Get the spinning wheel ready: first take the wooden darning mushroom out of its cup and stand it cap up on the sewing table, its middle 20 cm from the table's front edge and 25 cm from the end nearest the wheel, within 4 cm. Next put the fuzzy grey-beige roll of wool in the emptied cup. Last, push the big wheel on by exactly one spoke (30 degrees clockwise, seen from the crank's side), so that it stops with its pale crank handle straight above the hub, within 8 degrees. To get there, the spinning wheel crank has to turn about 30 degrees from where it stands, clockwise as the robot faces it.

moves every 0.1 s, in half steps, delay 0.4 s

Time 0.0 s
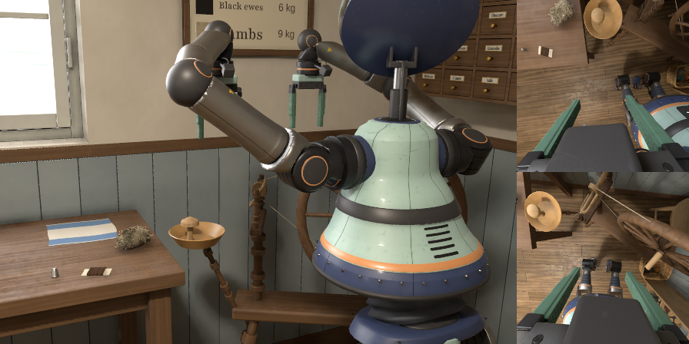C513 R534554616501600500590499543080e598524620 L476551557500600499590500543080e468515490

hold
L498500500
L490504499502496502500
L476512499504490501500
L459522497506486503500
L445532495509482505500e487532478
L433542495509478505500e486540474
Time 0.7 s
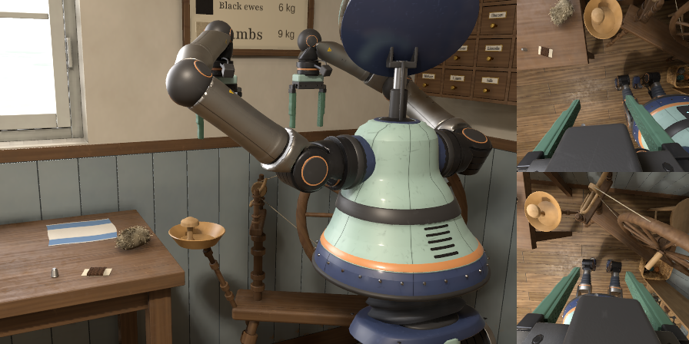C513 R534554616501600500590499543080e598524620 L475551557500600499590501544080e467516490

L427552496511476507500e482552474
L421564496511474507500e479562477
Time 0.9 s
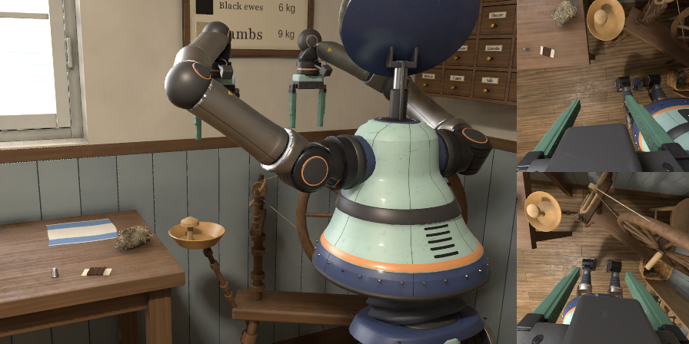C513 R534554616501600500590499543080e598524620 L472553557499600501588500548080e466519488

L421576500511474509500e476572483
L426586508511476509500e476580487
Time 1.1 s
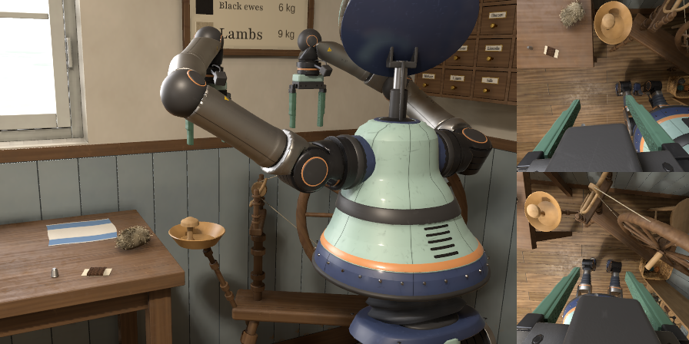C513 R534554616501600500590499543080e598524620 L466557556497600505584500554080e464523486

L434594517512480511500e477586495
L445598529510484511500e477586507
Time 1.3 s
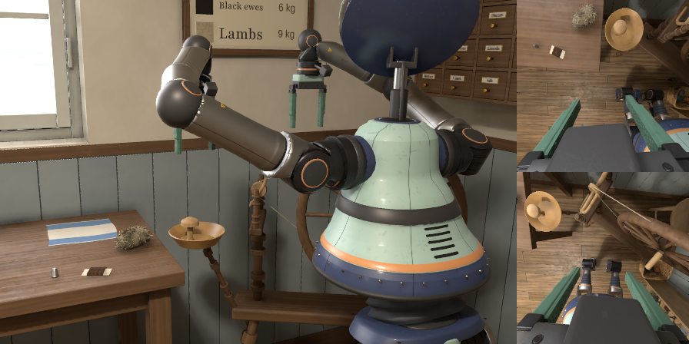C513 R534554616501600500590499543080e598524620 L457563556494599509579499562080e462530483

L461600543510490511500e476586519
L477598557510496513500e480590529
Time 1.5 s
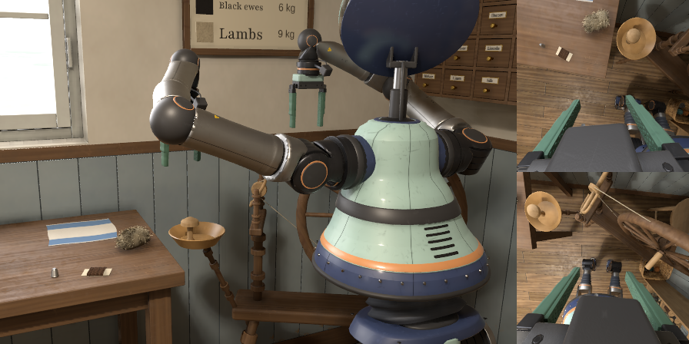C513 R534554616501600500590499543080e598524620 L449571556491599512572498569080e459538481

L491588572512500515500e483586539
L507576584512506517500e487574550
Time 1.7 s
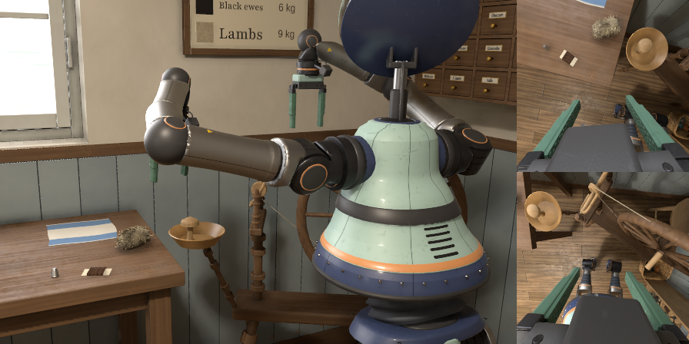C513 R534554616501600500590499543080e598524620 L442582558487598515567498574080e457548482

L521560594515510518500e489564556
L533548594517514518500e496556557
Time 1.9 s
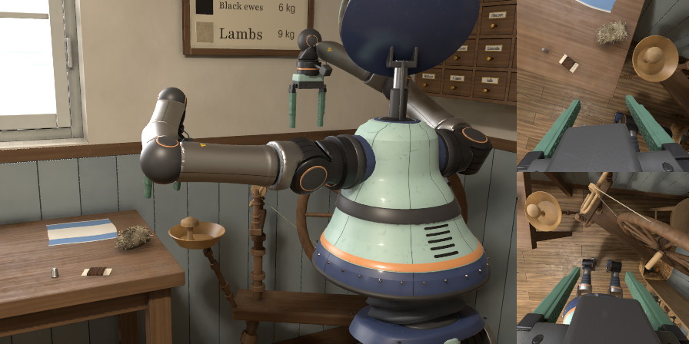C513 R534554616501600500590499543080e598524620 L438593563482597518565498576080e454558485

L541534593516516516500e498546557
L544522587516516516500e499534555
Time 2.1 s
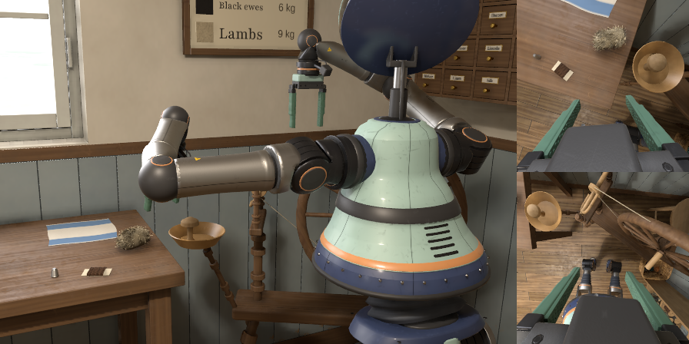C513 R534554616501600500590499543080e598524620 L437602571477595522565498576080e453566491

L545512579514516514500e499524551
L543506567514516512500e502520544
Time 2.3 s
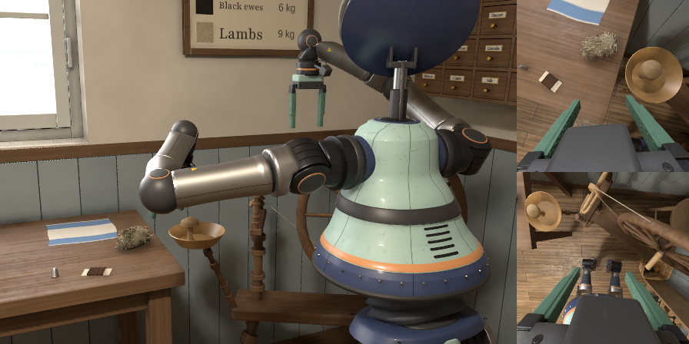C513 R534554616501600500590499543080e598524620 L440609581472592528569499572080e452573497

L535500552512512511500e503514534
L527498535509508507500e501506520
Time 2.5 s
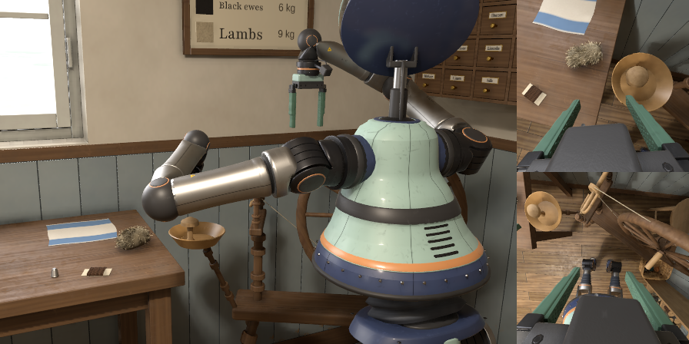C513 R534554616501600500590499543080e598524620 L445612591469588535573499568080e452577504

L517498520504506503500
hold
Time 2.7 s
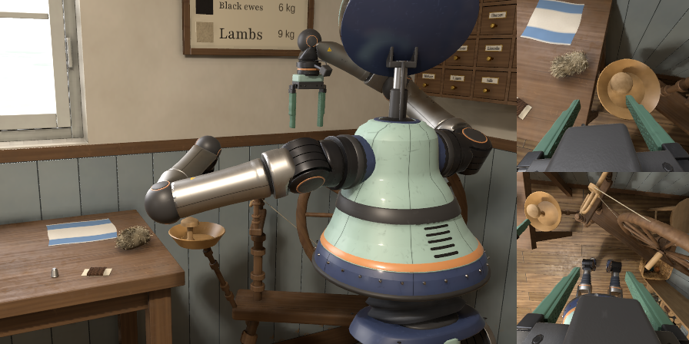C513 R534554616501600500590499543080e598524620 L449613600466585541577500564080e452579509

hold
hold
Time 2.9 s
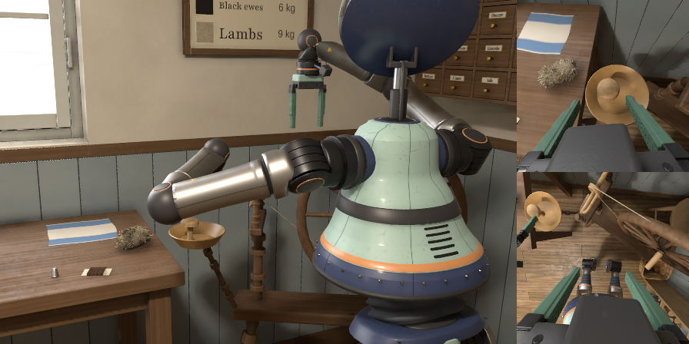C513 R534554616501600500590499543080e598524620 L453613605465582546580500561080e453580512

hold
L493516505
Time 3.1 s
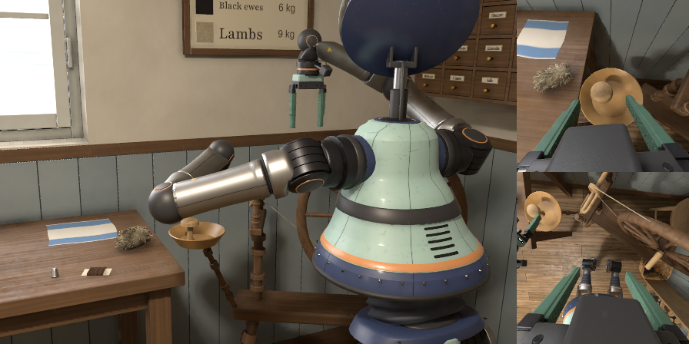C513 R534554616501600500590499543080e598524620 L454613606465581547581500559080e453580512

L485532512
L480544517
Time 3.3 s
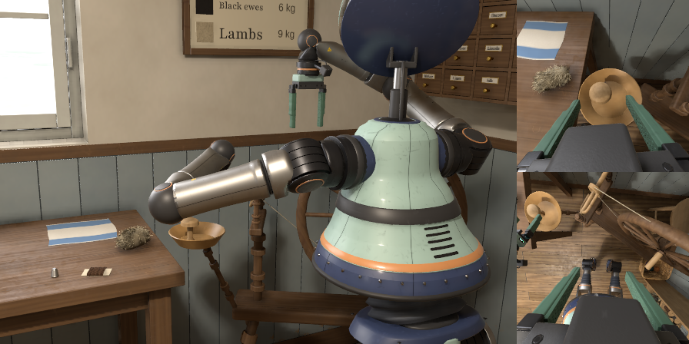C513 R534554616501600500590499543080e598524620 L454613606465581547581500559080e453580512

L477548521
L479546521
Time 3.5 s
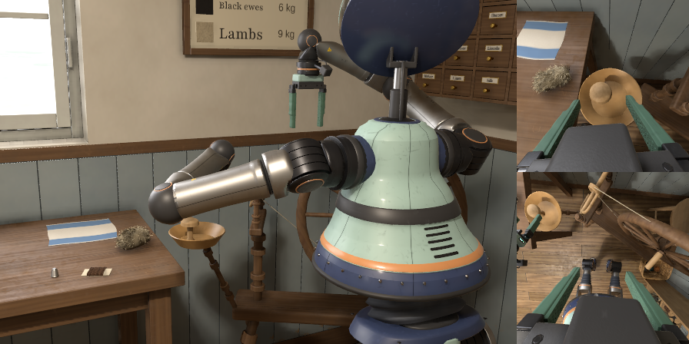C513 R534554616501600500590499543080e598524620 L454613606465581547581500559080e453580512

L484538518
L486532518
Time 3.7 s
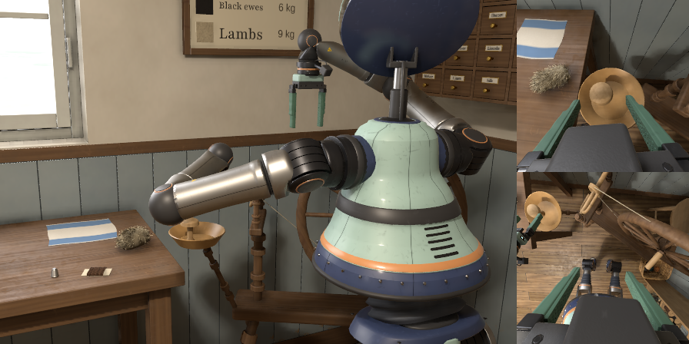C513 R534554616501600500590499543080e598524620 L452618608465581547581500559080e453582513

L490526515
L493516509
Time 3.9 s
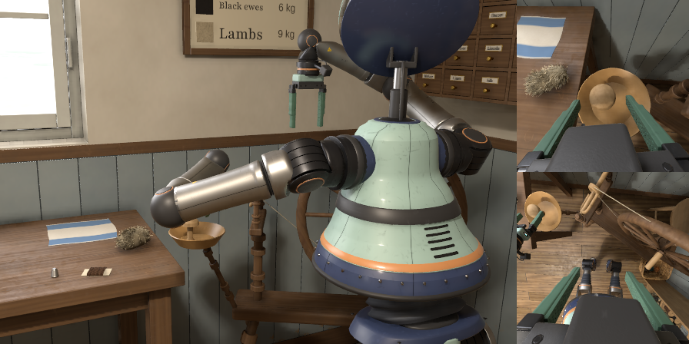C513 R534554616501600500590499543080e598524620 L450623610465581547581500559080e454584514

hold
hold
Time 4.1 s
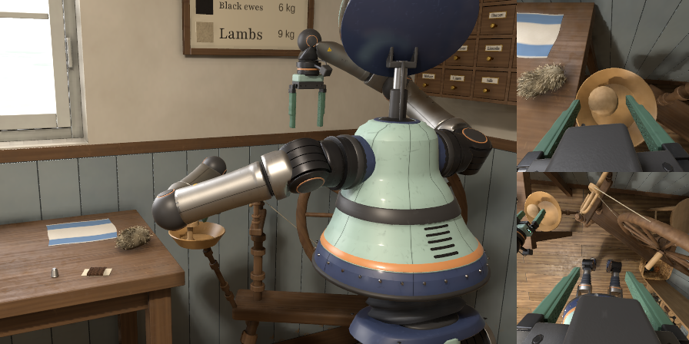C513 R534554616501600500590499543080e598524620 L448627612465581547581500559080e455585515

L500500500500500500464
hold
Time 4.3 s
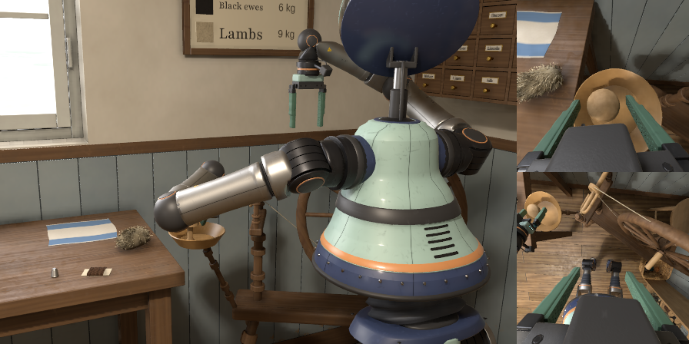C513 R534554616501600500590499543080e598524620 L447629614465581547581500559080e455586516

hold
hold
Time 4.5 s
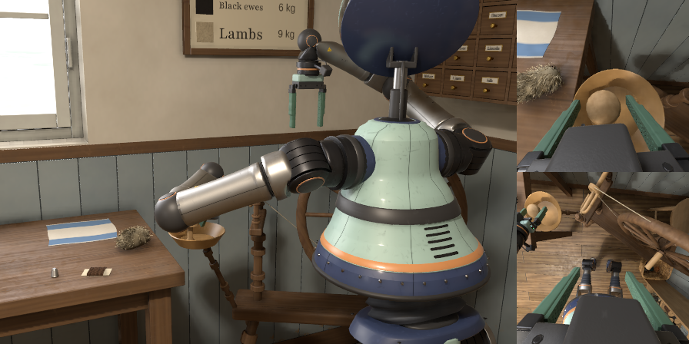C513 R534554616501600500590499543080e598524620 L447630614465581547581500559080e455586516

hold
hold
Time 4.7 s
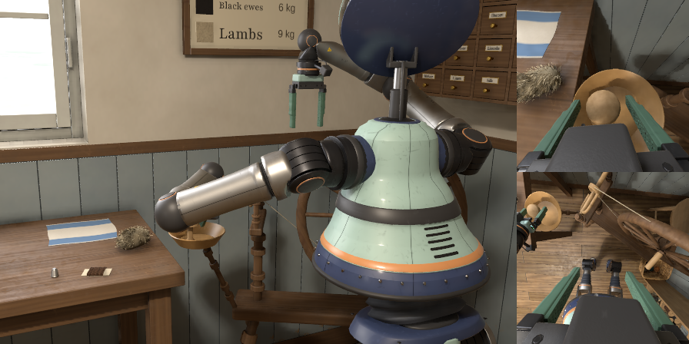C513 R534554616501600500590499543080e598524620 L447630614465581547581500559070e455586516

hold
hold
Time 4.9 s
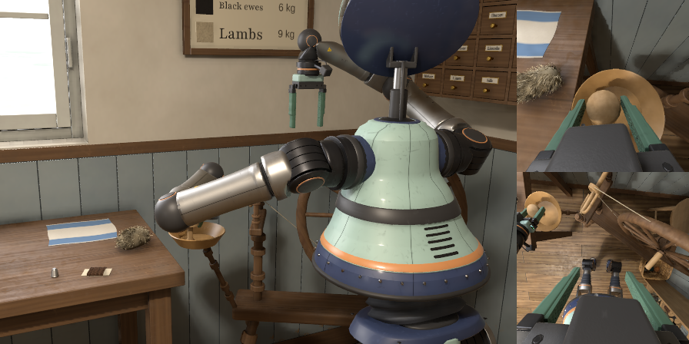C513 R534554616501600500590499543080e598524620 L447630614465581547581500559055e455586516

L500478498500494500500
L498456498500488500500
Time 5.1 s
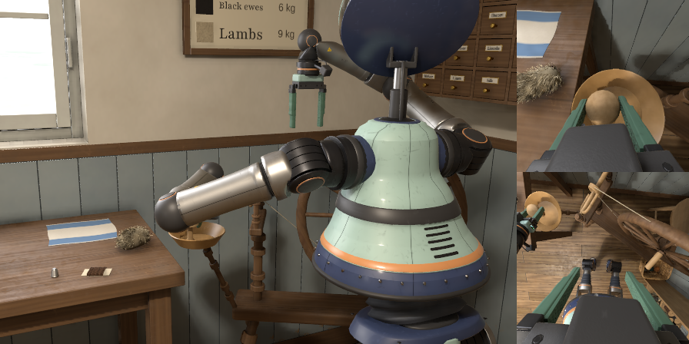C513 R534554616501600500590499543080e598524620 L447630614465581547581500559054e455586516

L492430497500480500500
L479418491500472500500
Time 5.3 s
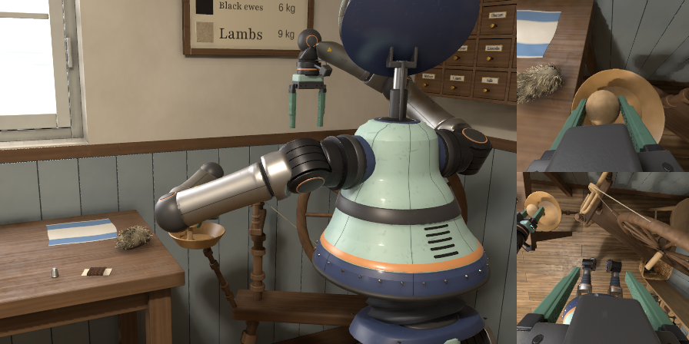C513 R534554616501600500590499543080e598524620 L447630614465581547581500559054e455586516

L451430478500466500500
L425454466500464500500
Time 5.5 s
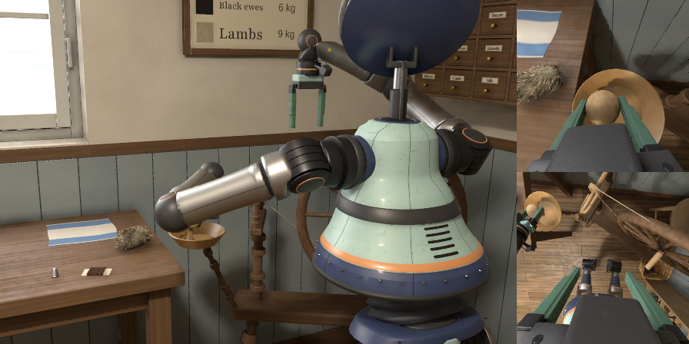C513 R534554616501600500590499543080e598524620 L447627614464581546579500561054e455585517

L406478458500466500500
L399492457500470500500
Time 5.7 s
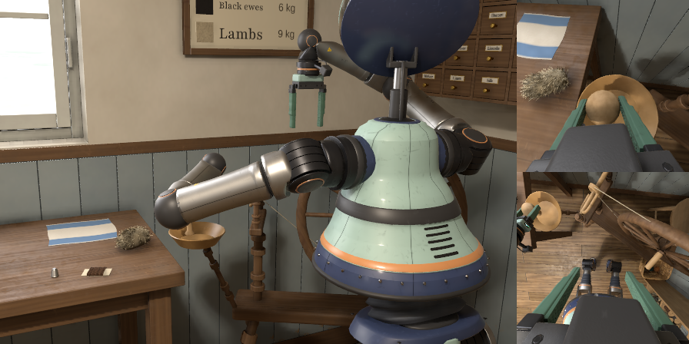C513 R534554616501600500590499543080e598524620 L445619613460581543574500568054e454583520

L397500455500470500500
L399500455500470502500
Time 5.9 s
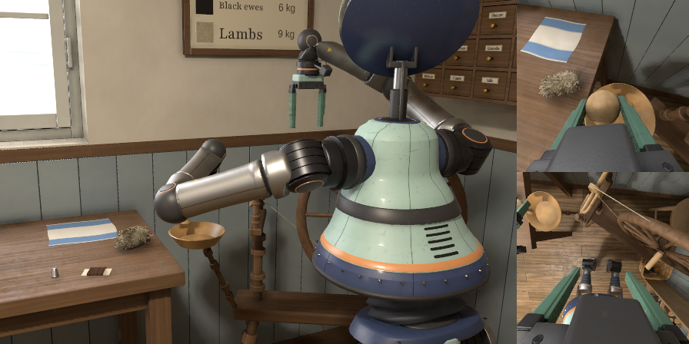C513 R534554616501600500590499543080e598524620 L439612610455581538564500577054e453581520

L399500453500470502500
L399498455500472502500e500500500
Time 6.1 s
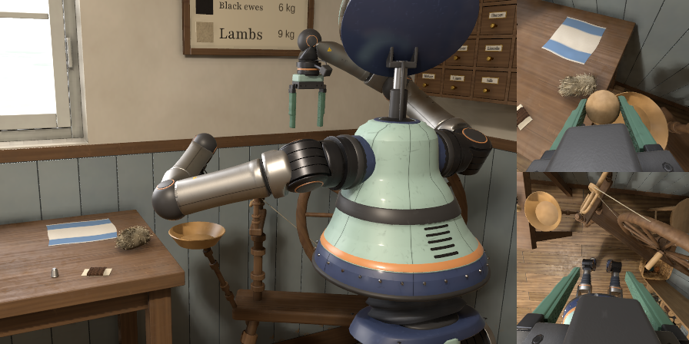C513 R534554616501600500590499543080e598524620 L429610606451581532554500584054e452579517

L399498455500470502500
L401502455500470500500
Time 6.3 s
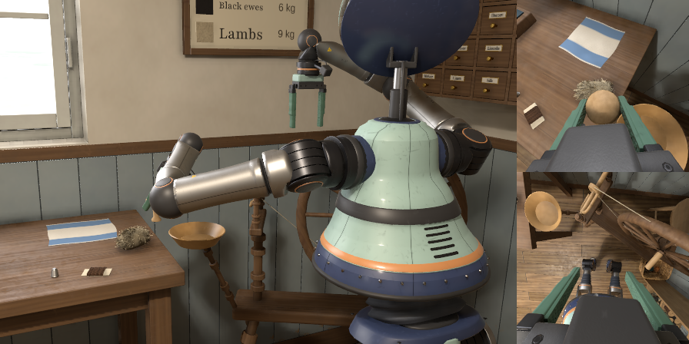C513 R534554616501600500590499543080e598524620 L418610601448581526544500590054e452578516

L399502455500470500500
L405508456498470502500
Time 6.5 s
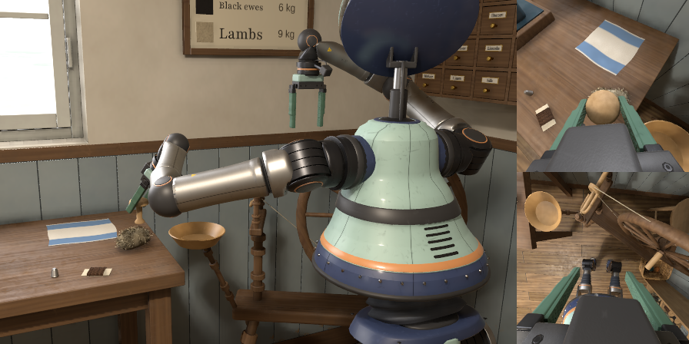C513 R534554616501600500590499543080e598524620 L407610596445581520534500594054e452577516

L421524464498474502500
L440540472500480502500
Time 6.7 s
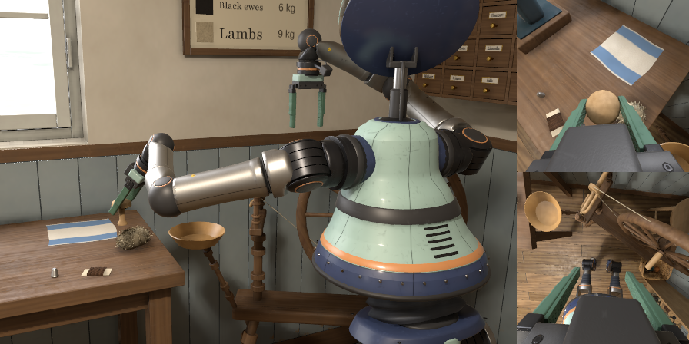C513 R534554616501600500590499543080e598524620 L396610591443581514523500597054e452577517

L461554483500488502500
L479562493
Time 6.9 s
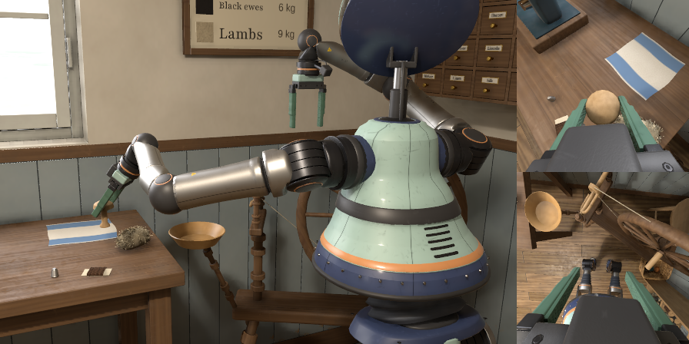C513 R534554616501600500590499543080e598524620 L385611586442581507512500599054e452576521

L492560497
L498548500500502500500
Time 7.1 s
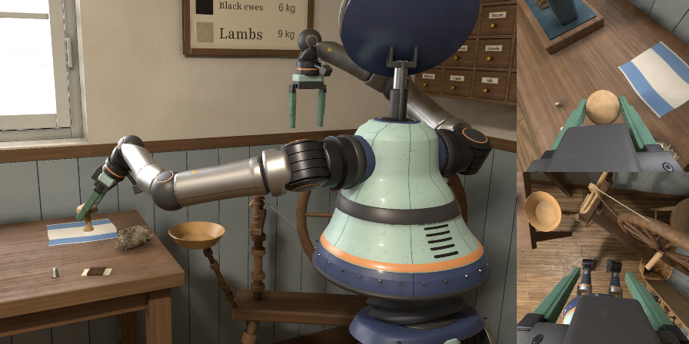C513 R534554616501600500590499543080e598524620 L377614582442581501503500600054e453576524

L500526500
hold
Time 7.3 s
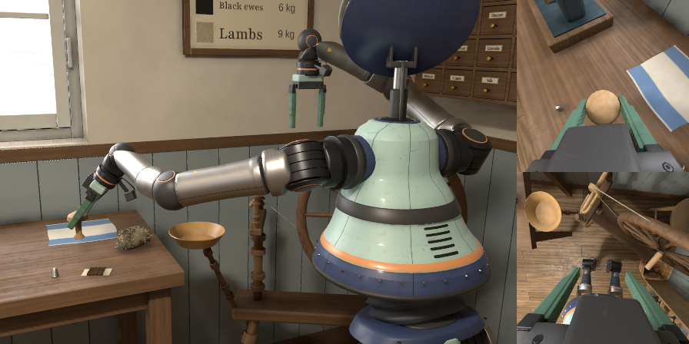C513 R534554616501600500590499543080e598524620 L373620580441581499499500600054e453578526

hold
hold
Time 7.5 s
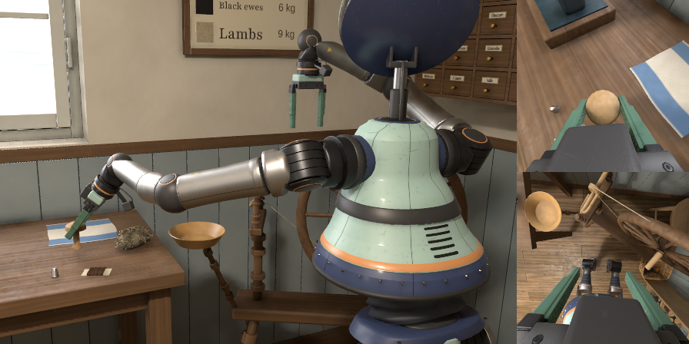C513 R534554616501600500590499543080e598524620 L373626580441581499499500600054e454579526

L500502500
L500506500
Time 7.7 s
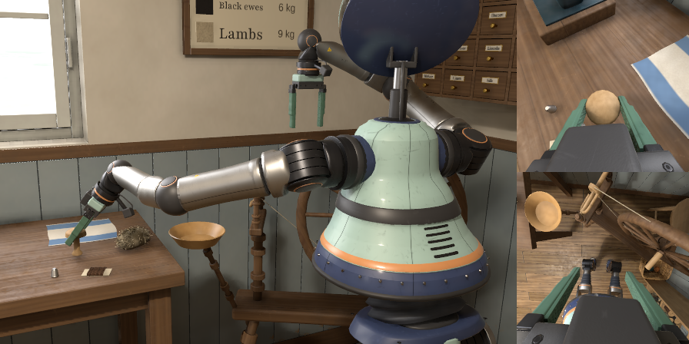C513 R534554616501600500590499543080e598524620 L373628580441581500500500600054e454580526

L500510500
L500510500
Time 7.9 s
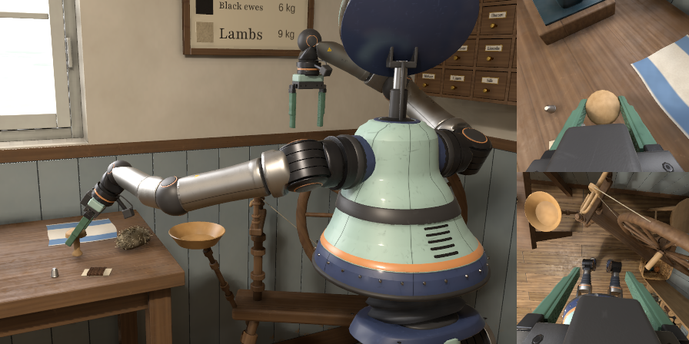C513 R534554616501600500590499543080e598524620 L373628580441581500500500600054e454580526

L500510500
L502510502
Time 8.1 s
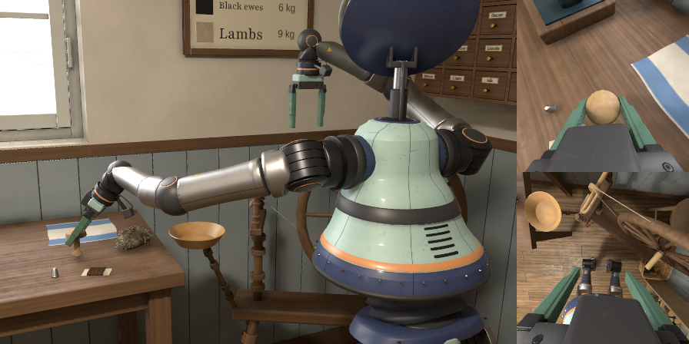C513 R534554616501600500590499543080e598524620 L373628580441581500500500600054e454580526

L502510502
L500500500
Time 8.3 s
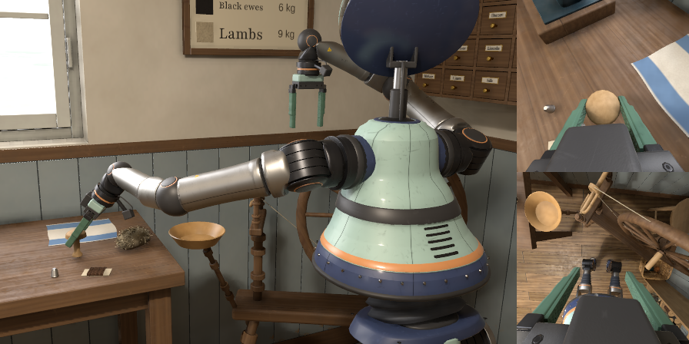C513 R534554616501600500590499543080e598524620 L373630580441581500499500600054e454580526

hold
hold
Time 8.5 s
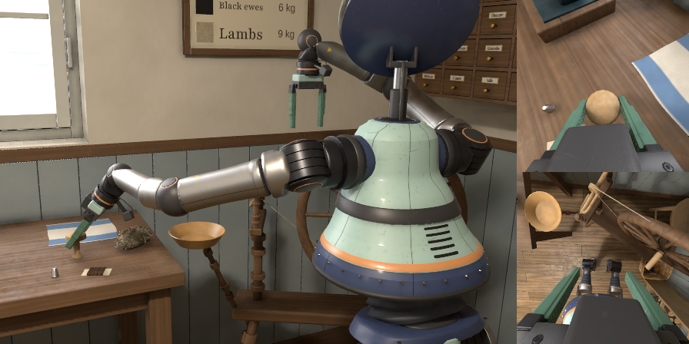C513 R534554616501600500590499543080e598524620 L373631580441581500499500600054e454581526

hold
hold
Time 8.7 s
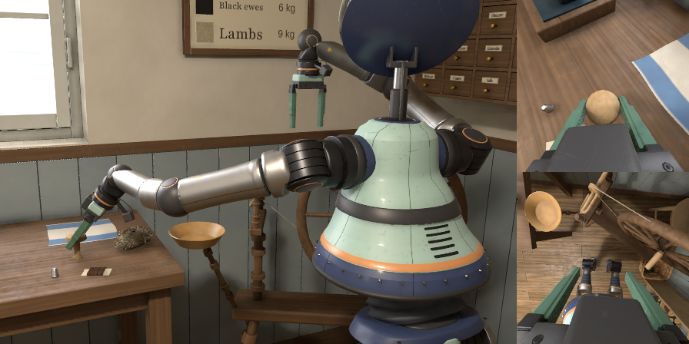C513 R534554616501600500590499543080e598524620 L373631580441581499499500600054e454581526

hold
L500500500500500500526
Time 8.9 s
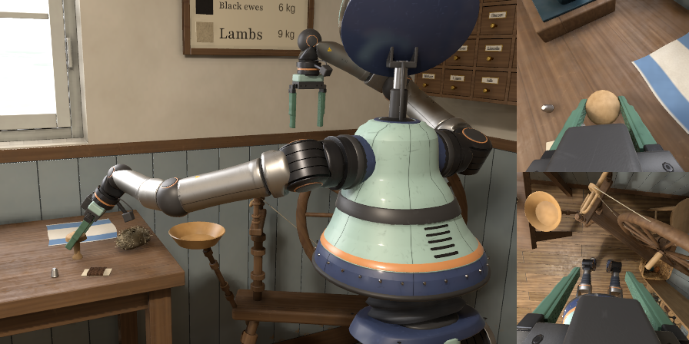C513 R534554616501600500590499543080e598524620 L373631580441581500500500600054e454581526

hold
hold
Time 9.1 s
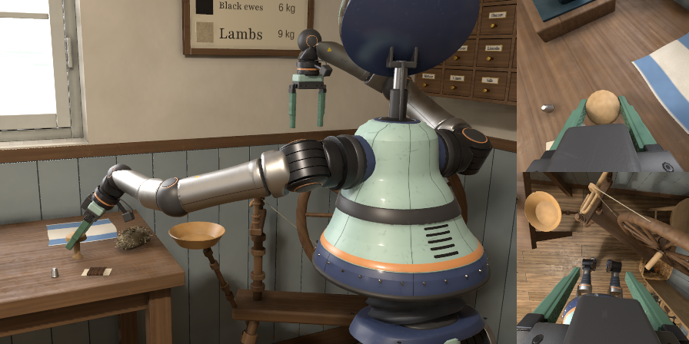C513 R534554616501600500590499543080e598524620 L373631580441581500500500600054e454581526

hold
hold
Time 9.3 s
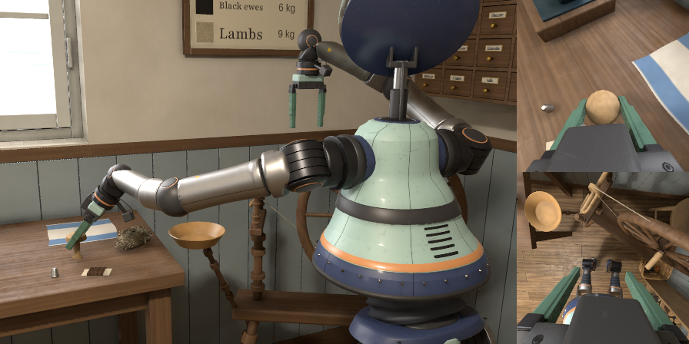C513 R534554616501600500590499543080e598524620 L373631580441581500500500600054e454581526

hold
L502498502
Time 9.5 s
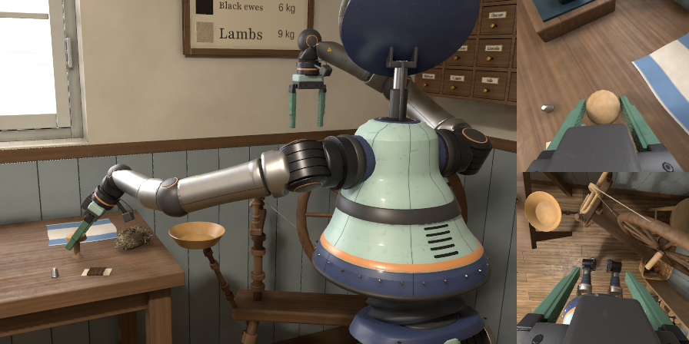C513 R534554616501600500590499543080e598524620 L373631580441581500500500600068e454581526

L510486501
L522470499
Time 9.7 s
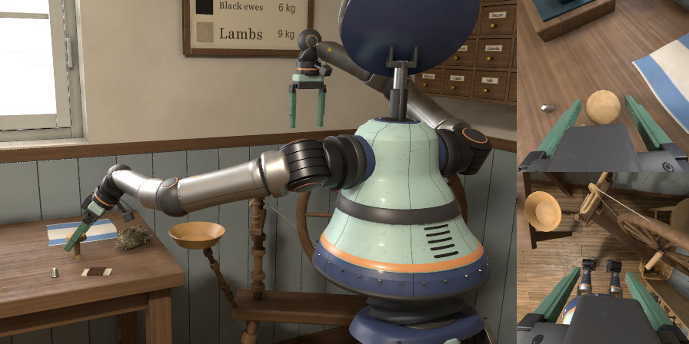C513 R534554616501600500590499543080e598524620 L373631580441581500500500600080e454581526

L532456498504490497500
L538448499508478497500
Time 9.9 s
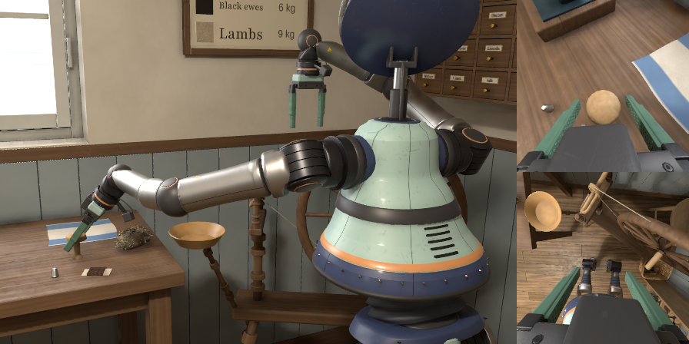C513 R534554616501600500590499543080e598524620 L373631580441581500500500600080e454581526

L541448503509472495500
L543454506511468494500
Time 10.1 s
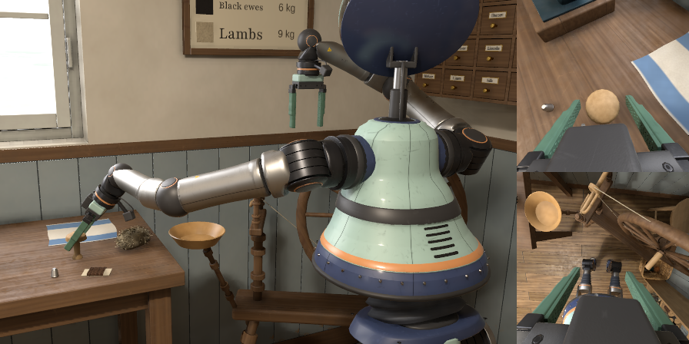C513 R534554616501600500590499543080e598524620 L374629580441581500500500600080e454580524

L545468516513466494500
L546482528513464494500
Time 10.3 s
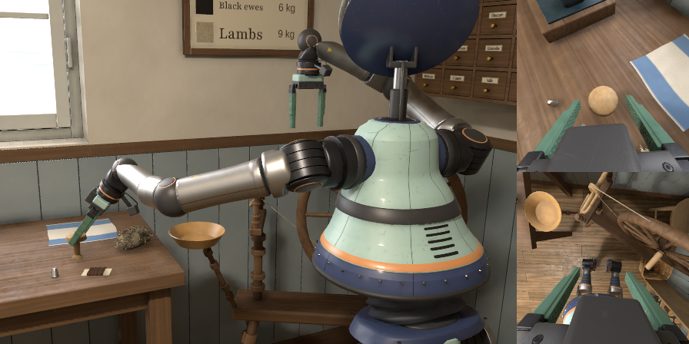C513 R534554616501600500590499543080e598524620 L378623580442581498494498600080e453579522

L546494540511464492500e509488549
L549502546511464492500e509482553
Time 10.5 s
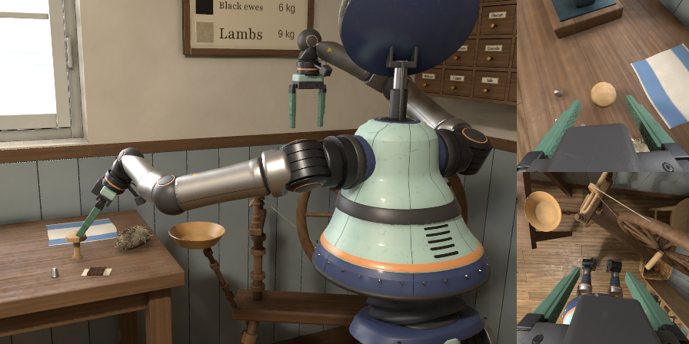C513 R534554616501600500590499543080e598524620 L383618580444583495483495598080e453577523

L549504548511466494500e509480555
L549506550511466494500e515484552
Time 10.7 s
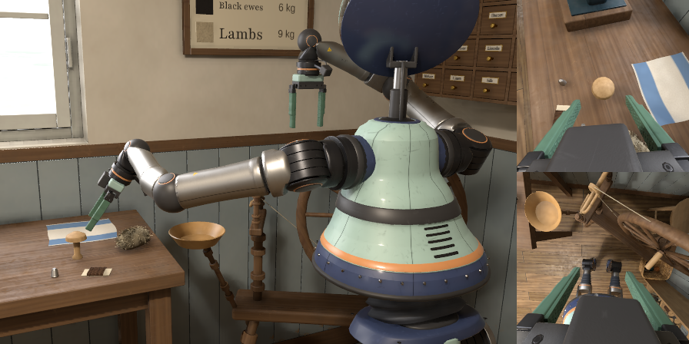C513 R534554616501600500590499543080e598524620 L388615583446584492471490595080e453577527

L547506550513466494500e517486554
L549506548513466494500e519488554
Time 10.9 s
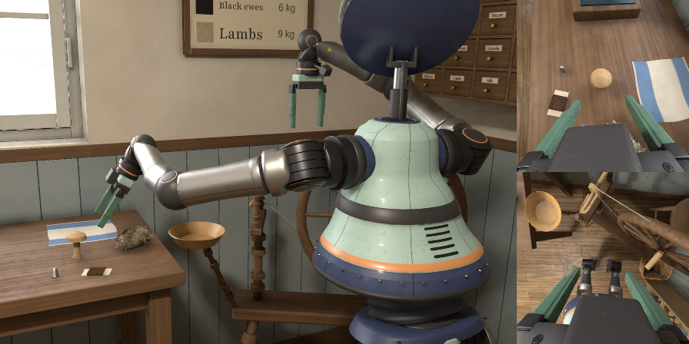C513 R534554616501600500590499543080e598524620 L393615587450586489458487590080e454575533

L547504548513466494500e523488553
L545504547511468494500e525486553
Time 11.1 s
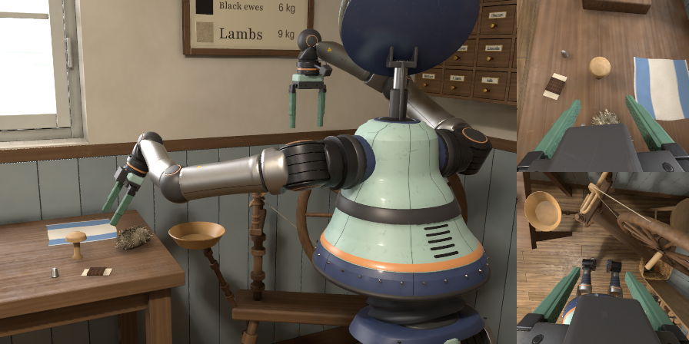C513 R534554616501600500590499543080e598524620 L398615592453587486446484583080e456574539

L537504537509474495500e522488541
L528502527508482497500e514490528
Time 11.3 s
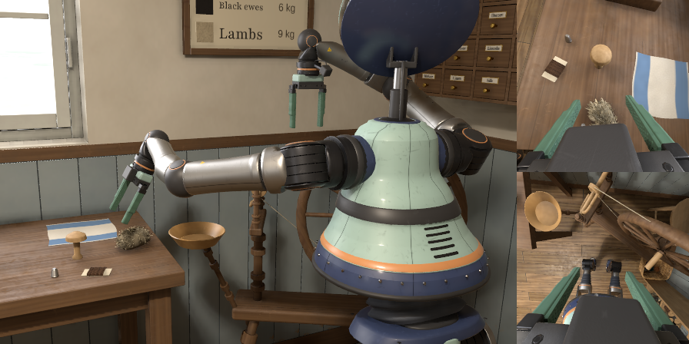C513 R534554616501600500590499543080e598524620 L403616598457589484435482574080e458572544

L514502514504490497500e510494515
Le505498505
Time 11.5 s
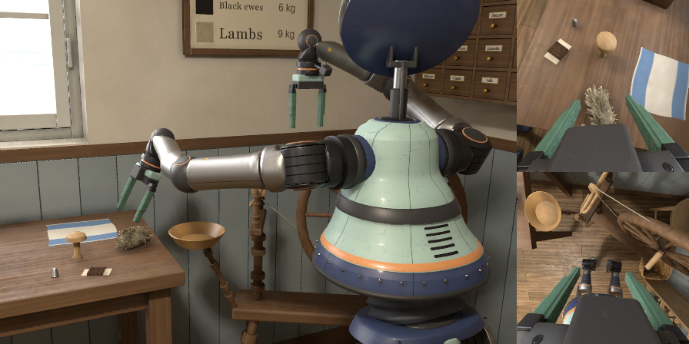C513 R534554616501600500590499543080e598524620 L408616603461590483426480564080e461571550

L500500500500500500500
hold
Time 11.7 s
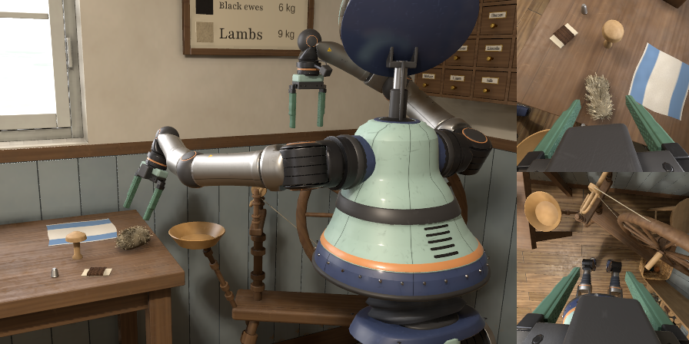C513 R534554616501600500590499543080e598524620 L412617607464592482420480557080e463570553

L500502500
L496514499
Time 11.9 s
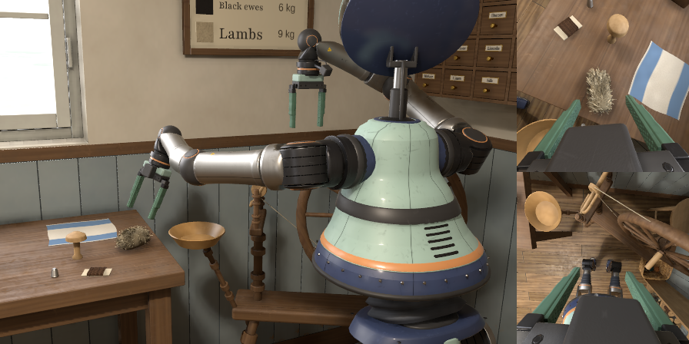C513 R534554616501600500590499543080e598524620 L413617608465592482418479554080e463569554

L493530495
L488548489
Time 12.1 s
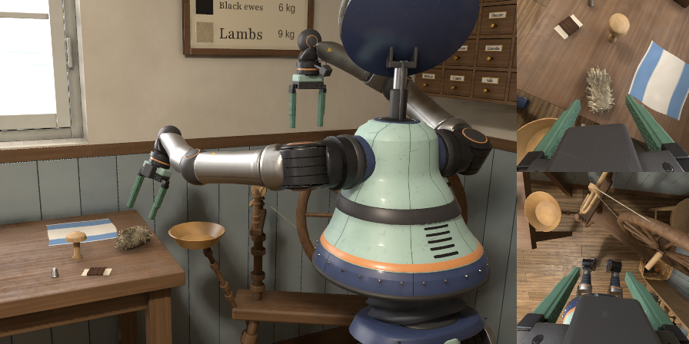C513 R534554616501600500590499543080e598524620 L413617608465592482418479554080e463569554

L484560488
L484560488
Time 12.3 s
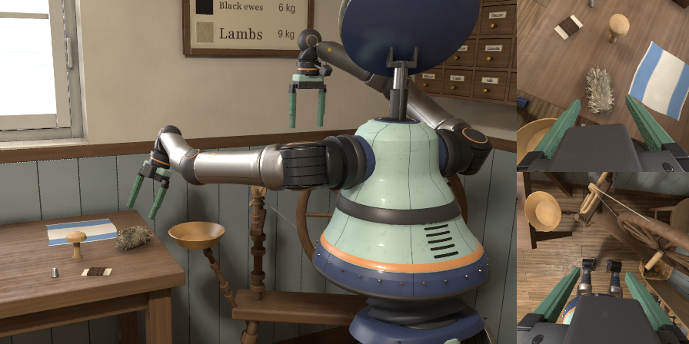C513 R534554616501600500590499543080e598524620 L413617608465592482419479554080e463570554

L485554490
L485544494
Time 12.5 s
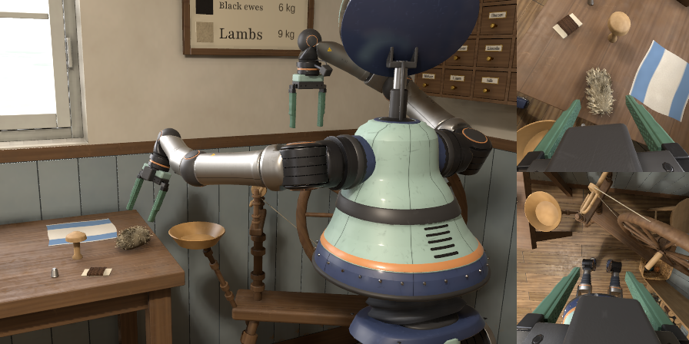C513 R534554616501600500590499543080e598524620 L412621607465592482419479554080e463572553

L485536494
L492522497
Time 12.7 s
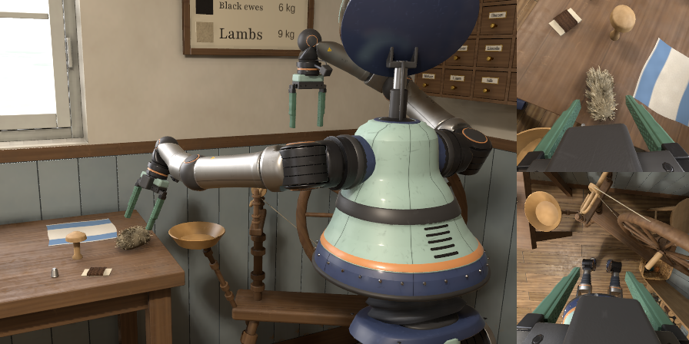C513 R534554616501600500590499543080e598524620 L410628606465592482418479554080e464574553

L496510499
hold
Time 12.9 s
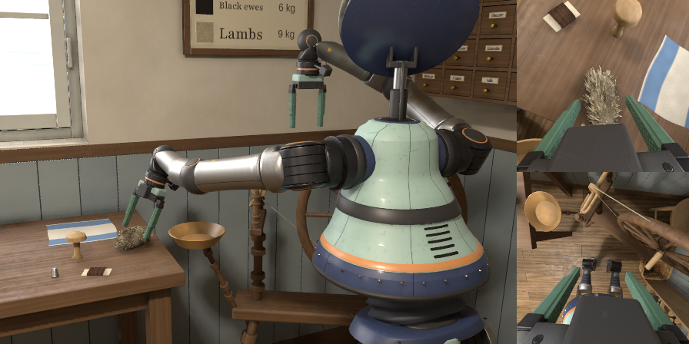C513 R534554616501600500590499543080e598524620 L409633605465592482418479554080e464576553

L500498500500500500460
L500498500500500500460
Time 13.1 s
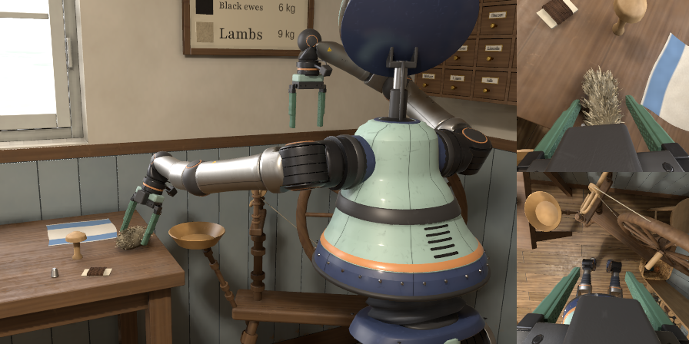C513 R534554616501600500590499543080e598524620 L407637604465592482418480554080e465577554

L500500500500500500460
L500500500500500500460
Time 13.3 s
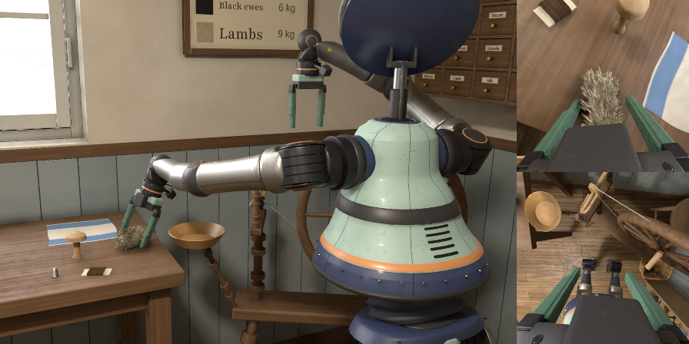C513 R534554616501600500590499543080e598524620 L407637604465592482418479554080e465577554

L500500500500500500466
hold
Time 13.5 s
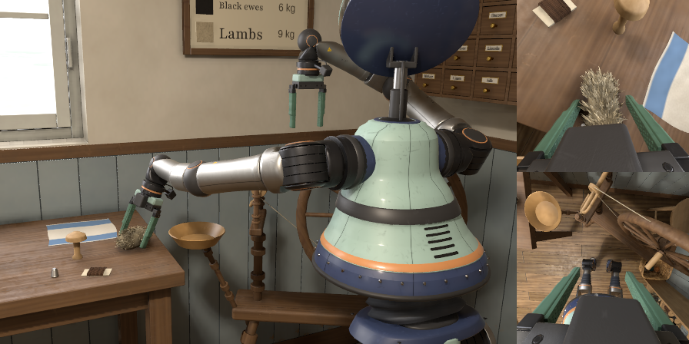C513 R534554616501600500590499543080e598524620 L407637604465592482419479554072e465577554

hold
hold
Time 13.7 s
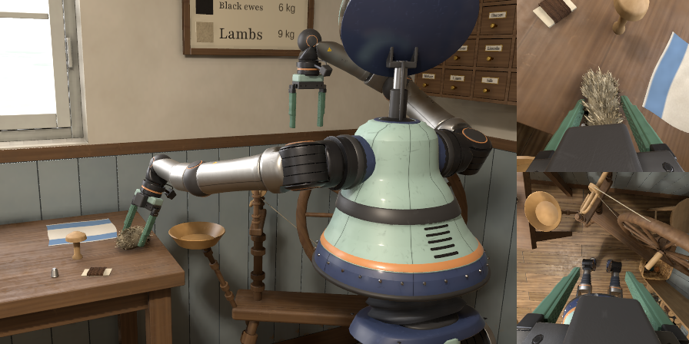C513 R534554616501600500590499543080e598524620 L407637604465592482419479554054e465577554

hold
hold
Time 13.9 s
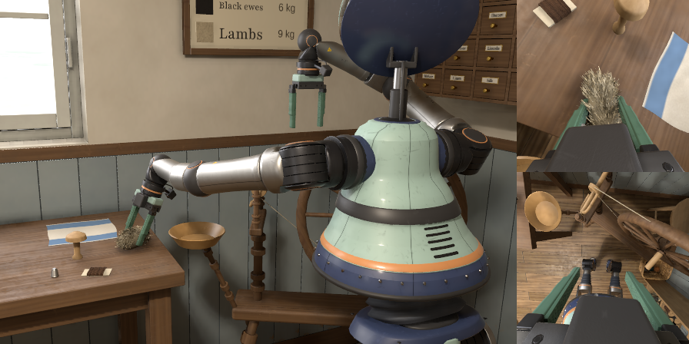C513 R534554616501600500590499543080e598524620 L407637604465592482419479554044e465577554

hold
R510512503503502496500e508494501 L500480500
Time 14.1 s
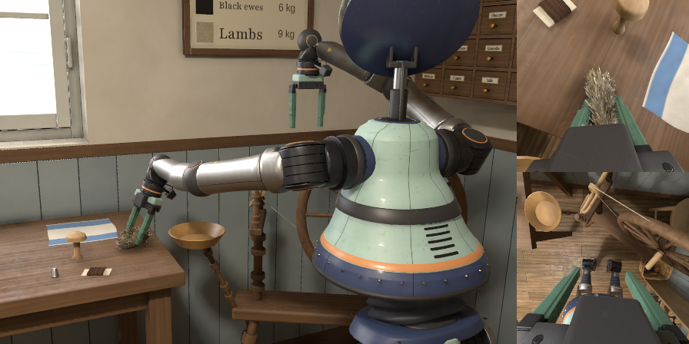C513 R534554616501600500590499543080e598524620 L407637604465592482419479554035e465576554

R521526505509506489500e514486500 L500462500500502500500
R536538509512510482500e520480497 L500446500498512500493
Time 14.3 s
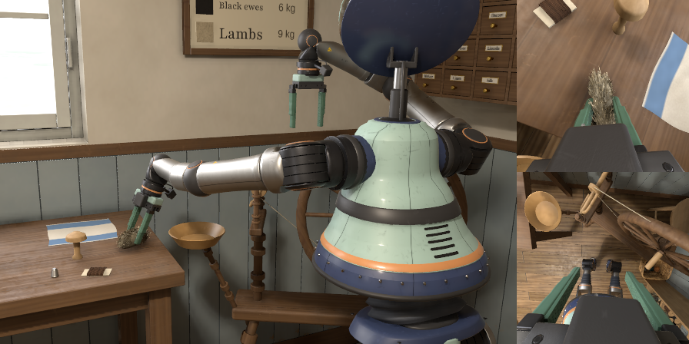C513 R534554616501600500590499543080e598524620 L407637604465592482419479554030e465577554

R546550512515512478500e519476493 L500442500496522499504
R550558513517512474500e517476490 L504444501494528497500
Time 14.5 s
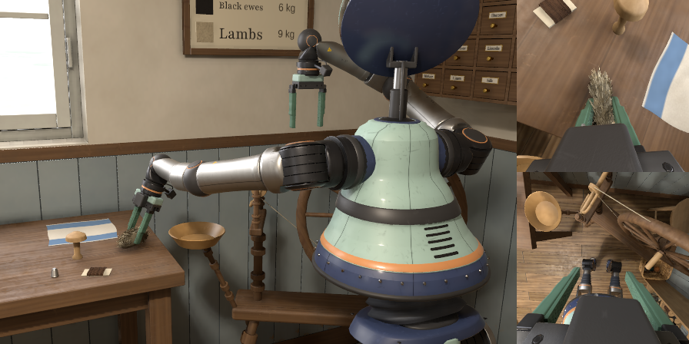C513 R534554616501600500590499543080e599523620 L407637604465592482419479554029e465576554

R552558513519514473500e510474487 L511450505494532497500
R552558513519514473500e504474483 L523464507494534497500
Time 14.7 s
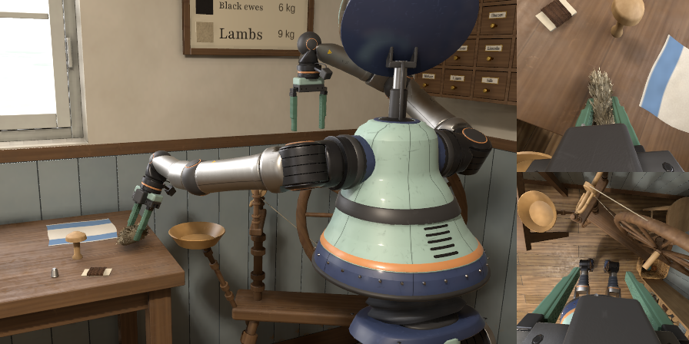C513 R537557617506600504591492540080e601521620 L407632604464592483420479556029e463574552

R554558513518514471500e495474478 L538478509494536497500
R552558513518514471500e486474474 L550492511494536497500
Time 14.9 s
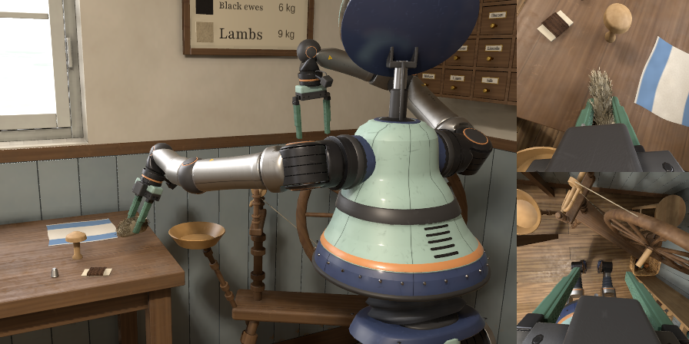C513 R543564619516598510592482535080e603519619 L407625604463592485425481563028e461572549

R552558513519514473500e480480472 L556498513494534497500
R554558511519514473500e475496481 L560500512494534497500
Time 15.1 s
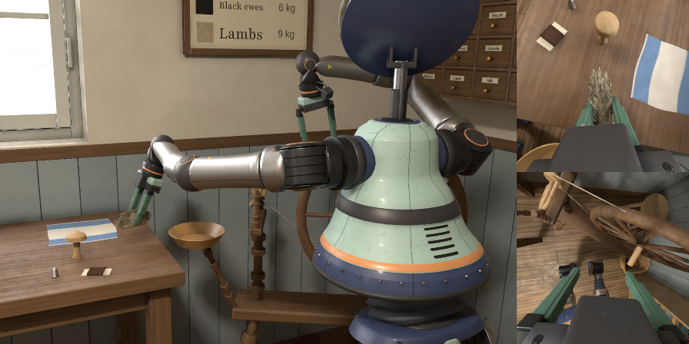C513 R548570620526595515591470529080e604516617 L409620605463592487433483573028e459571547

R554558511519514473500e471512494 L560500514494534497500
R550554511517512474500 L558502514494532497500
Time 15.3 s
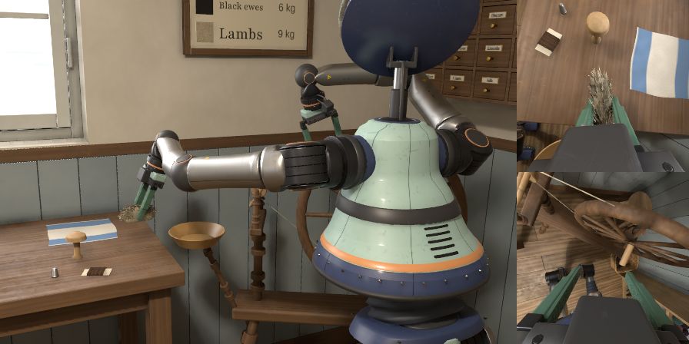C513 R554576621538590520588458521080e602513615 L413619606462592490444485582028e458572544

R546552510517512476500 L560502514494534497500
R535538507514510482500 L560500514494534497500
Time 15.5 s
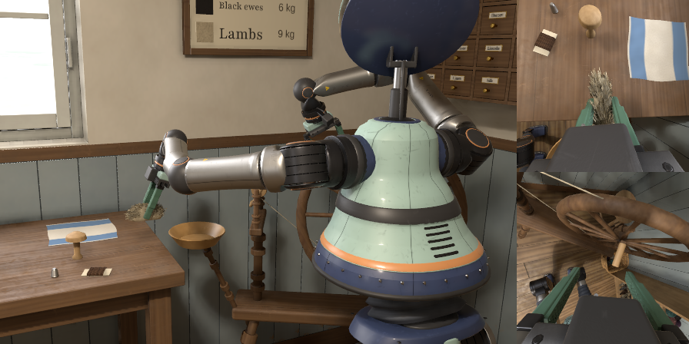C513 R560583623548584524584448513080e600512612 L420618607462592493455488589028e457573542

R525526505508506487500 L560500512494534497500
R512514502 L560500514494534497500
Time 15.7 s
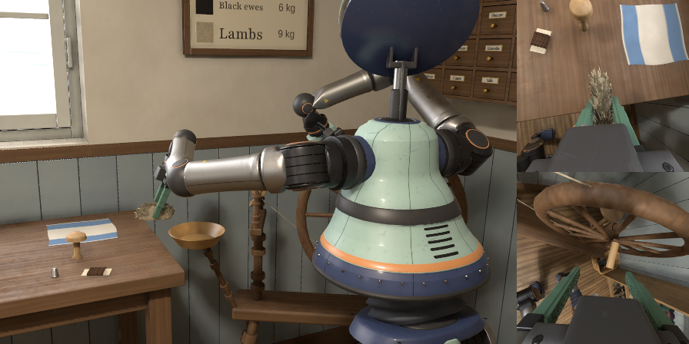C513 R566589624557577527579439505080e596514613 L426618609462592496467491594028e457574541

R504504501502502498500 L558502514494534497500
L556506513494534497500
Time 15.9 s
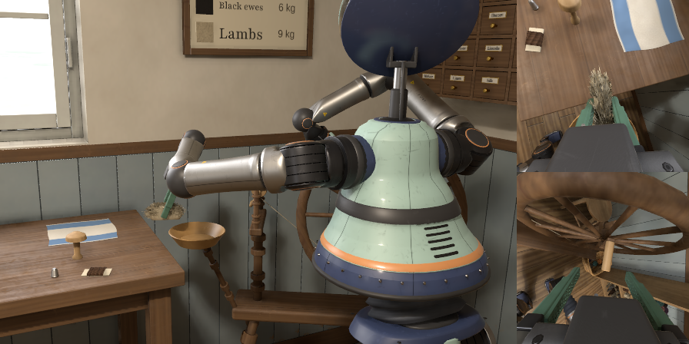C513 R571594625565570529574432498080e594517613 L433619610462592499479493598028e457574541

R498500500500500500500 L548514510496532497500
L535532507497522496500
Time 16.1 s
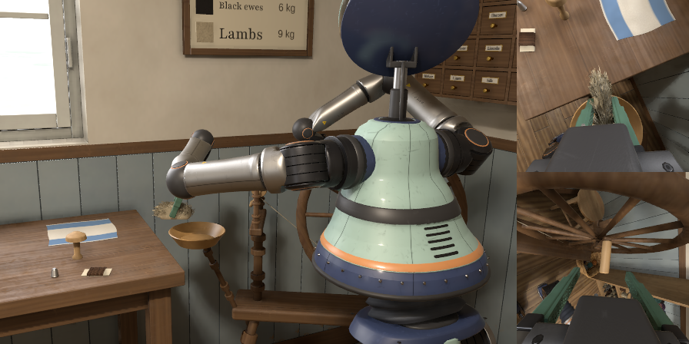C513 R573597625569567529571429495080e593518613 L439619612463593501492496600028e457574541

L525550505498510498500
L512558502
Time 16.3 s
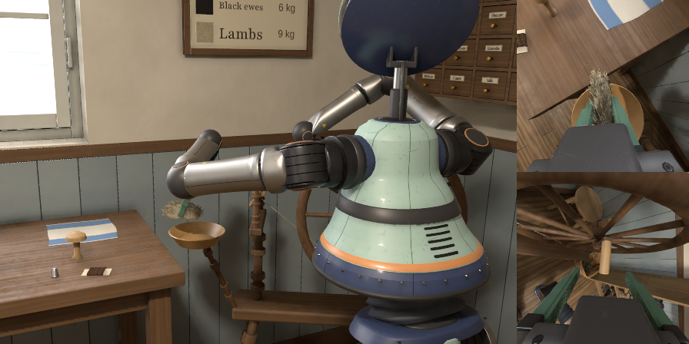C513 R574597626569566529570429494080e592518613 L446619613464593504505498600028e458575542

L504556501
L500544500
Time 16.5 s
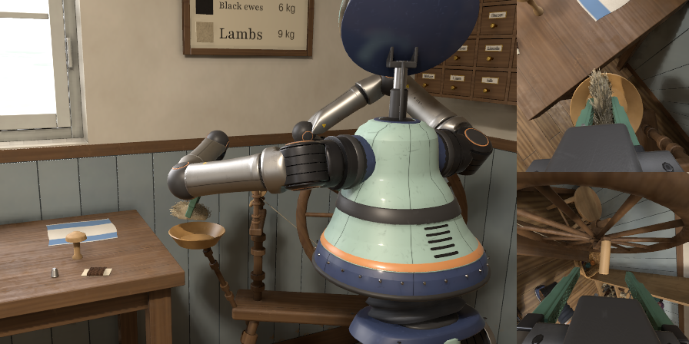C513 R573597626569566529570429494080e592519613 L450621614466594506516499599028e458576542

L500530500
L500516500
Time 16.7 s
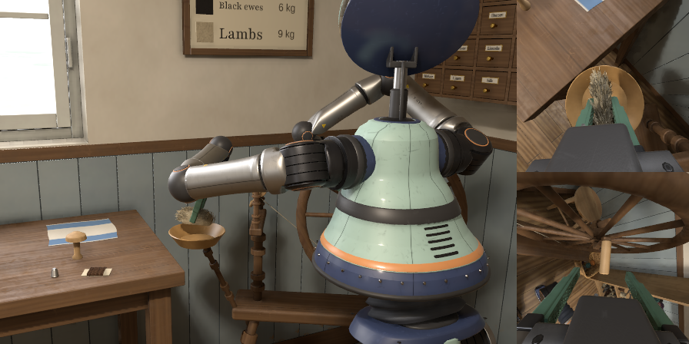C513 R573597626569566529570429495080e592519613 L453627615466594506518500598028e459579542

hold
hold
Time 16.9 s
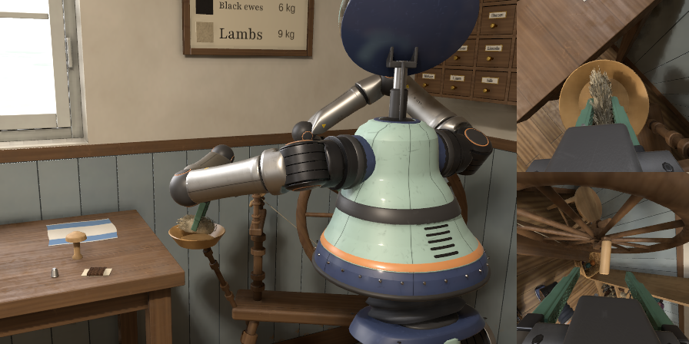C513 R573597626569566529570429495080e592519613 L453633615466594506518500598028e459580542

R515512506500500500493 L500502500500500498537
R532524514500500500482
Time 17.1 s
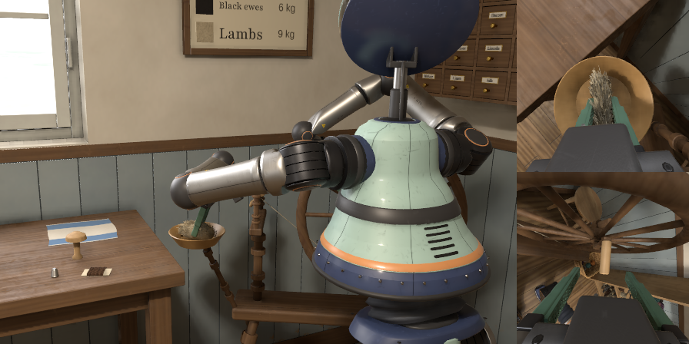C513 R573597626569566529570429495080e592519613 L453635615466594506518500598028e459581541

R545536520 L500500500500500500500
R551542521500500500485e525506519
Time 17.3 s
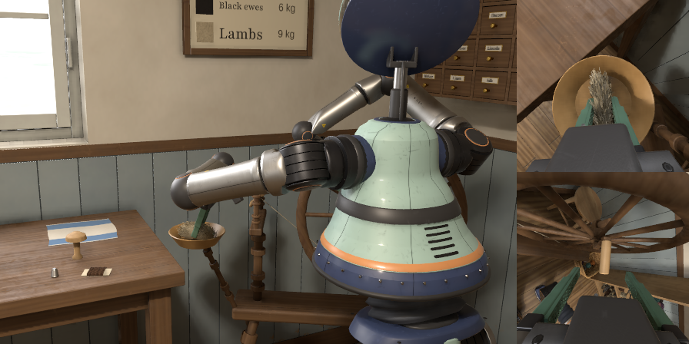C513 R573597626569566529570429495080e592518613 L453635615466594506518500598028e459581541

R549542520
R543538518500500500494 L500498500
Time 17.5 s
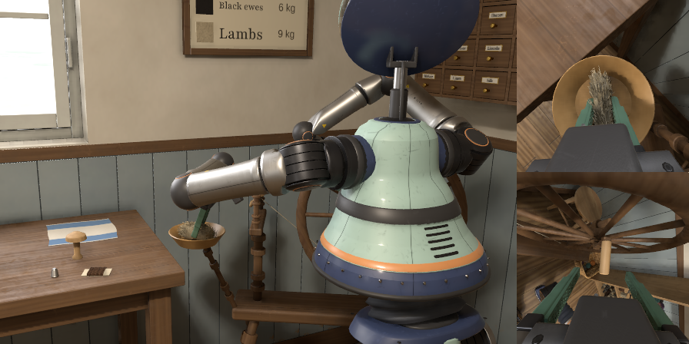C513 R575598626569566529570429495073e594519615 L453636615467594506518500598037e459581541

R534534516 L502480500
R528528512500500500467e517516518 L508460499
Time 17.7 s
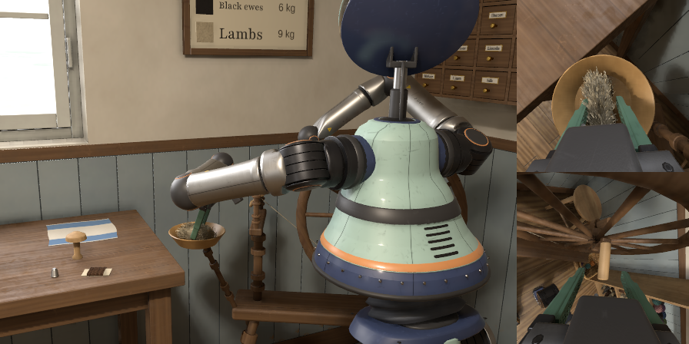C513 R581603629569566529571429495058e597520617 L453636615467594506518500598055e459581541

R517516506e514514514 L512442498
L516428498
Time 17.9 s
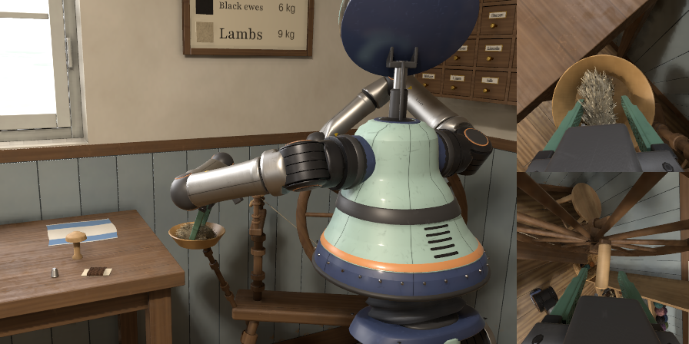C513 R586607631569566529570429495049e600521619 L453636615466594506518500598065e459581541

R500500500 L520414495
L524406495
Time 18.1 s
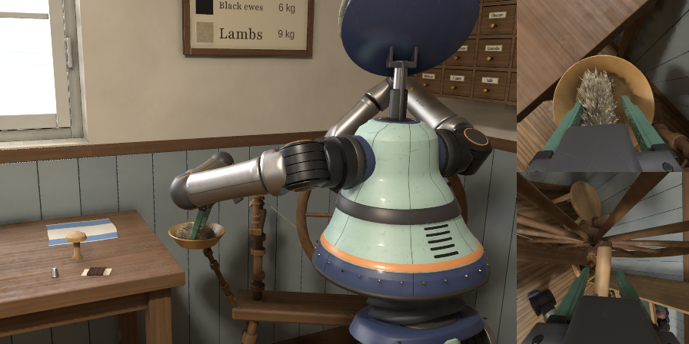C513 R589610632569566529570429495043e601523621 L453633615466594506518500598065e459580541

L526406495e496444515
L526412495e493426509
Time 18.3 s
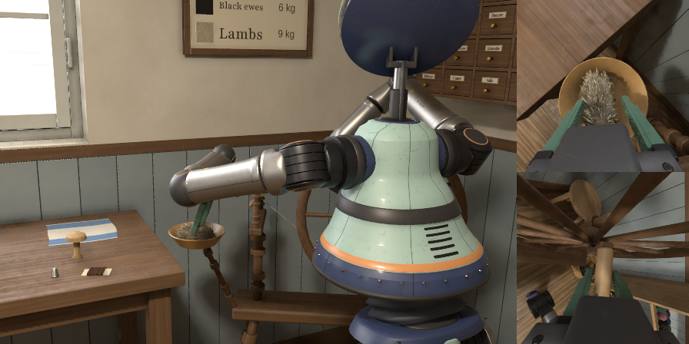C513 R591612633569566529570429495025e602523622 L455626614466594507518500598065e458577542

L518432496e497434508
L512454496498500500500e499452504
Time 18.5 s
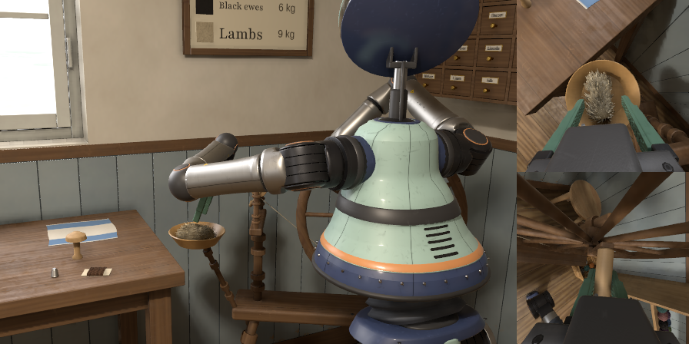C513 R591612633569566529571429495024e602524622 L457616614466594507518500598065e458573543

L506478499
L502494500
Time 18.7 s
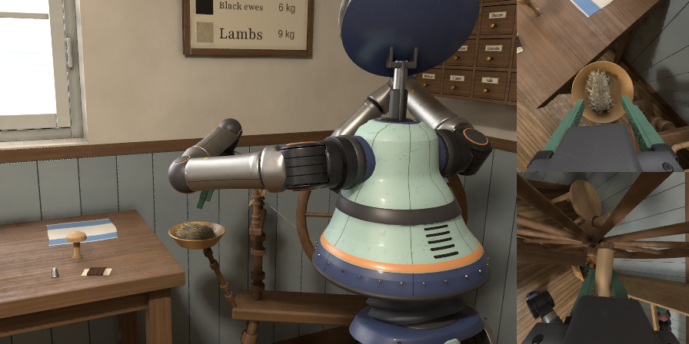C513 R591612633569566529571429495024e602523622 L460606613466594507519499598065e457565545

hold
hold
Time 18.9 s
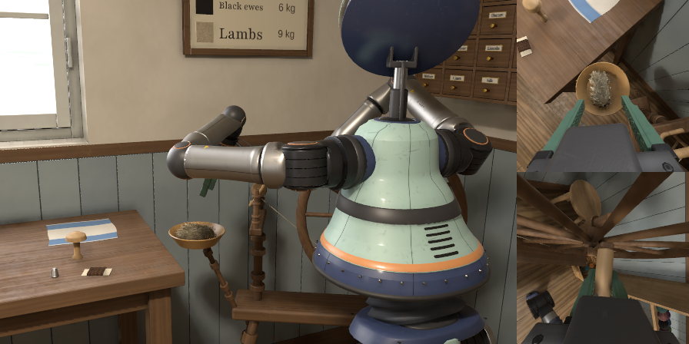C513 R591612633569567529571429495024e602523622 L462599613466594507518500598065e457560545

R506496499501500508500 L500500500
R514494498502500518500e550486511
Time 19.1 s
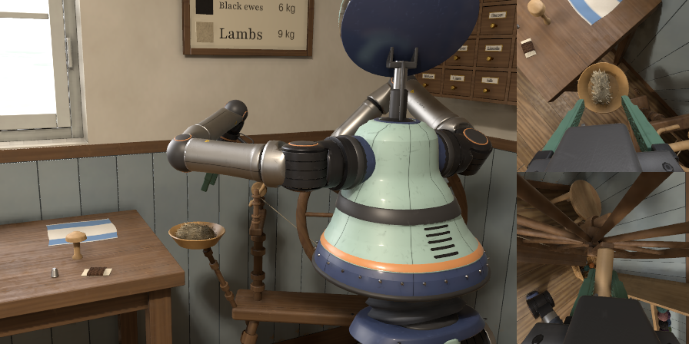C513 R591612633569567529571429495024e602523622 L462597613466594506519500598065e457559545

R522490499501500526500e577488518
R524490499502500528500e587488515
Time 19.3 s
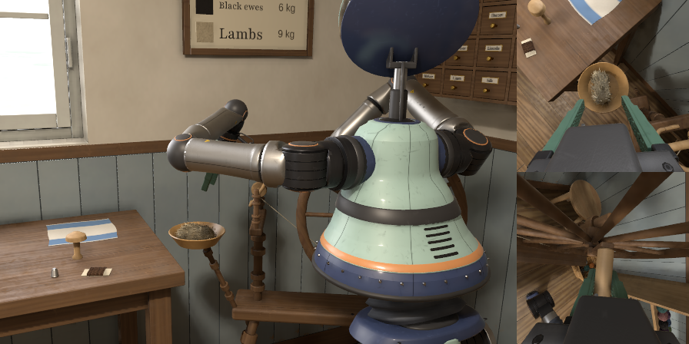C513 R591612633569567529571429495024e602523622 L462597613466594506519500598065e457559545

R526492501502500528500e594494512
R528492500502500530500e607506512
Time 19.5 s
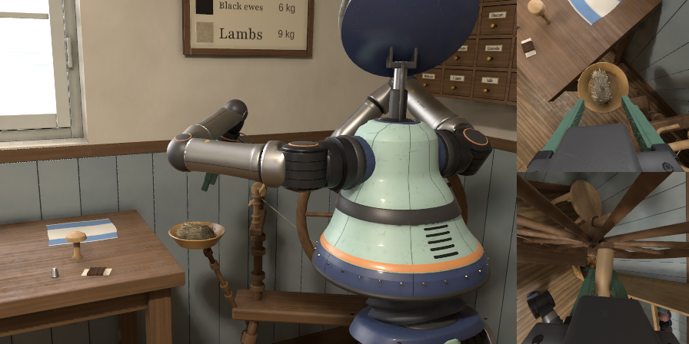C513 R592612633566569529574432495024e607522623 L462598613466594506519500598065e457559545

R530494500502500530500e612520509
R528494500502500528500e603526500
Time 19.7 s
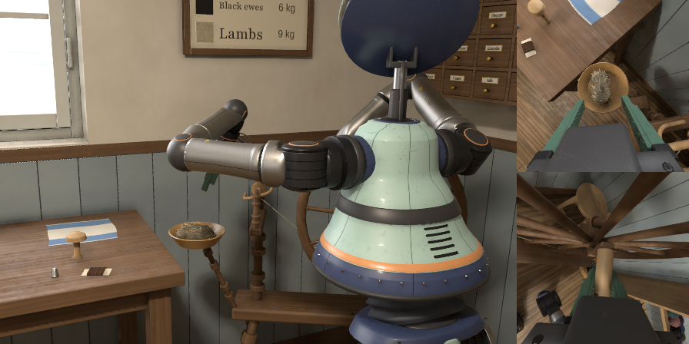C513 R594611632557576530581441494024e618520624 L462597613466594506519500598065e457559545

R522496501501500522500e588522494
R518496502502500518500
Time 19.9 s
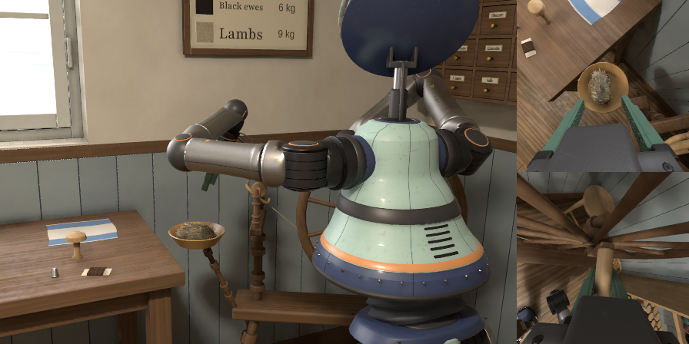C513 R597610632548582531587452494024e629521626 L462597613466594506519500598065e457559545

R510496501501500510500
R504496501
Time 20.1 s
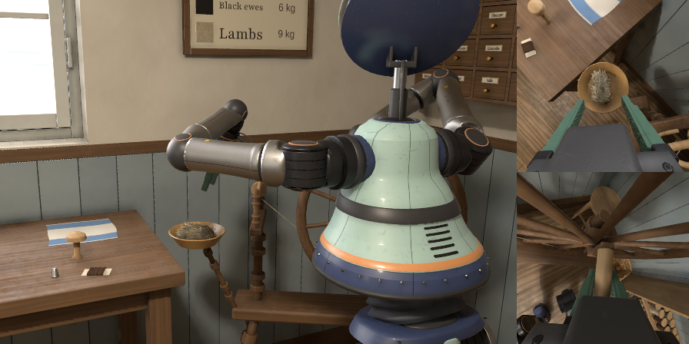C513 R600610632537587532593463493024e642524626 L462597613466594506519500598065e457559545

hold
hold
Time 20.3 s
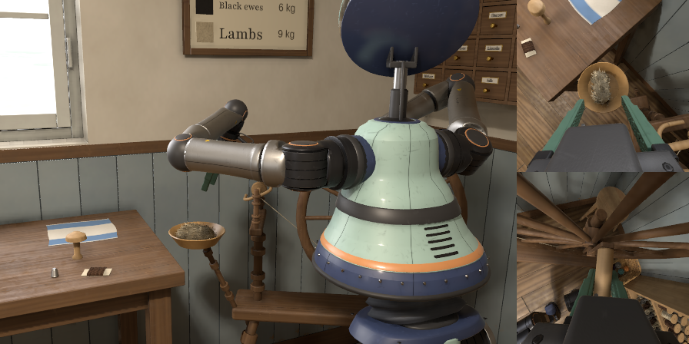C513 R602610632529590532596472493024e650526625 L462597613466594506519500598065e457559545

hold
R500500500500500500500
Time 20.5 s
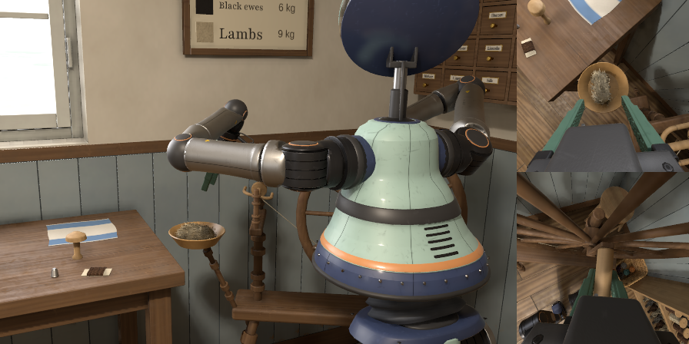C513 R603610631525591532597475493024e651526624 L462597613466594506519500598065e457559545

hold
hold
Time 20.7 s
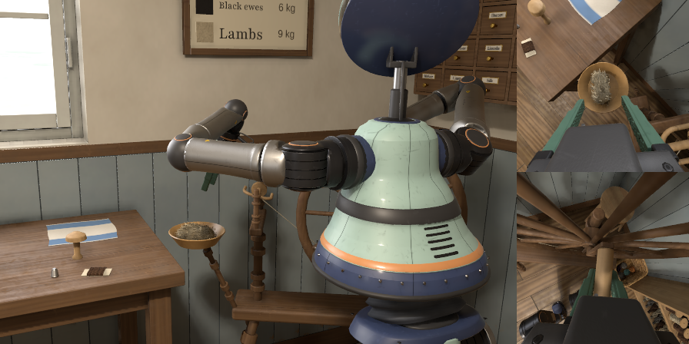C513 R602610632526591532597475493024e651526624 L462597613466594506519500598065e457559545

hold
R500500500500500500532
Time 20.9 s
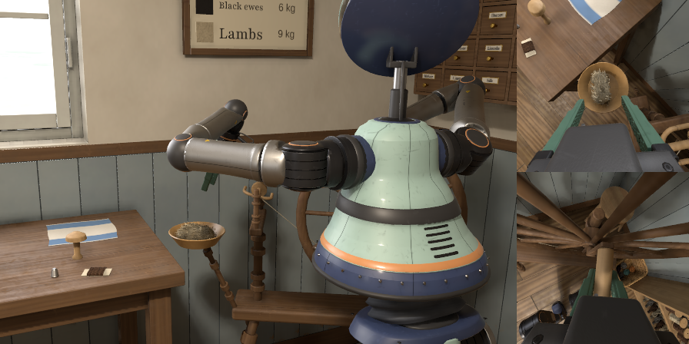C513 R602610632526591532597475493024e651526624 L462597613466594506519500598065e457559545

hold
hold
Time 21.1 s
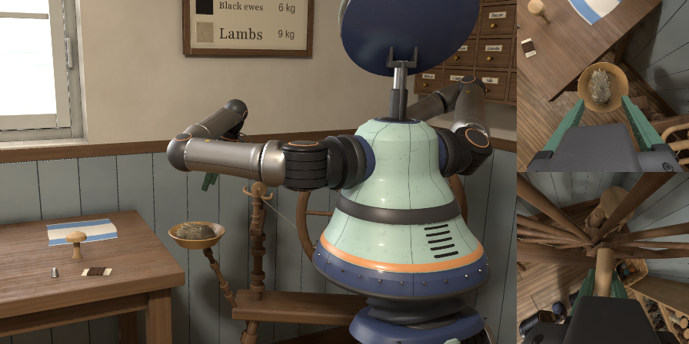C513 R602610632526591532597475493024e651526624 L462597613466594506519500598065e457559545

hold
hold
hold
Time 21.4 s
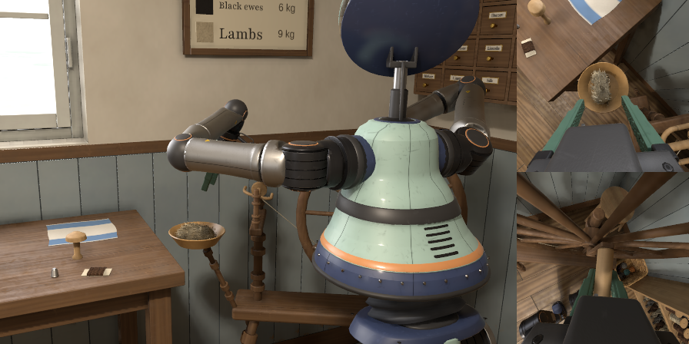C513 R602610632526591532597475493031e651526624 L462597613466594506519500598065e457559545

hold
R497488490500500498500
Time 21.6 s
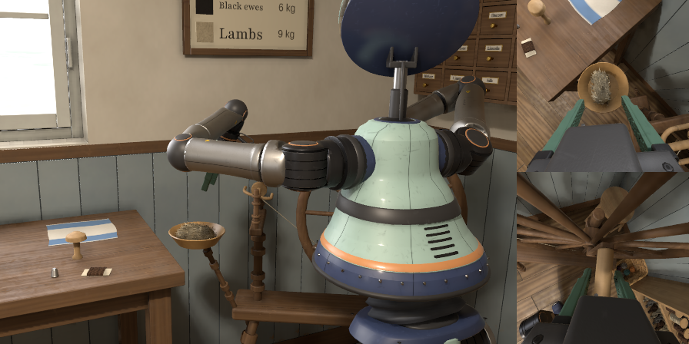C513 R602610632526591532597475493049e651526624 L462597613466594506519500598065e457559545

R493474481
R487458463
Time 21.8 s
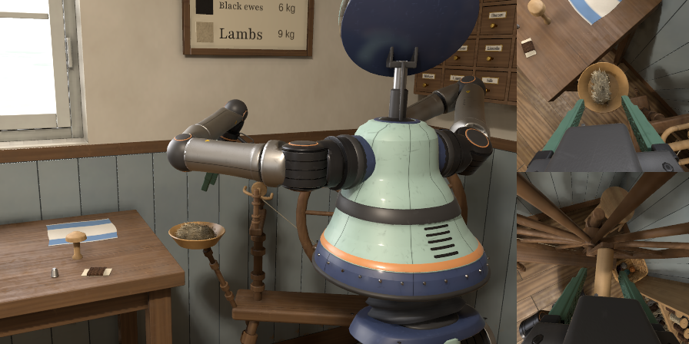C513 R602610632526591532597475493056e651526624 L462597613466594506519500598065e457559545

R481444450
R478440442
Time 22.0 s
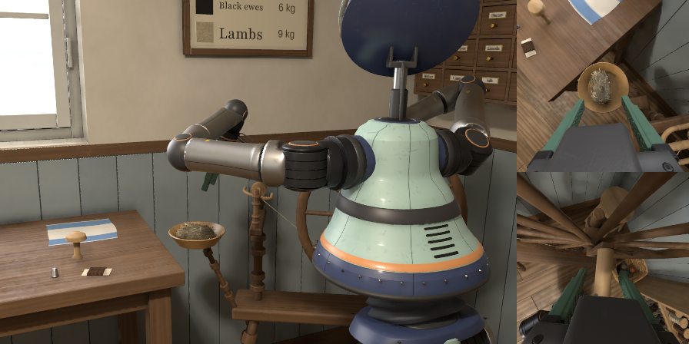C513 R602610631526591532597475493056e651525624 L462597613466594506519500598065e457559545

R480442442
R483452452e479462479
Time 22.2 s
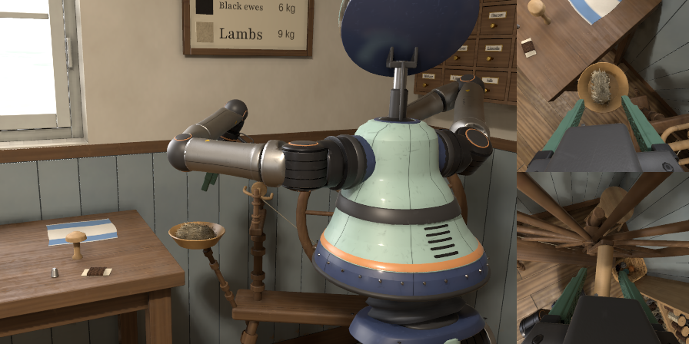C513 R601606629527591532596474493056e649523623 L462597613466594506519500598065e457559545

R488466467e485470482
R494482483
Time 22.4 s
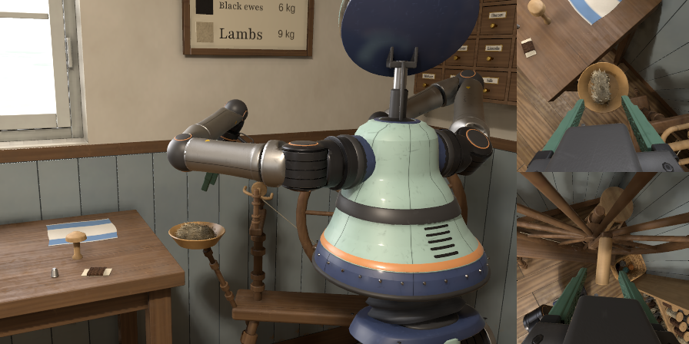C513 R599600623527591533596474493056e647519621 L462597613466594506519500598065e457559545

hold
hold
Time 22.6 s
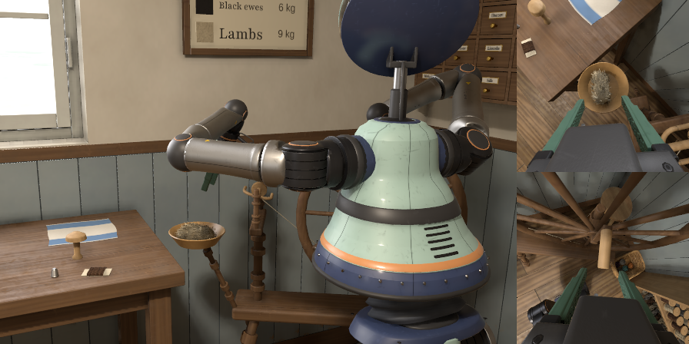C513 R597594617527591533596474493056e644514619 L462597613466594506519500598065e457559545

hold
hold
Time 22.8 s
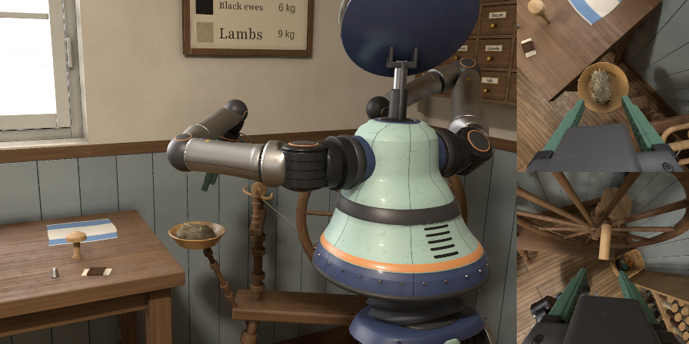C513 R596591614527591533596474493056e643512618 L462597613466594506519500598065e457559545

hold
hold
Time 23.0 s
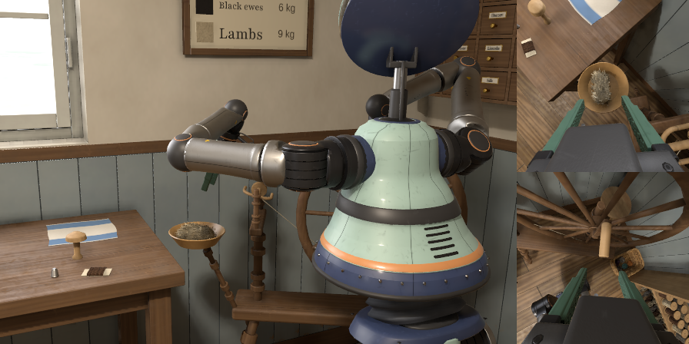C513 R596590614527591533596474493056e643512618 L462597613466594506519500598065e457559545

hold
hold
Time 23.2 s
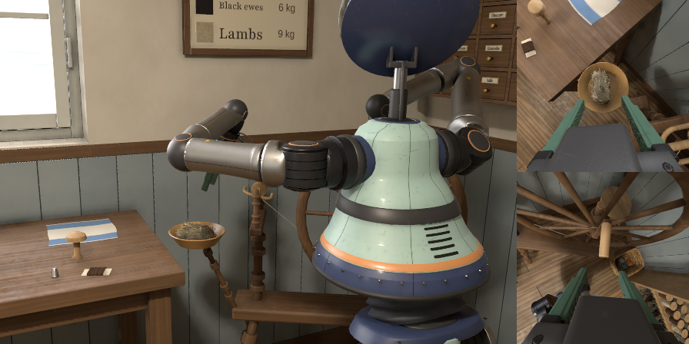C513 R596590614527591532596474493056e643512618 L462597613466594506519500598065e457559545

hold
hold
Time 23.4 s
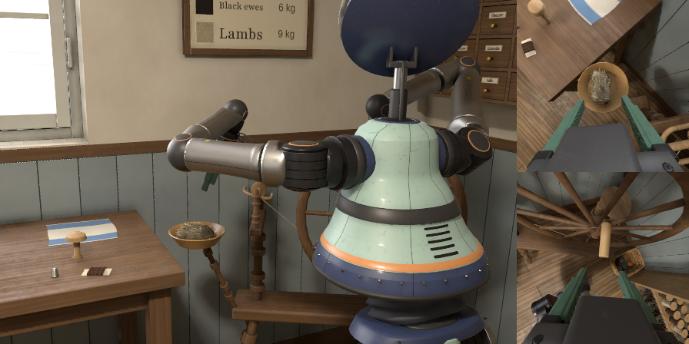C513 R596590614527591532596474493056e643512618 L462597613466594506519500598065e457559545

hold
hold
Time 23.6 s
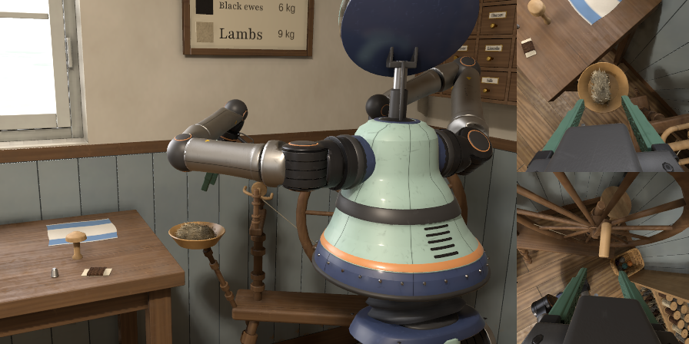C513 R596590614527591532596474493056e643512618 L462597613466594506519500598065e457559545

done
